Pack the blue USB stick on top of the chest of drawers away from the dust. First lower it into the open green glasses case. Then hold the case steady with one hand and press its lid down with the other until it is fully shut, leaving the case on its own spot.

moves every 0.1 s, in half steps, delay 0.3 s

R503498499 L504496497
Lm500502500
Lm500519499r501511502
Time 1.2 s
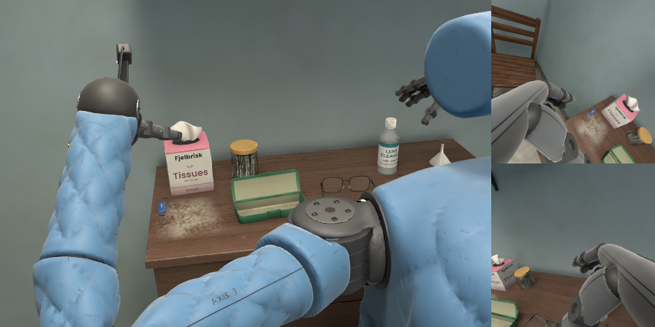C527 R592603512424565498483484597096t517487622i529606624m506607625r482607621e665640457 L456583432544554572589465473096t517513622i529394624m506393625r482393621e463591324

R502496496 L501498498m500544486r504542495
Li500501500m500555464r505563468
Lm500542457r504552450
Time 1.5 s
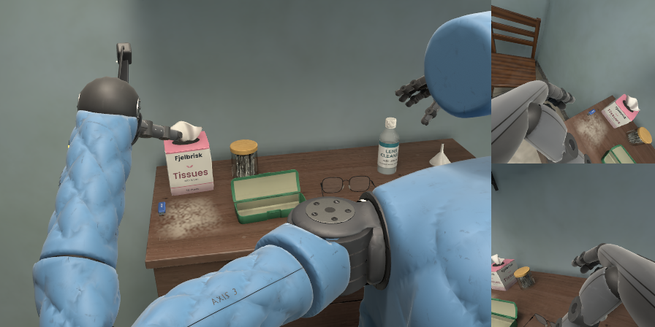C527 R592603512424565498483484597096t517487622i529606624m506607625r482607621e665640457 L456583432544554572589464473096t517513622i529394624m506395625r482393621e463591324

Lm500519469r501525456
hold
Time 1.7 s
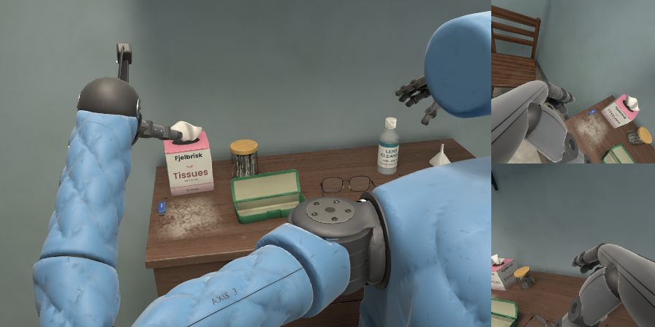C527 R592603512424565498484484597096t517487622i529606624m506607625r482607621e665640457 L456583432544554572589464473086t517513622i529394624m506426618r485422621e463591324

Lm500502493r500501493
Li500501501m500500495r500499495
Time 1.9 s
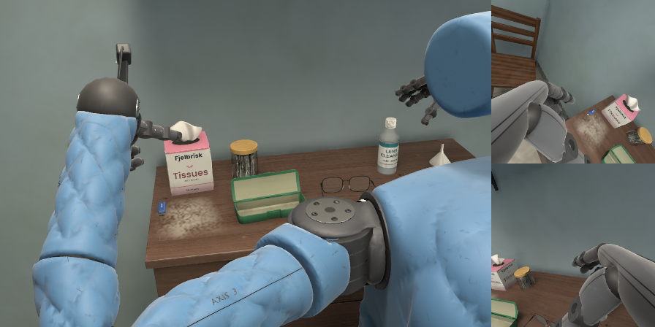C527 R592603512424565498484484597096t517487622i529606624m506607625r482607621e665640457 L456583432544554572589464473072t517513622i529395624m506454586r487459583e463591324

L498496513501504503500t500494502i499510502
L492496536500512504500t500489502
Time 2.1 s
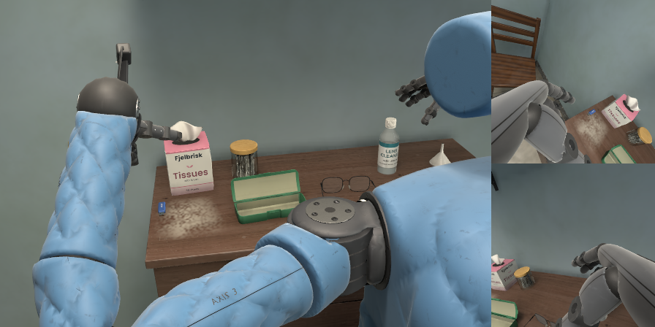C527 R592603512424565498484484597096t517487622i529606624m506607625r482607621e665640457 L456583432544554572589464473071t517513622i529395624m506456579r487461571e463591324

L482498565498520508500t500488501i499512500
L473498589499528511500t500494500i500503499
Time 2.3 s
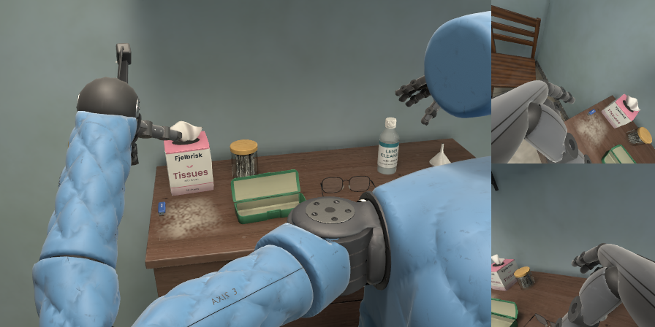C527 R592603512424565498484484597096t517487622i529606624m506607625r482607621e665640457 L456583432544554572589465472071t517513622i529396624m506456576r487460568e463591325

L468506604500534513500t500497500i500503500
L466518612499538515500t500498500i500502500
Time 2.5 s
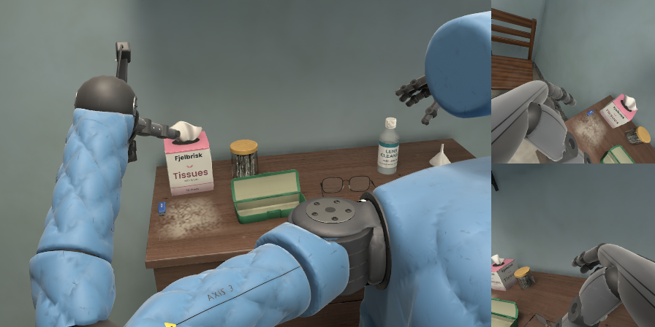C527 R592603512424565498484484597096t517487622i529606624m506607625r482607621e665640457 L454583437547556569588466467059t517505624i528405626m506456575r487460567e458589331

L465534614499540517500t500494501i499507501m500500498r500500498
L469548611499542517500t500498500i500501500m500501500r500500499
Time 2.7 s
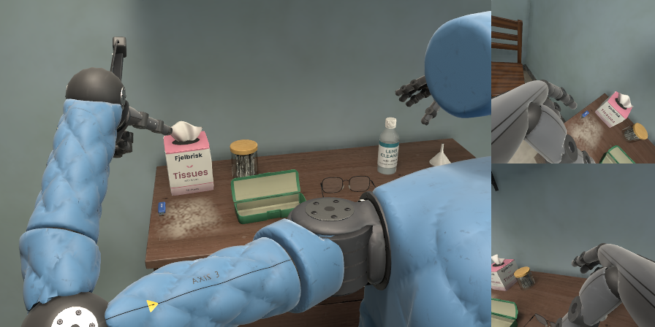C527 R592603512424565498484484597096t517487622i529606624m506607625r482607621e665640457 L451583448552558563585470457053t517501624i528408625m506456575r487460567e452589342

L471562602500542518500t500497500i500503500
L473576594501540516500t500501499i500497499m500500501r500500501
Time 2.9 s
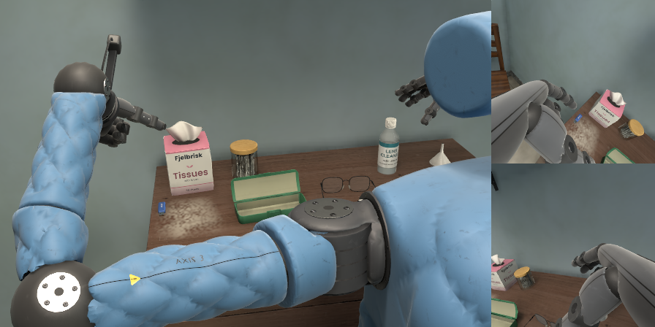C527 R592603512424565498484484597096t517487622i529606624m506607625r482607621e665640457 L447586460558562554579474445051t517500624i528409625m506456575r487460567e446590355

L476586584501538516500i500498500
L481594577499538515500
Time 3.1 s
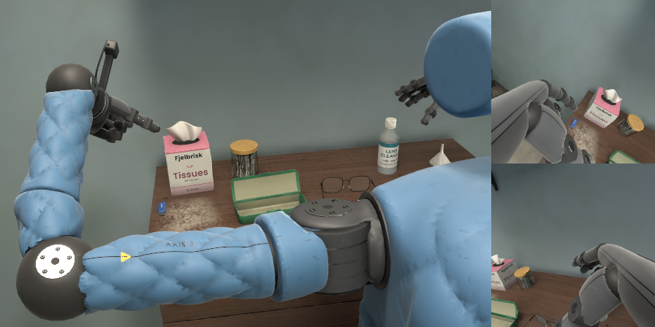C527 R592603512424565498484484597096t517487622i529606624m506607625r482607621e665640457 L444593472562566543570478432047t517497624i527412625m506456574r487460566e444592367

L481596573499536515500
L481598573499536517500
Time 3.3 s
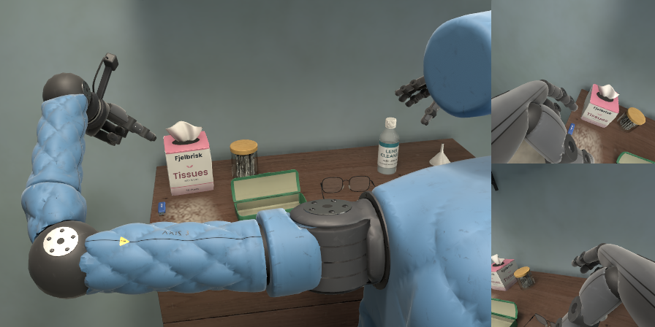C527 R592603512424565498484484597096t517487622i529606624m506607625r482607621e665640457 L441602482564569534560482422047t517497624i527411625m506456575r487460566e443595378

L487596565499534515500e529526611
L494592555500530513500
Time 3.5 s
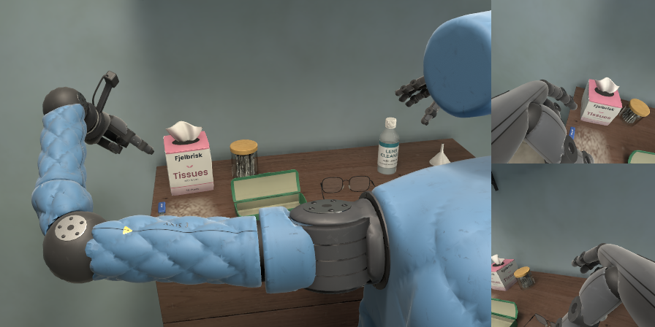C527 R592603512424565498484484597096t517487622i529606624m506607625r482607621e665640457 L439613490565573524549485414049t517498623i528409625m506456575r487460567e444599389

L501586540501522512500
L512584526500516509500
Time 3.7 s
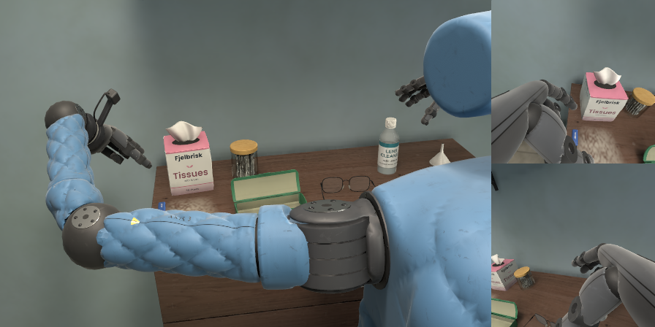C527 R592603512424565498484484597096t517487622i529606624m506607625r482607621e665640457 L436624498563576514537486408049t517498623i528409625m506456575r487460567e447602401

L515570514500508504500
L517556506501504503500
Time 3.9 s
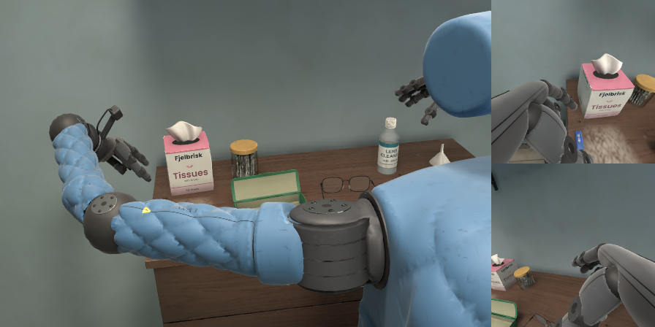C527 R592603512424565498484484597096t517487622i529606624m506607625r482607621e665640457 L435634503561579508528488405049t517498623i528409625m506456575r487460567e450605411

L517542501
L514528498
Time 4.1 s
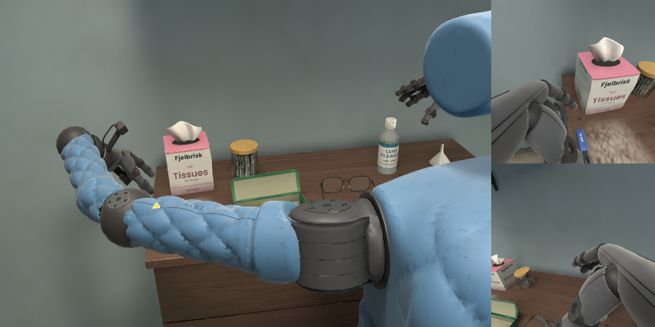C527 R592603512424565498484484597096t517487622i529606624m506607625r482607621e665640457 L437644506559580505523488403049t517498623i528409625m506456575r487460567e452608414

L508514497499500502500
hold
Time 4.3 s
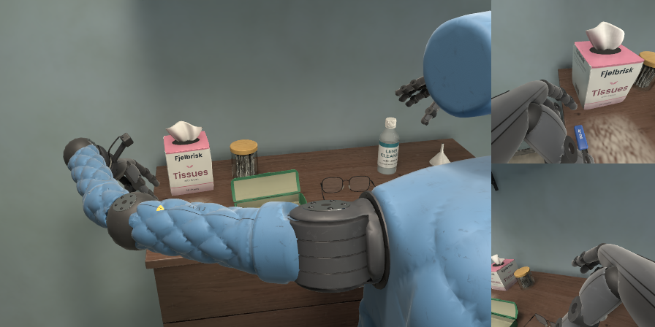C527 R592603512424565498484484597096t517487622i529606624m506607625r482607621e665640457 L438650506559581504522489403049t517498623i528410625m506456575r487460567e453610414

L504496497500500500500
hold
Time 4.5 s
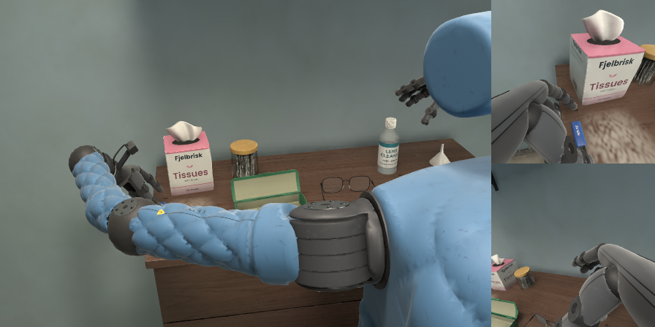C527 R592603512424565498484484597096t517487622i529606624m506607625r482607621e665640457 L439653506559581504522489403049t517498623i528410625m506456575r487460567e453611413

hold
hold
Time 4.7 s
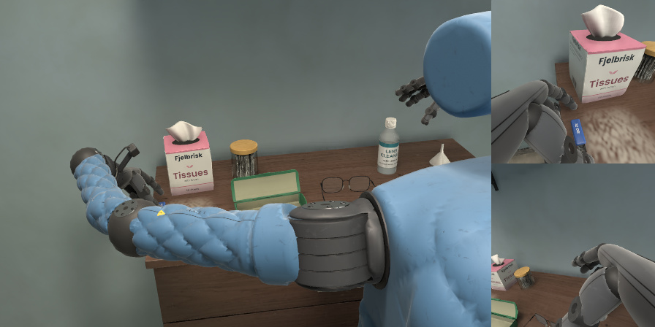C527 R592603512424565498484484597096t517487622i529606624m506607625r482607621e665640457 L439653506559581504522488403049t517498623i528410625m506456575r487460567e453611413

hold
L506492496
hold
L504494495
hold
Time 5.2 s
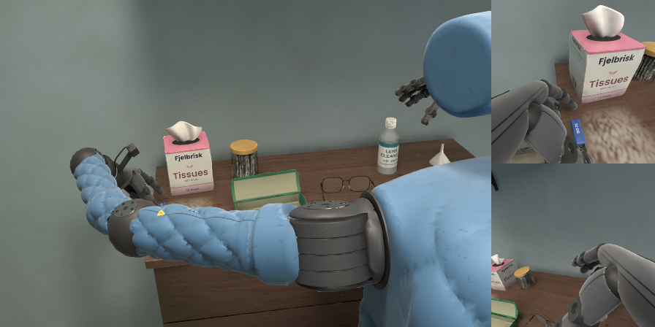C527 R592603512424565498484484597096t517487622i529606624m506607625r482607621e665640457 L440653506559581504522488403049t517498623i528410625m506456575r487460567e453611413

hold
hold
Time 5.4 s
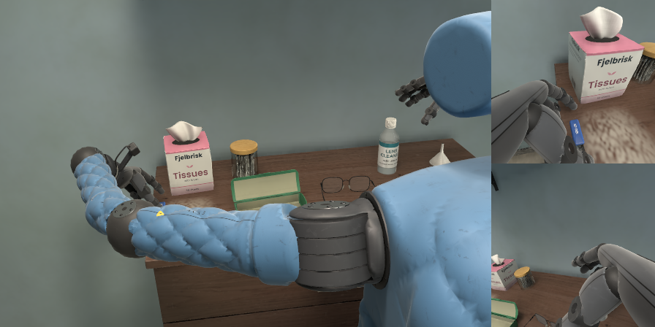C527 R592603512424565498484484597096t517487622i529606624m506607625r482607621e665640457 L440653506559581504522489403049t517498623i528410625m506456575r487460567e452611413

L503498499
L501504498
L501506498
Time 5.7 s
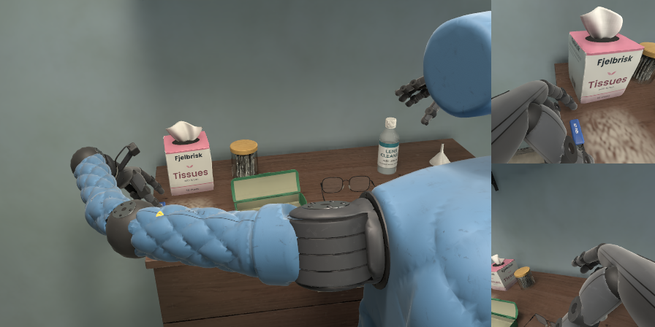C527 R592603512424565498484484597096t517487622i529606624m506607625r482607621e665640457 L440653506559581504522489403049t517498623i528410625m506456575r487460567e452611412

L501508498
L504508497
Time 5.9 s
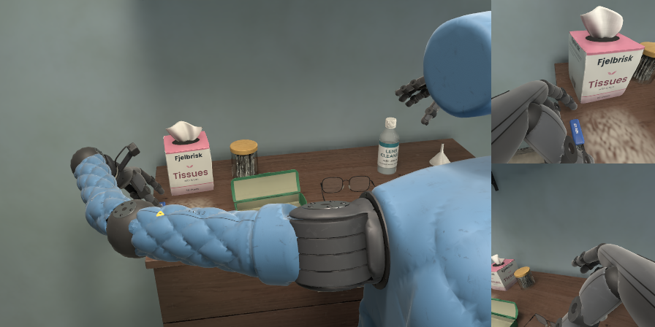C527 R592603512424565498484484597096t517487622i529606624m506607625r482607621e665640457 L440653506559581504522489403049t517498623i528410625m506456575r487460567e453612413

L504508497
L504506497
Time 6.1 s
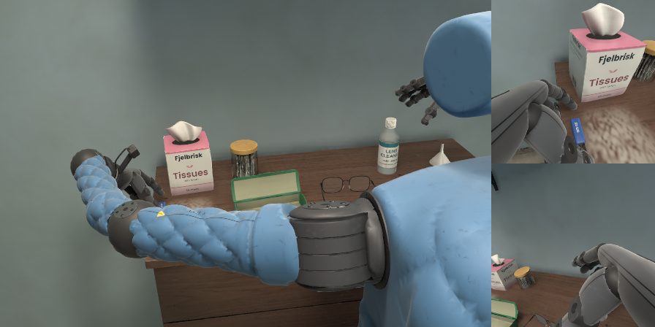C527 R592603512424565498484484597096t517487622i529606624m506607625r482607621e665640457 L439655506559581504522489403049t517498623i528410625m506456575r487460567e453612413

L504506497
L504506497
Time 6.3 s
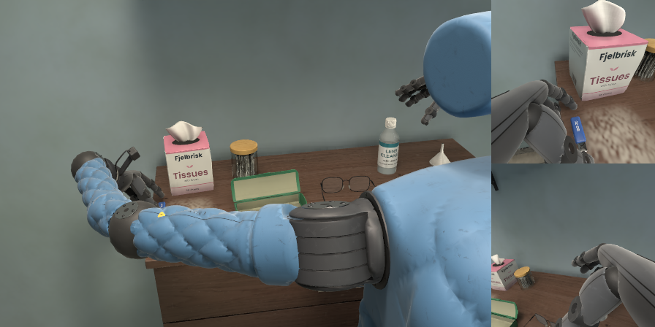C527 R592603512424565498484484597096t517487622i529606624m506607625r482607621e665640457 L439656506559581504522489403049t517498623i528410625m506456575r487460567e453613413

L504508497
hold
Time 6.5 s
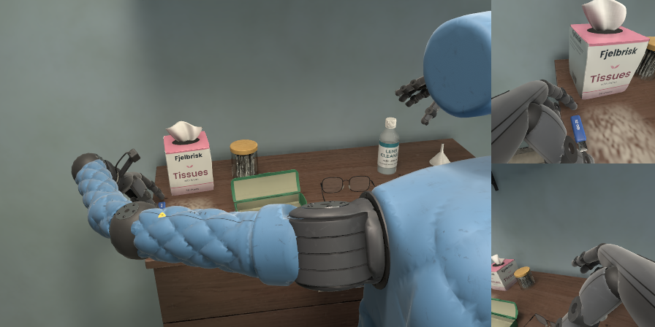C527 R592603512424565498484484597096t517487622i529606624m506607625r482607621e665640457 L439657506559581504522488403049t517498623i528410625m506456575r487460567e453613414

L504496497500500500500
hold
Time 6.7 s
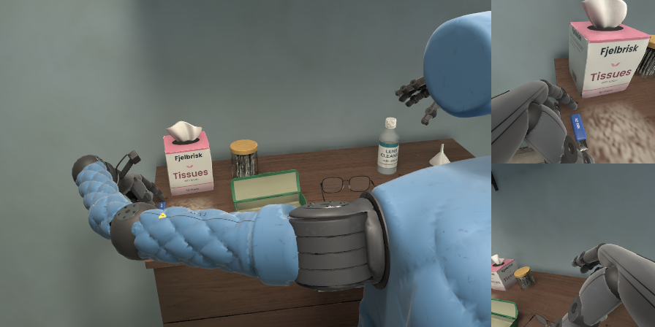C527 R592603512424565498484484597096t517487622i529606624m506607625r482607621e665640457 L439658506559581504522489403049t517498623i528410625m506456575r487460567e453613414

hold
hold
hold
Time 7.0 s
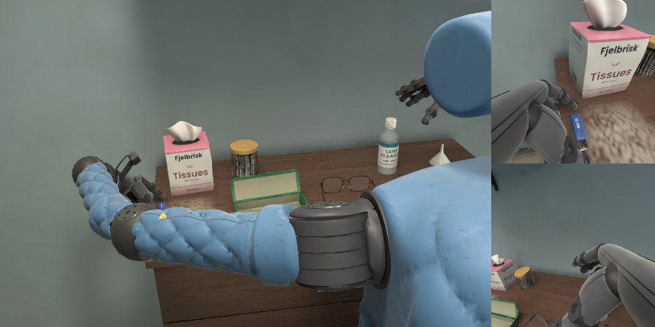C527 R592603512424565498484484597096t517487622i529606624m506607625r482607621e665640457 L439658506559581504522489403049t517498623i528410625m506456575r487460567e453614414

Li500500499
Lt500498500
Lt500492501i500505500
L504498497t500487500i499511500
Lt500488500i499514500
Lt500491500i499512500
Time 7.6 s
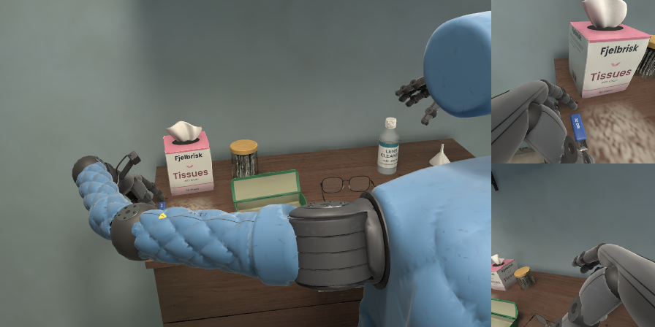C527 R592603512424565498484484597096t517487622i529606624m506607625r482607621e665640457 L440658506559581504522489403048t517497623i528410624m506456575r487460567e453613414

Lt500503500i500501500
Lt500499500i500503500m500500499r500500499
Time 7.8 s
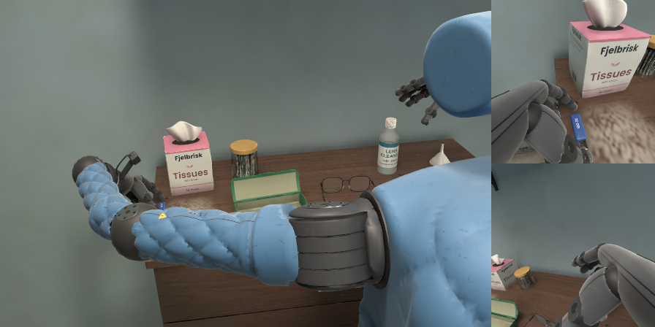C527 R592603512424565498484484597096t517487622i529606624m506607625r482607621e665640457 L440658506559581504522489403036t517489624i527417625m506456575r487460567e453614414

Lt500495499i500506499m500500497r500500497
Lt500488499i499511499
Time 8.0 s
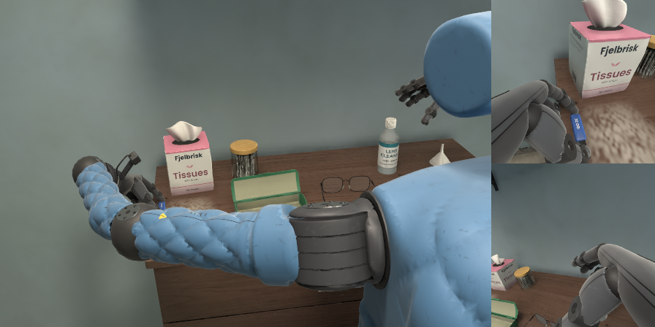C527 R592603512424565498484484597096t517487622i529606624m506607625r482607621e665640457 L440658506559581504522489403031t517486624i526422625m506456575r487460567e453614414

Lt500488499i499511499m500500497r500500497
Lt500488499i499511499m500500497r500500497
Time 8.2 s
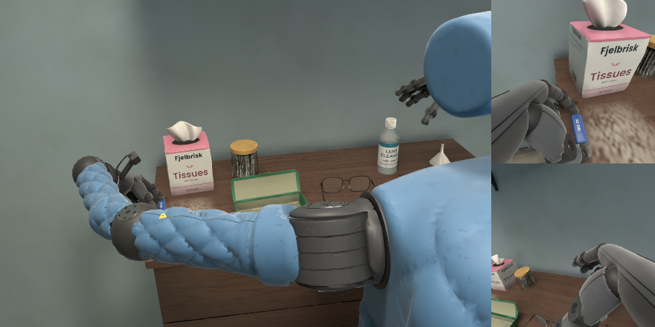C527 R592603512424565498484484597096t517487622i529606624m506607625r482607621e665640457 L440658506559581504522489403032t517487624i526422625m506456574r487460566e453614414

Lt501487499i499512498m500500497r500500497
L502490496t501487498m500500497r500500497
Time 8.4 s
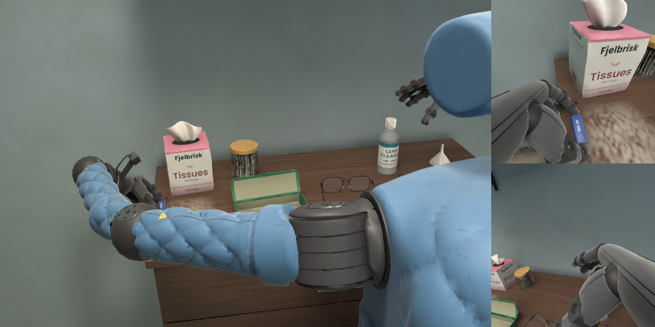C527 R592603512424565498484484597096t517487622i529606624m506607625r482607621e665640457 L440658506559581504522489403028t517485623i526425625m506456572r487460564e453614414

L502478496m500500497r500500497
L504456497
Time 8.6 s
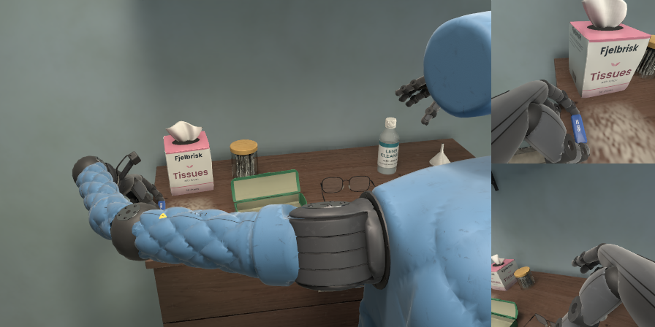C527 R592603512424565498484484597096t517487622i529606624m506607625r482607621e665640457 L440658506559581504522489403027t517484624i526426625m506456570r487460562e453614414

L506438496499498502500m500500497r500499498
L515426492496490503500
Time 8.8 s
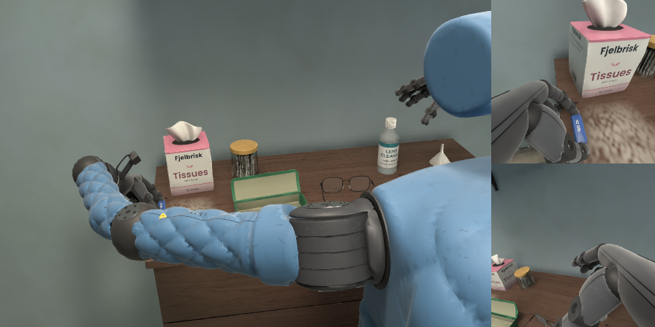C527 R592603512424565498484484597096t517487622i529606624m506607625r482607621e665640457 L439657506559581504522488403027t516484624i526426625m506456569r487460560e453613413

L528416482496482505500t503487498m500500497r500499498
L542420473495474506500
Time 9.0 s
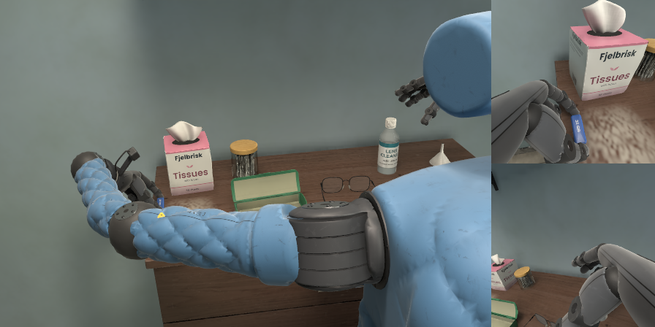C527 R592603512424565498483484597096t517487622i529606624m506607625r482607621e665640457 L440652506559581504522489403027t516484624i526426625m506456567r487460559e452611412

L551432467493468505500
L558444466492466507500m500499499r500499499
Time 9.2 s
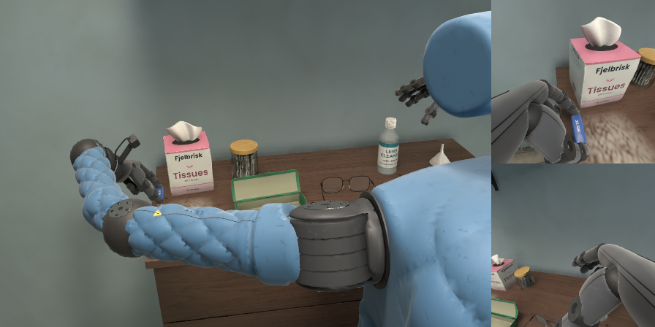C527 R592603512424565498483484597096t517487622i529606624m506607625r482607621e665640457 L441644505557582505527487405027t516484624i526426625m506456565r487459558e449607406

L560452467490466506500
L560454467490464506500
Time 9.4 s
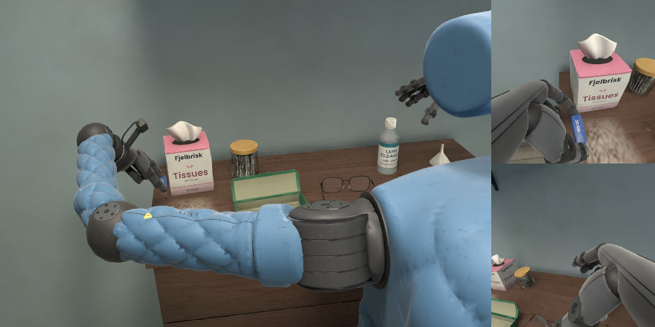C527 R592603512424565498483484597096t517487622i529606624m506607625r482607621e665640457 L446636502554584509538486408027t516484624i526426625m506456564r487458557e446604398

L560456467490464506500
L560458467490464506500
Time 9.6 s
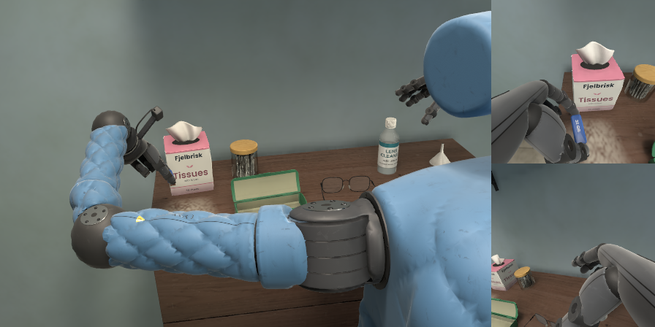C527 R592603512424565498484484597096t517487622i529606624m506607625r482607621e665640457 L452631499550586514550485415027t516484624i526426625m506455563r487458556e445601393

L559460469490464506500
L559464473490464506500
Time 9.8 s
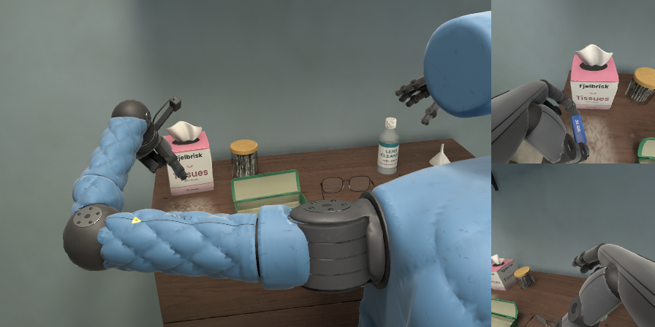C527 R592603512424565498483484597096t517487622i529606624m506607625r482607621e665640457 L458627496545587517561483423028t516484624i526426625m506455563r486457556e444600391

L560468476490464506500e512490550
L560474480489464508500e515488561
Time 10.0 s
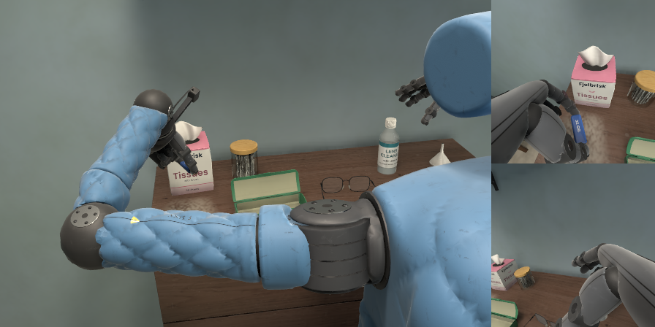C527 R592603512424565498483484597096t517487622i529606624m506607625r482607621e665640457 L464623492540589520572483433028t516484624i526426625m506455563r486457556e444599392

L560480482489464508500
L560486486489464508500
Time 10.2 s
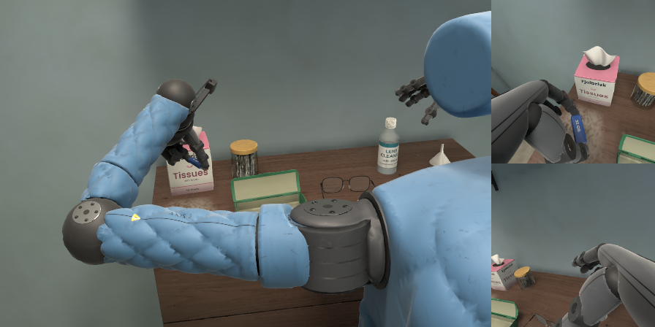C527 R592603512424565498484484597096t517487622i529606624m506607625r482607621e665640457 L470619490535591523581483444028t516484624i526426625m506455563r486457556e445598396

L562492492490466506500e535486581
L561502498488466506500e539464576
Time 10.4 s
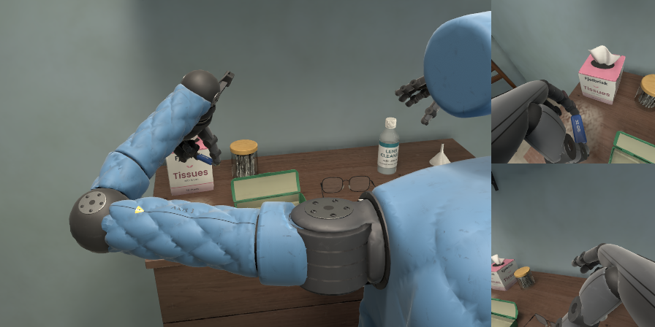C527 R592603512424565498484484597096t517487622i529606624m506607625r482607621e665640458 L476617488529593524589484456028t516484624i526426625m506455563r486457556e447597403

L558512503488466507500e542442569
L557520510489466508500e547434564
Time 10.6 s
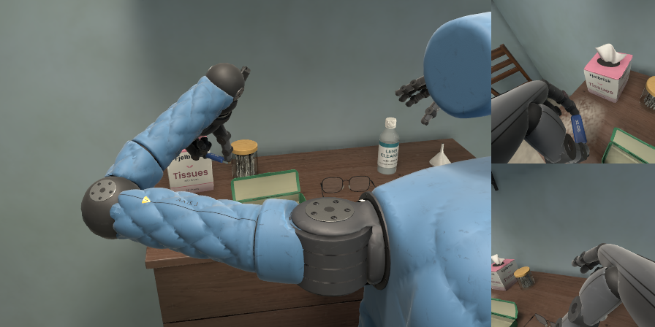C527 R592603512424565498484484597096t517487622i529606624m506607625r482607621e665640457 L482616486522594525594486469028t516484624i526426625m506455563r486457556e450595411

L558528514490464506500e557438567
L556534518490464506500e565450569
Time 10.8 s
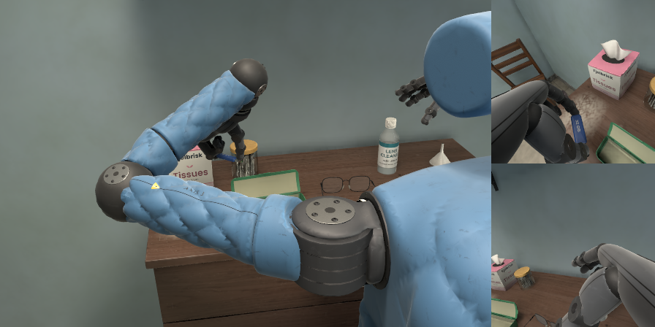C527 R592603512424565498484484597096t517487622i529606624m506607625r482607621e665640457 L488617487517596524598487482028t516484624i526426625m506455563r486457556e454589418

L554540521491464509500e574468573
L553548523491464509500e579478571
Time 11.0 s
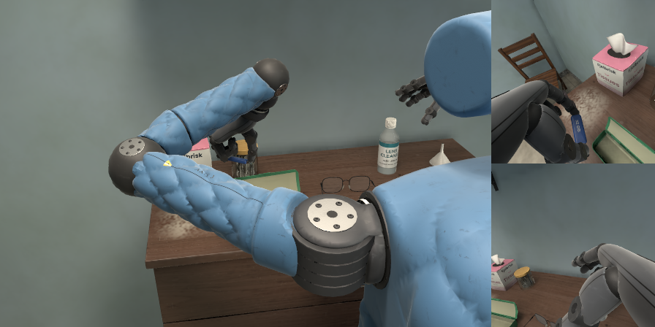C527 R592603512424565498484484597096t517487622i529606624m506607625r482607621e665641458 L494620488511597522599490496028t516484624i526426625m506455563r486457556e460582425

L552558525492466507500t504487498e582486566
L542558520493472505500e571494552
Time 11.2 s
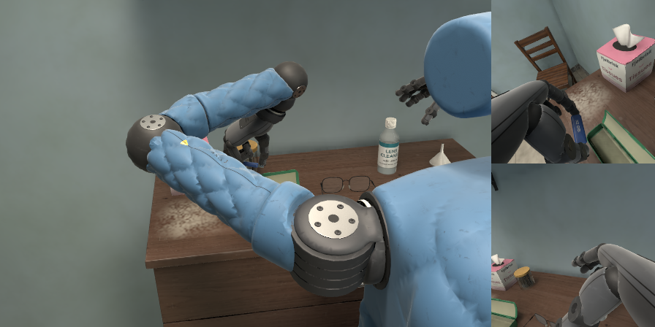C527 R592603512424565498484484597096t517487622i529606624m506607625r482607621e665640457 L499624490505598519599493510028t516484624i526426625m506455563r486457556e468578433

L523556511496482503500e550502535
L511546505497492501500e530508521
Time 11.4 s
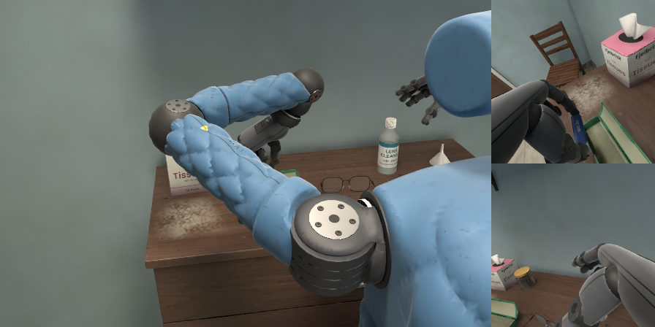C527 R592603512424565498484484597096t517487622i529606624m506607625r482607621e665640457 L505630493500599516597497524028t517484624i526426625m506455563r486457556e477576440

L504532502500496500500e516508512
L500518500e508504506
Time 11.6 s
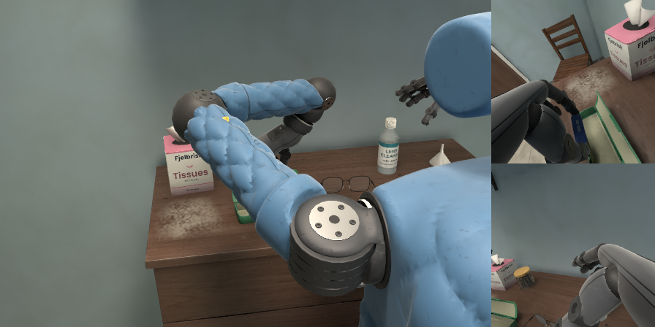C527 R592603512424565498484484597096t517487622i529606624m506607625r482607621e665640458 L509637495496599514594499533028t518484624i526426625m506455563r486457556e482576444

L498506499500500500500e507498503
Le505498503
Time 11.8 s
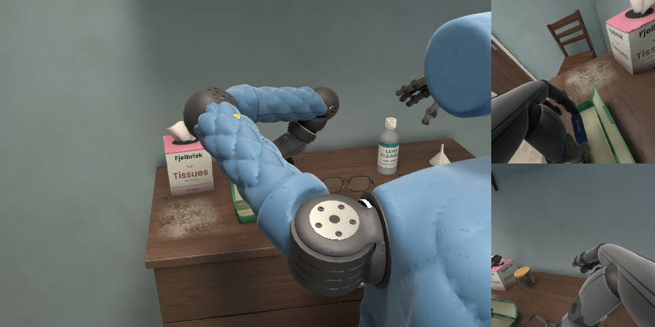C527 R592603512424565498484484597096t517487622i529606624m506607625r482607621e665640457 L509642496495599513594500535028t518485624i526426625m506455563r486457556e484577445

hold
hold
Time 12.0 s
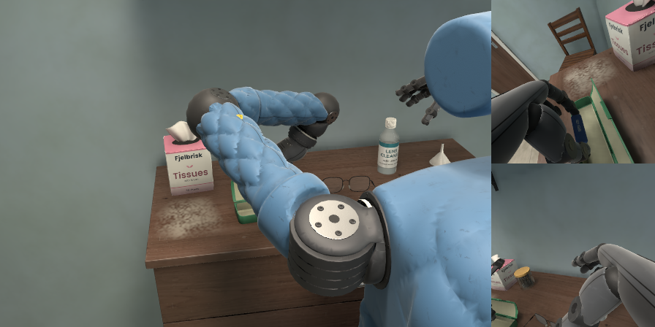C527 R592603512424565498484484597096t517487622i529606624m506607625r482607621e665640457 L509644496495599513593500536028t518485624i526426625m506455563r486457556e485577445

Lt501487498
hold
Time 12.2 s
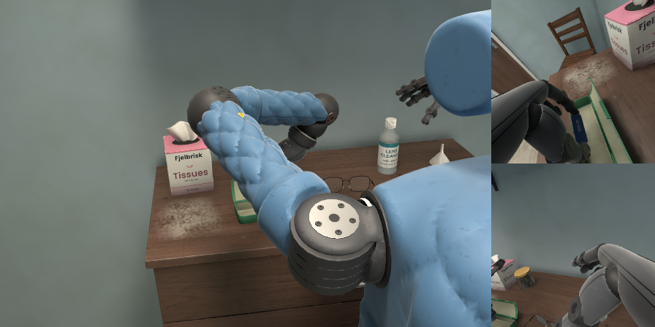C527 R592603512424565498484484597096t517487622i529606624m506607625r482607621e665640457 L509644496495599513593500536028t518485624i526426625m506455563r486457556e485576445

L497498496
hold
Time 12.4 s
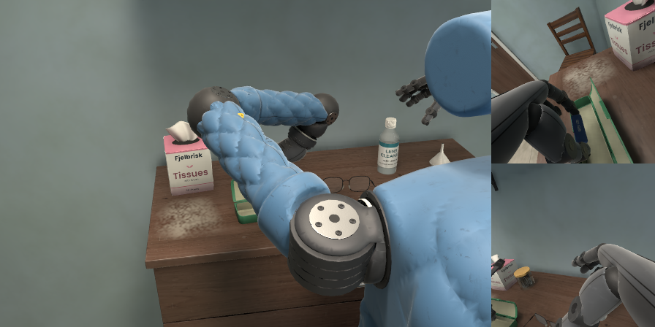C527 R592603512424565498484484597096t517487622i529606624m506607625r482607621e665640457 L509644496495599513593500536028t518485624i526426625m506455563r486457556e485576445

hold
hold
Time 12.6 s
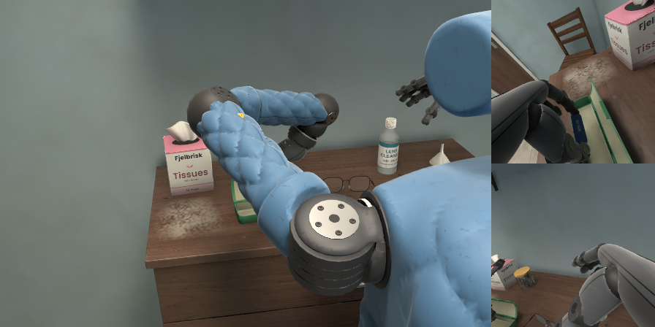C527 R592603512424565498484484597096t517487622i529606624m506607625r482607621e665640457 L509644496495599513593500536028t517484624i526426625m506455563r486457556e484576445

L503512499e509498504
L502526501e516496508
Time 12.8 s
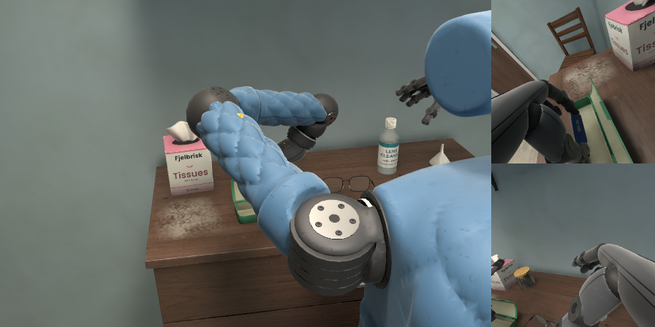C527 R592603512424565498484484597096t517487622i529606624m506607625r482607621e665640457 L509644496495599513593500536028t517484624i526426625m506455563r486457556e484576445

L504534502
L503536499
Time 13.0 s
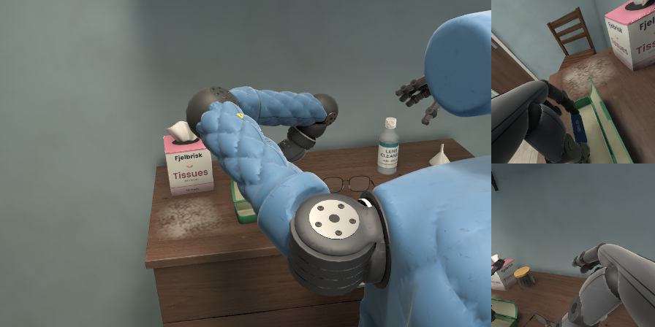C527 R592603512424565498484484597096t517487622i529606624m506607625r482607621e665640457 L509644496495599513593500536028t517484624i526426625m506455563r486457556e485576445

L502536496
L501530498
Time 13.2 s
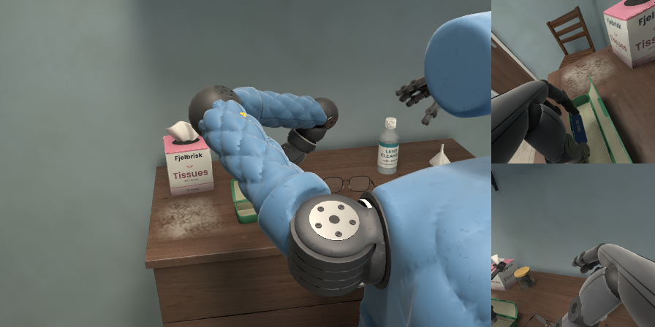C527 R592603512424565498484484597096t517487622i529606624m506607625r482607621e665640457 L509648497495599513593500536028t517484624i526426625m506455563r486457556e486576446

L501520498
L499510497
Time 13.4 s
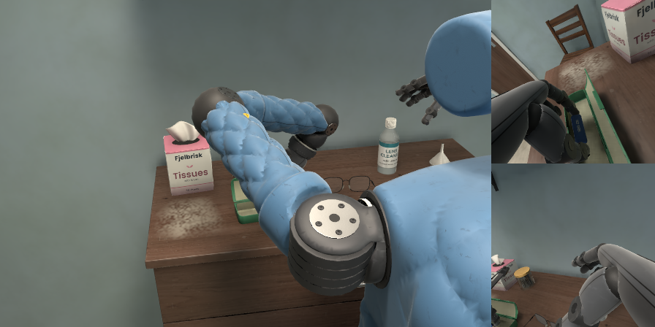C527 R592603512424565498484484597096t517487622i529606624m506607625r482607621e665640457 L509652497495599513593500536028t517484624i526426625m506455563r486457556e487579447

hold
L501504498
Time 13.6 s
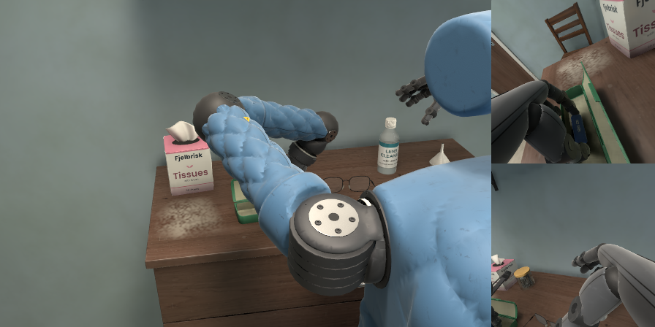C527 R592603512424565498484484597096t517487622i529606624m506607625r482607621e665640457 L509655497495599513593500536028t517484624i526426625m506455563r486457556e487580447

hold
hold
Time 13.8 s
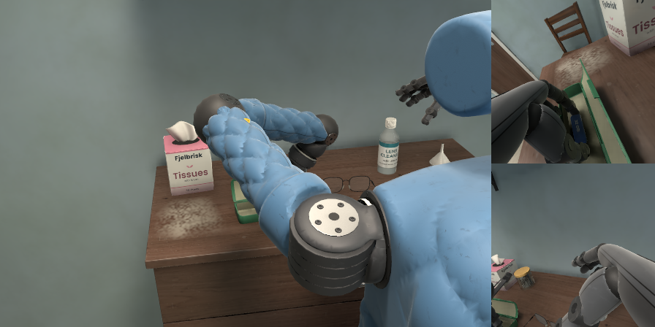C527 R592603512424565498484484597096t517487622i529606624m506607625r482607621e665640457 L509656496495599513593500536028t517484624i526426625m506455563r486457556e487581447

L499498497500500500500t502487499i499512498
hold
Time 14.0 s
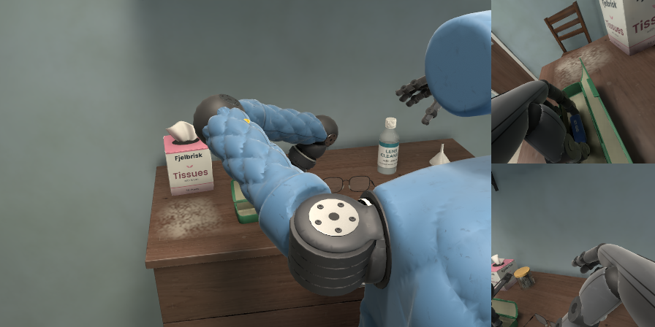C527 R592603512424565498484484597096t517487622i529606624m506607625r482607621e665640457 L509656497495599513593500536026t517483623i526427625m506455563r486457556e487581447

hold
L501498498
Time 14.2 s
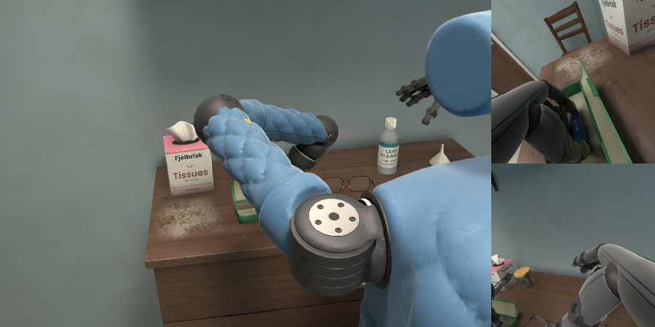C527 R592603512424565498484484597096t517487622i529606624m506607625r482607621e665640457 L509656497496599513593500536026t517483623i526427625m506455563r486457556e486581447

Lt502488498i499510498
R492500498498498499500 Lt501495499i500504499
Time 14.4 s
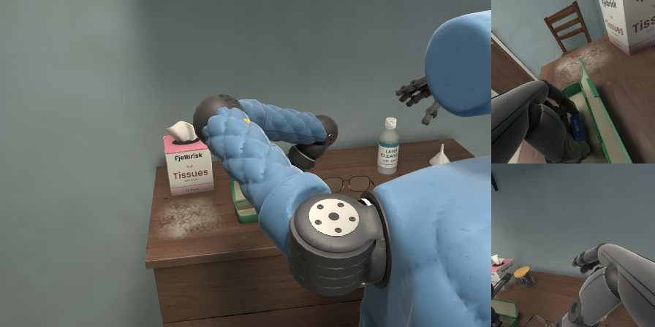C527 R592603512424565498484484597096t517487622i529606624m506607625r482607621e665640457 L509656497496599513593499536026t517484624i526427625m506455563r486457556e486581447

R481504498496496498500 Lt500500499i500500499
R468508498495494496500 Lt500501500i500499500
R459512498494494495500 Lt500502500i500499500
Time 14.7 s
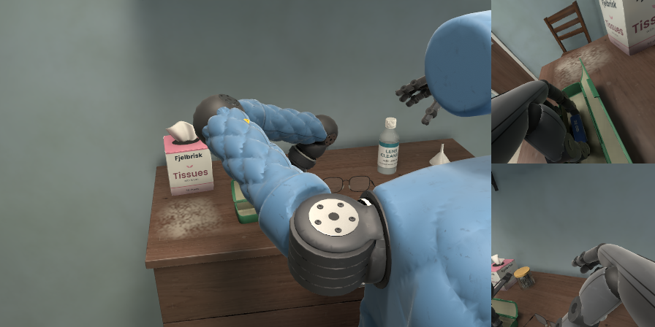C527 R592603512424565497483485597096t517487622i529606624m506607625r482607621e665640457 L509656497496599513593499536027t517484624i526426625m506455563r486457556e486581447

R452514499492492494500 Lt500502500i500499500
R449516500490492493500 Lt500505500i500496500m500500501r500500501
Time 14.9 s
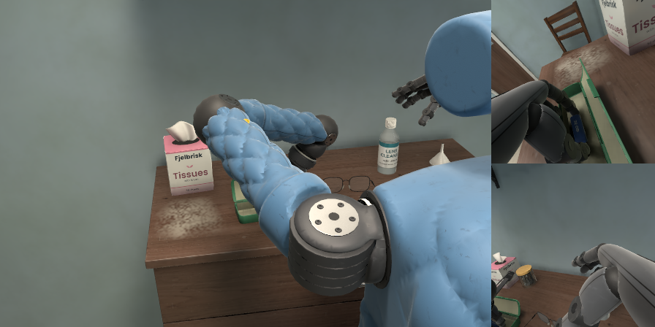C527 R588605512425566494481487597096t517487622i529606624m506607625r482607621e663639458 L509656497496599513593499536028t517485623i526425625m506455563r486457556e487581447

R447516499490492493500 L499486497t500510500i501490500m500501505r500501505
R447516499492492494500e472482513 L500470496502502501500t499517500i501486500m500500506r500503506
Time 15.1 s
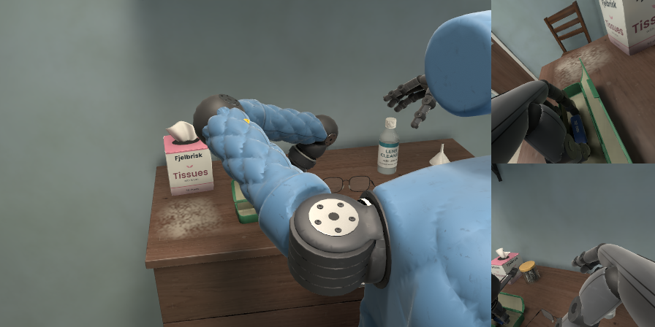C527 R583606512427568490477490597096t517487622i529606624m506607625r482607621e659638460 L509656497496599513593499536029t517485624i526424625m506455563r486457556e487581447

R448516497492490494500e484474515 L498448495504508497500t499516500i501486500m500500506r500502507
R448516497489490495500e488470516 L493430492504514495500t500508500m500500506r500501505
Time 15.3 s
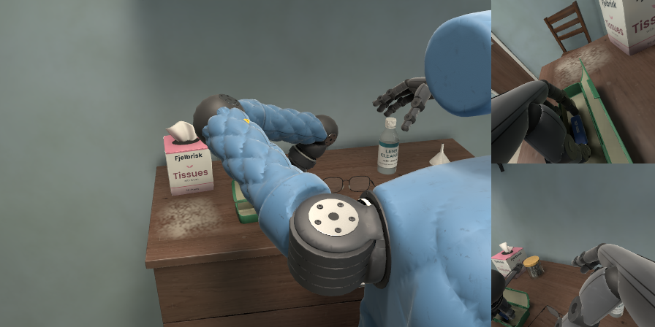C527 R577609512429569485474495596096t517487622i529606624m506607625r482607621e656637461 L509655497496599513593499535035t517489624i527420625m506455565r487458558e486580447

R447516499489492495500e485468517 L482434491510526494500t500501500m500501505r500500504
R447518499492492494500e481466516 L471452491513540491500m500501504
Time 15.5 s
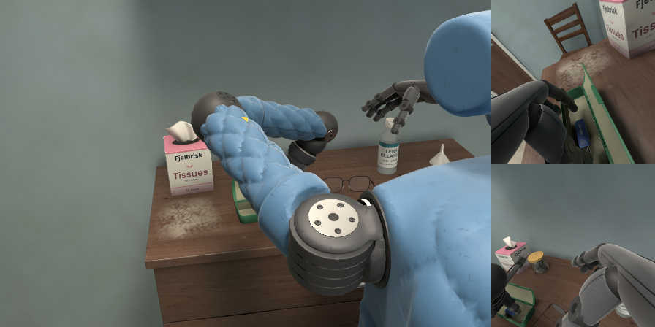C527 R572611512432570480470499596096t517487622i529606624m506607625r482607621e654634463 L509650496497599515594498533051t517501624i527410625m506455569r487460562e485577445

R445516498492492494500e478464514 L465470490517548488500
R445516498492490494500e467470513 L463482489517550488500m500500501r500500501
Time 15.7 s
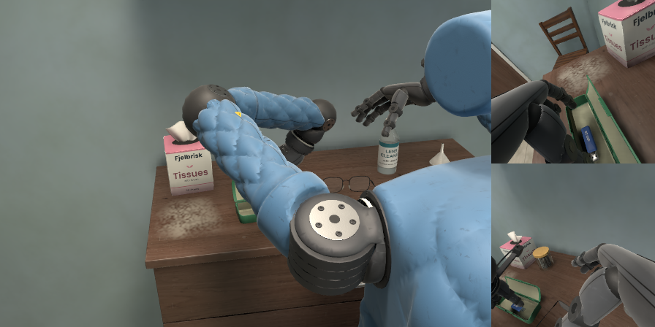C527 R566613512434571474467504594096t517487622i529606623m506607625r482607621e652630465 L508643496500598518597495524055t517503624i528407625m506456573r487460565e480573441

R447518499490490493500 L462490491517548488500
R449518500490492493500 L461494493517548488500
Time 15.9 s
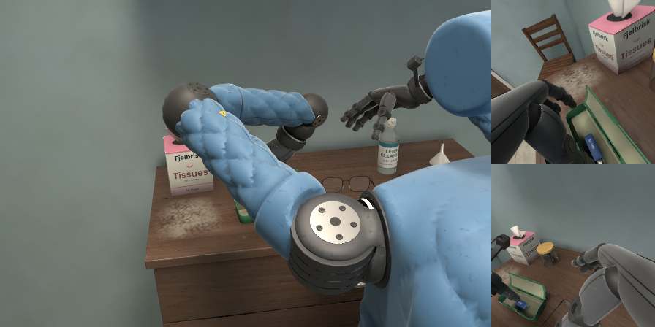C527 R560615512437571470464508593096t517487622i529606623m506607625r482607621e650627466 L504640495509597523599490506054t517502624i528406625m506457574r487460566e471571433

R449516500492492494500 L462494491519548489500
R448516497491492496500 L465496490519548489500
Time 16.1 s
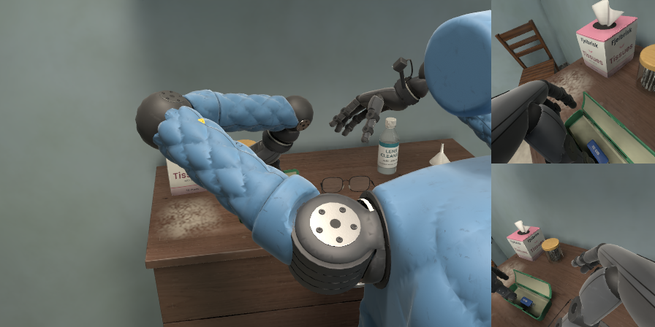C527 R554618512440572464461513591096t517487622i529606623m506607625r482607621e645624467 L500639494518595527598486487054t517502624i528406625m506456575r487460567e463573424

R451516496491492496500e453470500 L464496492517548488500e452540411
R454518498494492495500e460464501 L463498494515550487500e462540413
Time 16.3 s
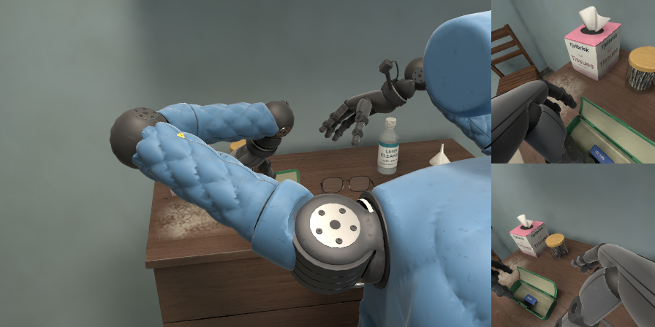C527 R548620512443572460458517589096t517487622i529606623m506607625r482607621e640622468 L496638494527592529593483468054t517502624i528406625m506456575r487460567e455577414

R459518498495494496500e464464501 L465498494518550486500
R461522497495496496500e467470500 L465500494518548486500
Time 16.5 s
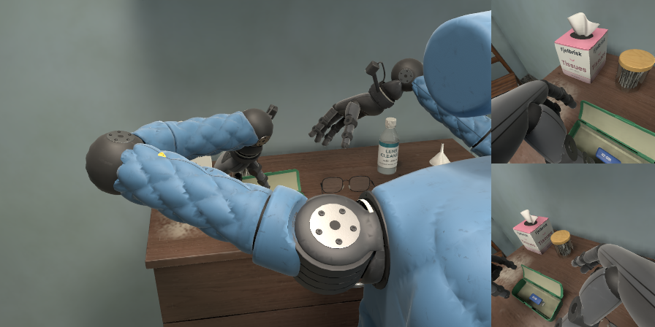C527 R542622511446571455455521587096t517487622i529606623m506607625r482607621e634619468 L492638493536589529585482450054t517502624i528406625m506456575r487460567e449582404

R466522497495496497500e469474496 L467502495517548488500
R471522495e470478499 L469508496516546490500
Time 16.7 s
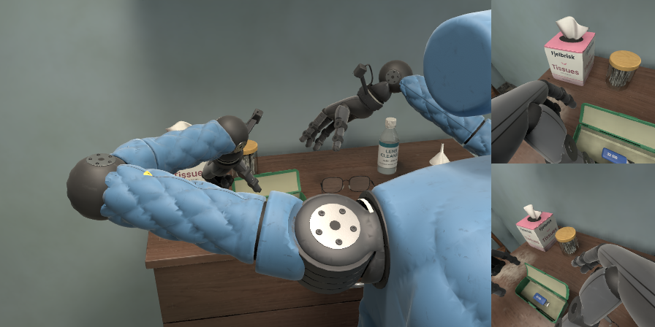C527 R537624511449571452453524585096t517487622i529606623m506607625r482607621e631615468 L489638493546585526573481434054t517502624i528406625m506456575r487460567e446587395

R476518495498498499500e474480494 L477522498516542490500
R478518494e475484497 L486542498514540489500
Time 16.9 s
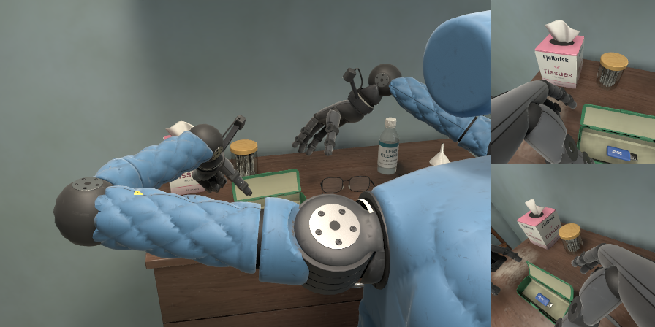C527 R533627511451571450452526584096t517487622i529606623m506607625r482607621e627612468 L485639492554581522558482421054t517502624i528406625m506456575r487460567e444591388

R480520495498500499500e476486495 L499554502512530493500
R482522496498500499500e477488493 L520560505508518497500
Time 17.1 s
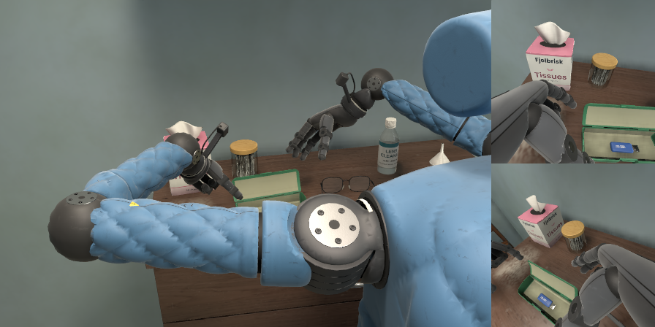C527 R530630511452571449452527583096t517487622i529606623m506607625r482607621e625610467 L482641492561577517544485412054t517502624i528406625m506456575r487460567e444593386

R484520492e480492495 L535552506504508500500e504512533
R487518494500500500500e480496495 L534538503e504510529
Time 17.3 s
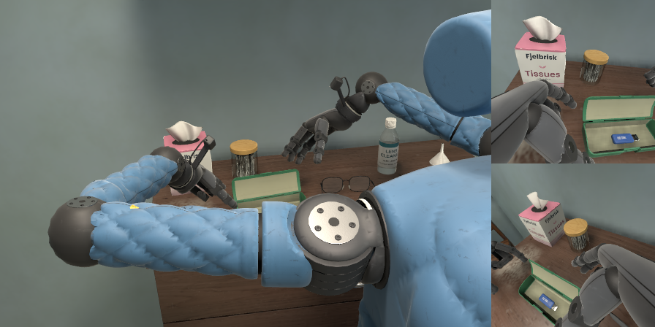C527 R528632511452571448452528583096t517487622i529606623m506607625r482607621e623609467 L482647492565575513533488406054t517502624i528406625m506456575r487460567e444594387

R489512495e479496492 L529524500
R492508494e483494494 L521512501500500500500
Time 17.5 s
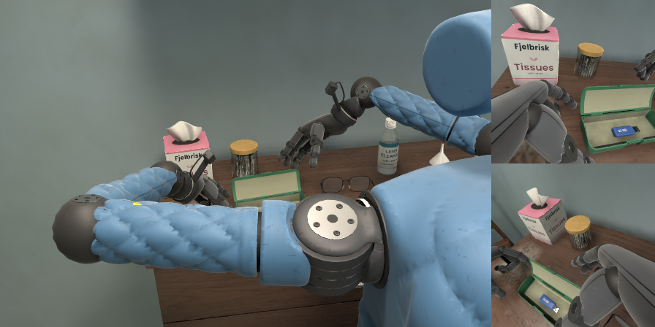C527 R526635510452570447451529583096t517487622i529606623m506607625r482607621e621608466 L485654493566574512529490405054t517502624i528406625m506456575r487460567e444595390

R496504494e488494497 L516506499
R502502496
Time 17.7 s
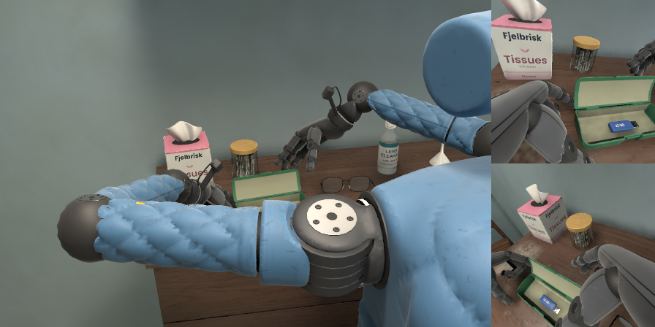C527 R524637510452570447451529582096t517487622i529606623m506607625r482607621e620607466 L488657494566574513529490405054t517502624i528406625m506456575r487460567e444595392

R504498497500500500500
hold
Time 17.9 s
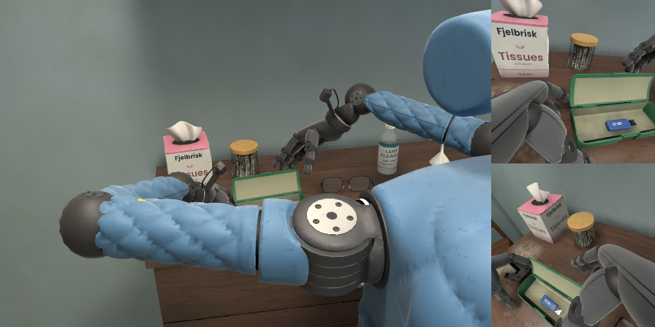C527 R523638510452570447451529582096t517487622i529606623m506607625r482607621e619607466 L489658494566574512529489405054t517502624i528406625m506456575r487460567e445595393

hold
hold
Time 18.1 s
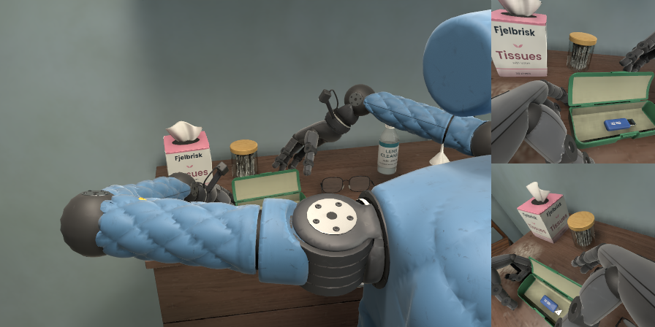C527 R523638510453571447451529582096t517487622i529606623m506607625r482607621e619607466 L490658494566574512529490405054t517502624i528406625m506456575r487460567e445595393

hold
R505494494 L505498498
R506494492
L505496498
hold
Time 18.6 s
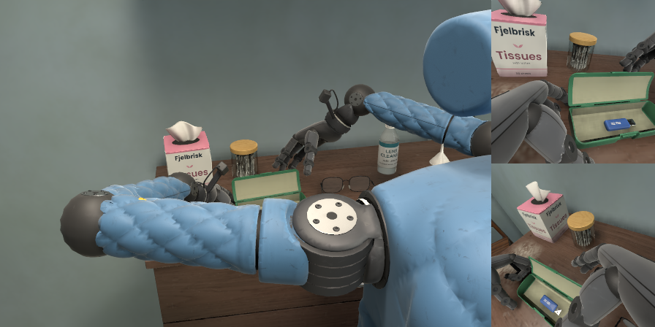C527 R523638510453570447451529582096t517487622i529606623m506607625r482607621e620607466 L490658494566574512529490405054t517502624i528406625m506456575r487460567e445595393

hold
hold
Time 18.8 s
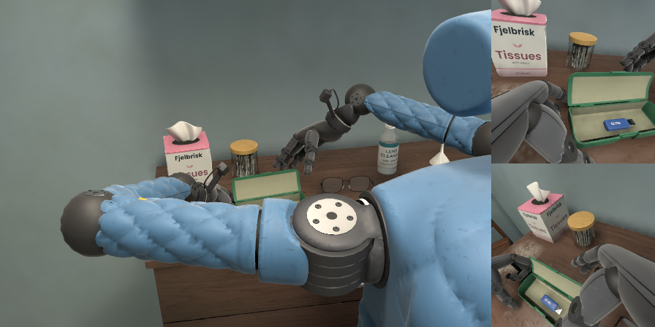C527 R523637509453571447451529582096t517487622i529606623m506607625r482607621e620607466 L490658494566574512529489405054t517502624i528406625m506456575r487460567e445595393

R504496497 L503496499t500496500i499504500
L504494500t500490500i499510500
L504494500t500489500i499511500
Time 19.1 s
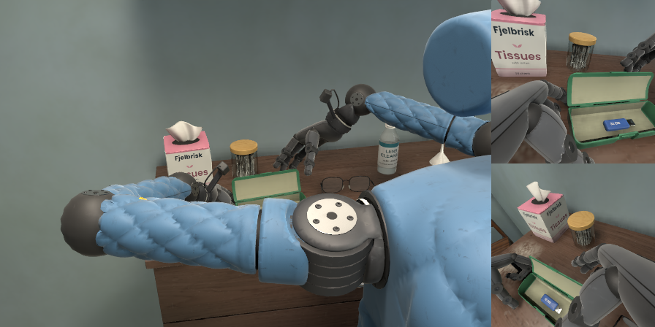C527 R523637509453571447451529582096t517487622i529606623m506607625r482607621e620607466 L490658494566574512529489405054t517502624i528406625m506456575r487460567e445595393

Lt500489500i499511500
Lt500490500i499510500
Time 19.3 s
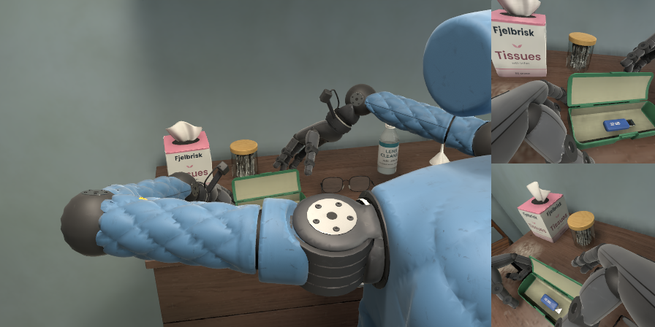C527 R524637509453570447451529582096t517487622i529606623m506607625r482607621e620607466 L490658494566574512529489405048t517498624i527411625m506456575r487460567e445595394

Lt501500500i500501500
R501500494 Lt501495500i500505500m500500498r500500498
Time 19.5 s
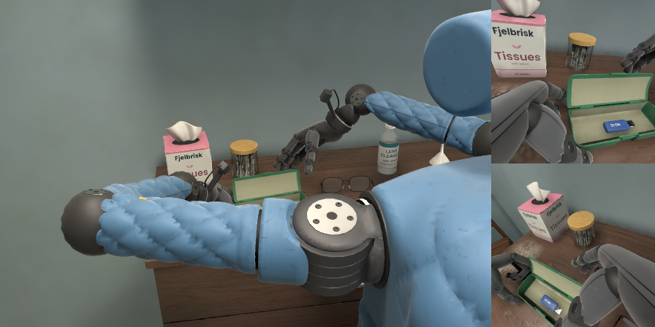C527 R524637509453570447451529582096t517487622i529606623m506607625r482607621e620607466 L490658494566574512529489405038t517492624i527417625m506456575r487460567e445595394

R498502490 Lt501489499i499511498m500500497r500500497
R498506486500498500500e498498499 Lt500486499i499514498m500500497
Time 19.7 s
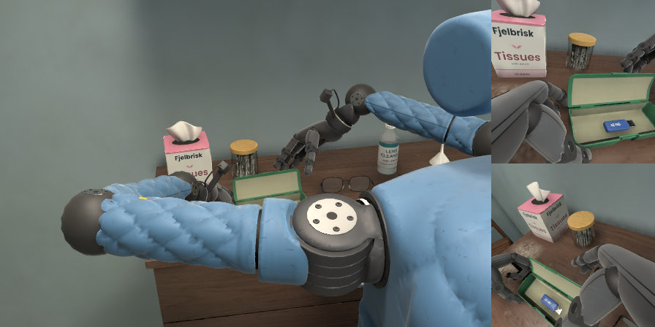C527 R524637509453570447451529582096t517487622i529606623m506607625r482607621e620607466 L490658494566574512529489405036t517490624i527419625m506456575r487460567e445595394

R497506483e502496501 Lt501483498i499516497m500500497r500500497
R499498475e513494506 Lm500500497r500500497
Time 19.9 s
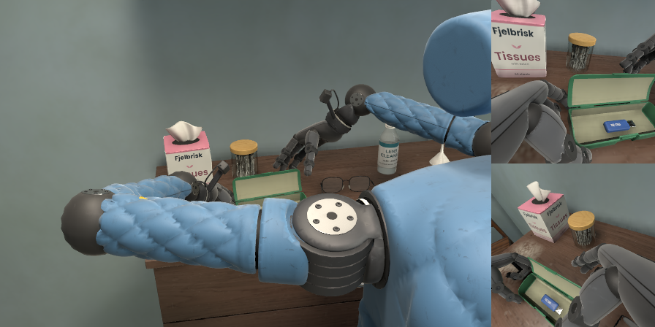C527 R523638509453570447451529582096t517487622i529606623m506607625r482607621e620608466 L490658494566574512529489405035t517490624i527420625m506456573r487460565e445595394

R500488462e524490509 Lt502483498m500500497r500500497
R506482454e534482512 Li499516498m500500497r500500497
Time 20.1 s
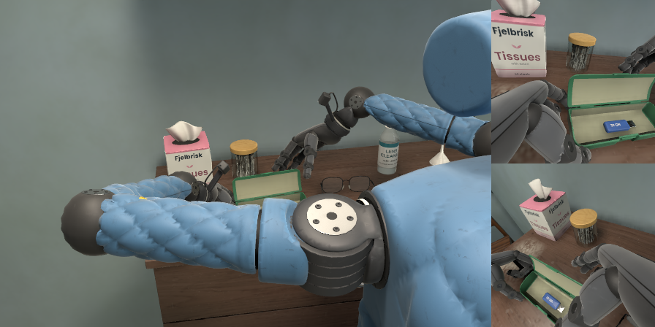C527 R522639507453570447451529582096t517487622i529606623m506607625r482607621e621607466 L490658494566574512529489405034t516489624i526421625m506456571r487460563e445595394

R509482449e537480511
R508486446e531486508 Lm500500497r500499497
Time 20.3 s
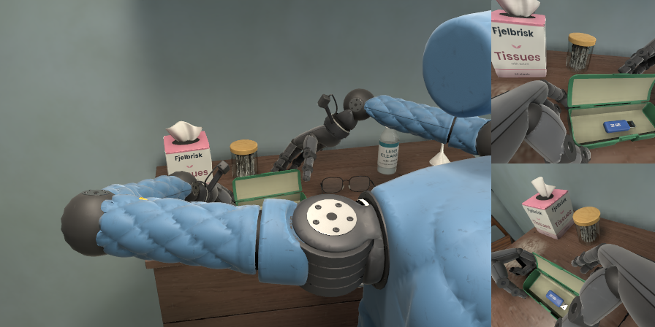C527 R522638503453571447451529582096t517487622i529606623m506607625r482607621e624606468 L490658494566574512529489405034t516489624i526421625m506456569r487460561e445595394

R506496445e524496505
R504506451 Lm500500497
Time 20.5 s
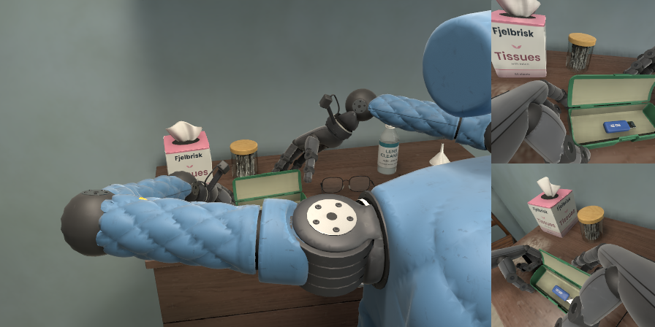C527 R523637498453571447451529582096t517487622i529606623m506607625r482607621e629603469 L490658494566574512529489405034t515488623i527420625m506456568r487460560e445595394

R505516458 Lm500499498r500499499
R503520470
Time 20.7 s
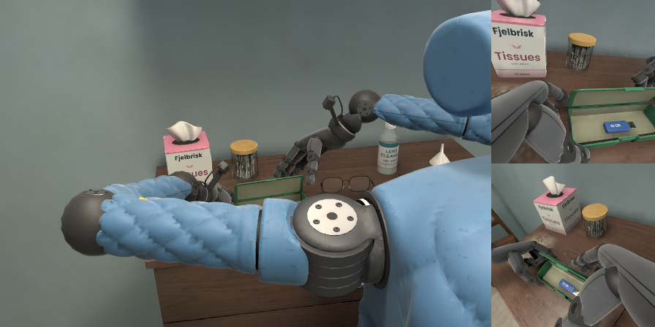C527 R523636492453571447451529582096t517487622i529606623m506607625r482607621e632603470 L490658494566574512529489405034t515488623i527420625m506456566r487459558e445595394

R502518481
R502512487 Lr500499499
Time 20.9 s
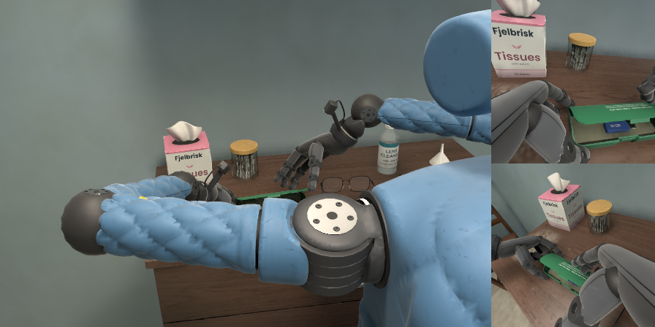C527 R523638488453571447451529582096t517487622i529606623m506607625r482607621e634603470 L490658494566574512529489405034t515488623i527420625m506456564r487459558e445595394

R503512490
hold
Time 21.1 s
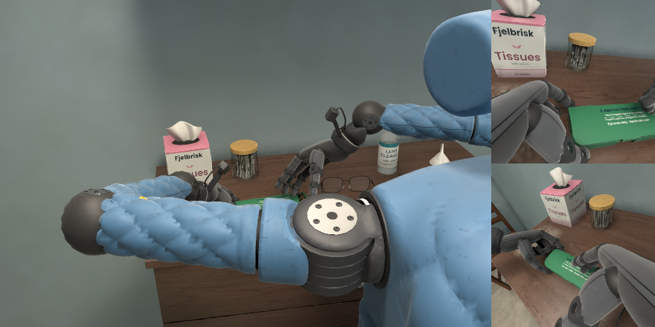C527 R523640486453571447451529582096t517487622i529606623m506607625r482607621e634605470 L490658494566574512529489405034t516488623i527420625m506455564r487458557e445595394

hold
hold
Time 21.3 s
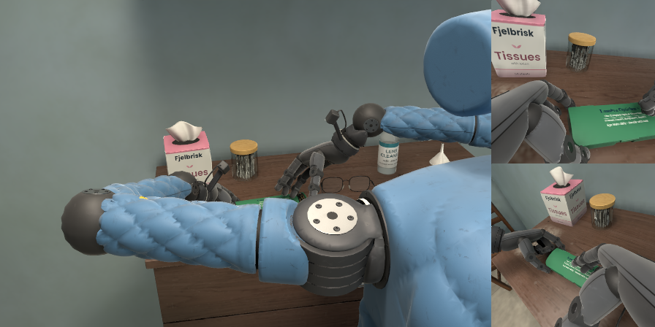C527 R523641486452571448451527583096t517487622i529606623m506607625r482608621e635605470 L490658494566574512529489405034t516488623i527420625m506455564r486457557e445595394

R509496495r500498501 Lt501492500i499509499
R515480496 Lt500499500i500500501
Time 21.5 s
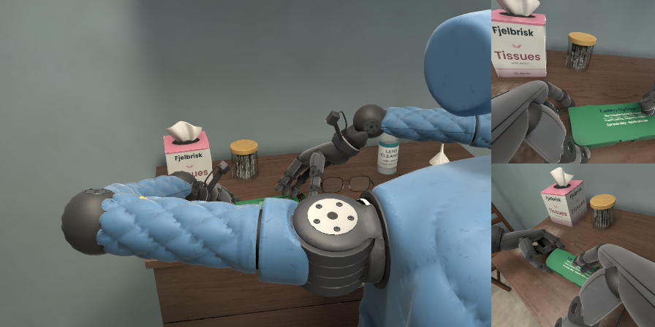C527 R523641486452571448451527583096t517487622i529606623m506607625r482608621e635605470 L490658494566574512529489405034t516488623i527420625m506455564r486457556e445595394

R524466500 Lt500501500i500499500
R532456502r500501500 Lt500501500i500498500
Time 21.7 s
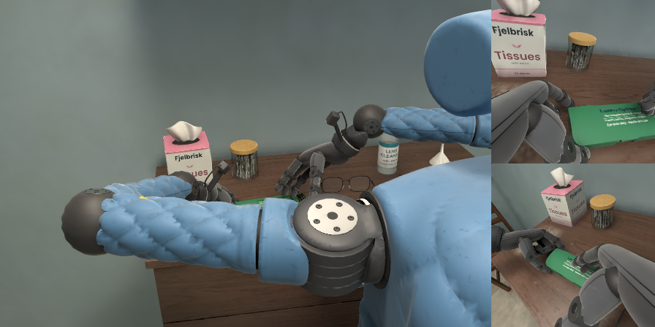C527 R524640485453571448451527583096t517487622i529606623m506607625r482608621e635605470 L490658494566574512529489405034t516488623i527420625m506455564r486457556e445595394

R539458503 Lt500502500
R543464503e533480505 L502494496t500503500i500498500
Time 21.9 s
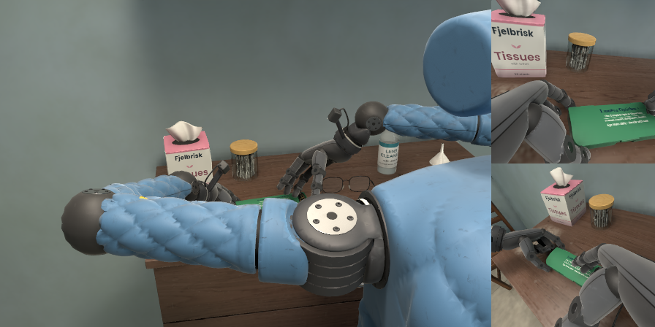C527 R526637486453571447451529582096t517487622i529606623m506607625r482606621e637603471 L490658494566574512529489405036t516489623i527418626m506455564r486457556e445595394

R544468505 L492486494t501508500i501492500m500501504r500501504
R544470505 L480476491t501511500i501489500m500501507r500501505
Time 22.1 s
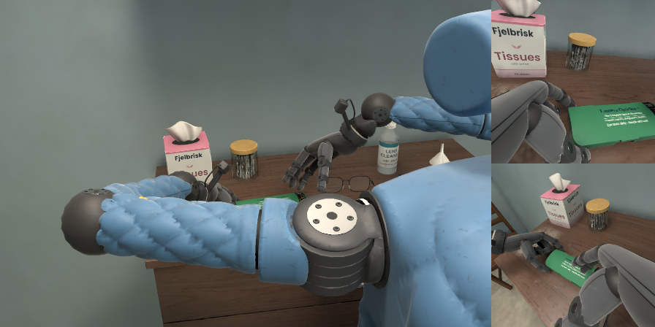C527 R530633486453571447451529582096t517487622i529606623m506607625r482607621e641601471 L490658494566574512529489405038t516490623i527417625m506455564r486457556e445595394

R540474504 L473462483m500501507r500501505
R537478502 L473450474m500500506r500501505
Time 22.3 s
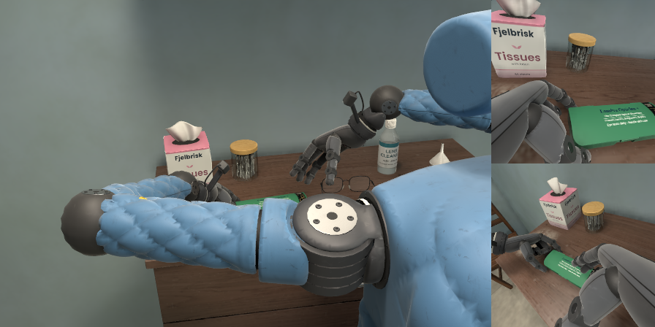C527 R534630487453571447451529582096t517487622i529606623m506607625r482607621e645599472 L489657494566574512529490405041t516493624i527415626m506456565r486458557e444595393

R528482502 L480440464m500500504r500501505
R520486501 L490438455r500501504
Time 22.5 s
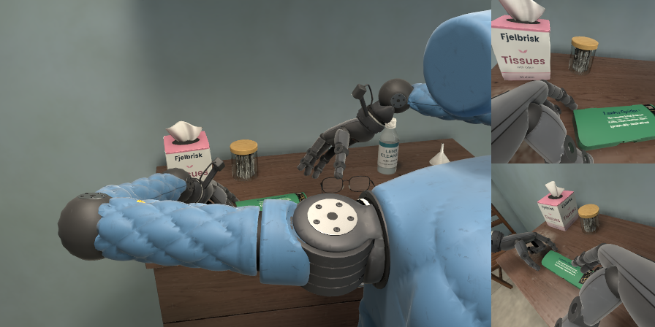C527 R539627488453570447451529582096t517487622i529606623m506607625r482607621e649598472 L486653492566574512529489405052t516500624i528407626m506457570r487458561e444595389

R512492499 L495442455m500500502
L497450461r500500501
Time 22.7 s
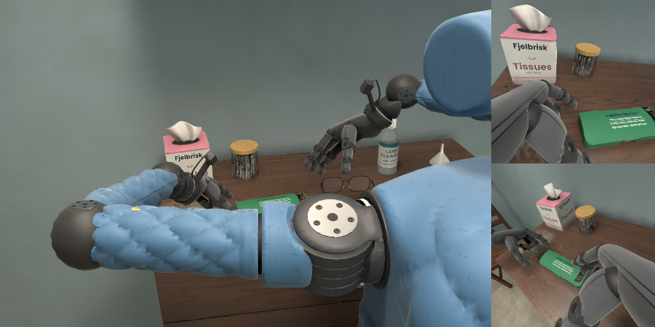C527 R542625488453570447451529582096t517487622i529606623m506607625r482607621e652598472 L483647489566574512530490405054t516502623i528406625m506457573r487459564e443596384

R503498499 L499462471
L499472479
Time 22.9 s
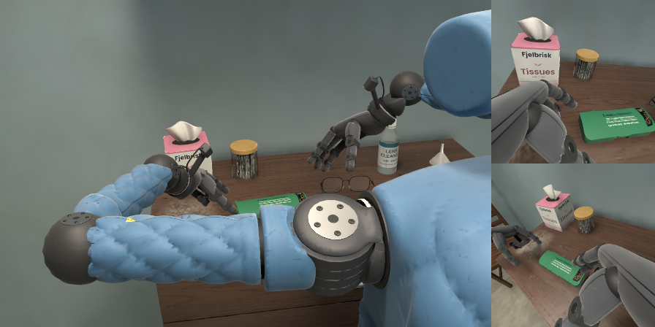C527 R543625488453571447451529582096t517487622i529606623m506607625r482607621e653598472 L483641484566574513530490405054t516502623i528406625m506457574r487460566e443597378

L502484487
L503492495
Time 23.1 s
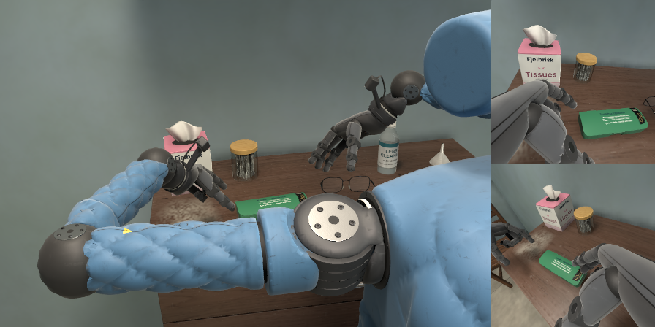C527 R543625488453571447451529582096t517487622i529606623m506607625r482607621e653598472 L482637481566574513530490405054t516502623i528406625m506457575r487460566e443598374

hold
hold
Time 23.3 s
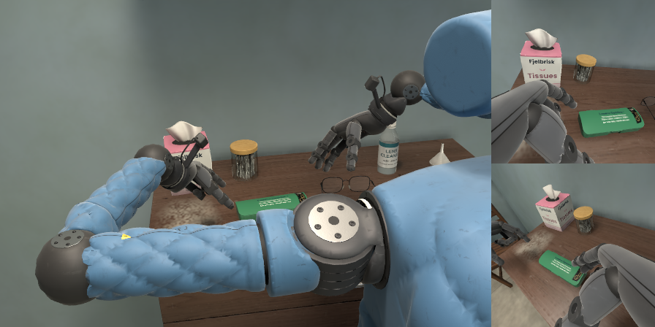C527 R543625488453570447451529582096t517487622i529606623m506607625r482607621e653598472 L482635479566574512530490405054t516502623i528406625m506457575r487460566e443598373

hold
hold
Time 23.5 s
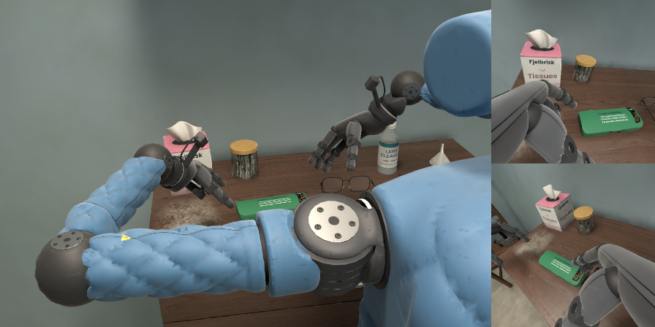C527 R543625488453570447451529582096t517487622i529606623m506607625r482607621e653598472 L482635479566574512529490405054t516502623i528406625m506457575r487460566e443598372

hold
hold
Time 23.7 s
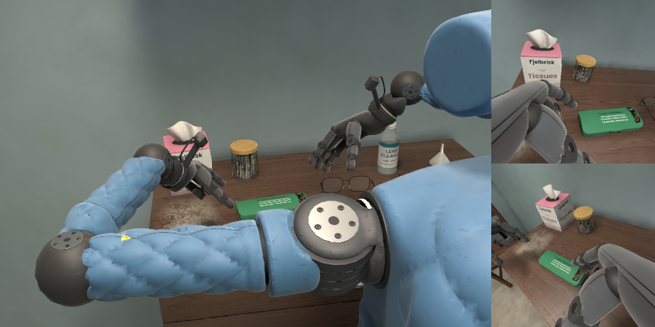C527 R543625488453570447451529582096t517487622i529606623m506607625r482607621e653598472 L482635479566574512529490405054t516502623i528406625m506457575r487460566e443598372

hold
hold
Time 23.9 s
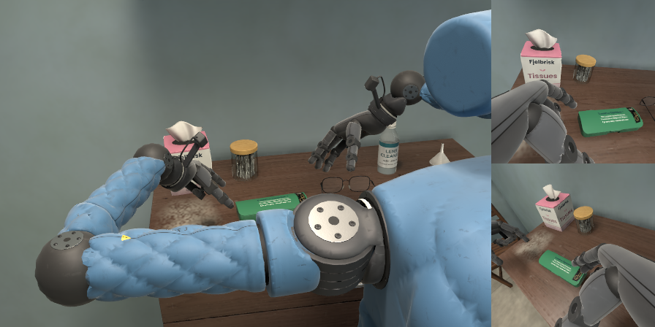C527 R543625488453570447451529582096t517487622i529606623m506607625r482607621e653598472 L482635479566574512529489405054t516502623i528406625m506457575r487460566e443598373

hold
hold
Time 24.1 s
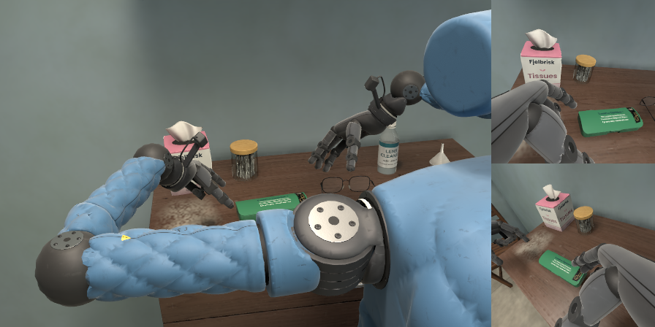C527 R543625488453570447451529582096t517487622i529606623m506607625r482607621e653598472 L482635479566574512529489405054t516502623i528406625m506457575r487460566e443598373

done
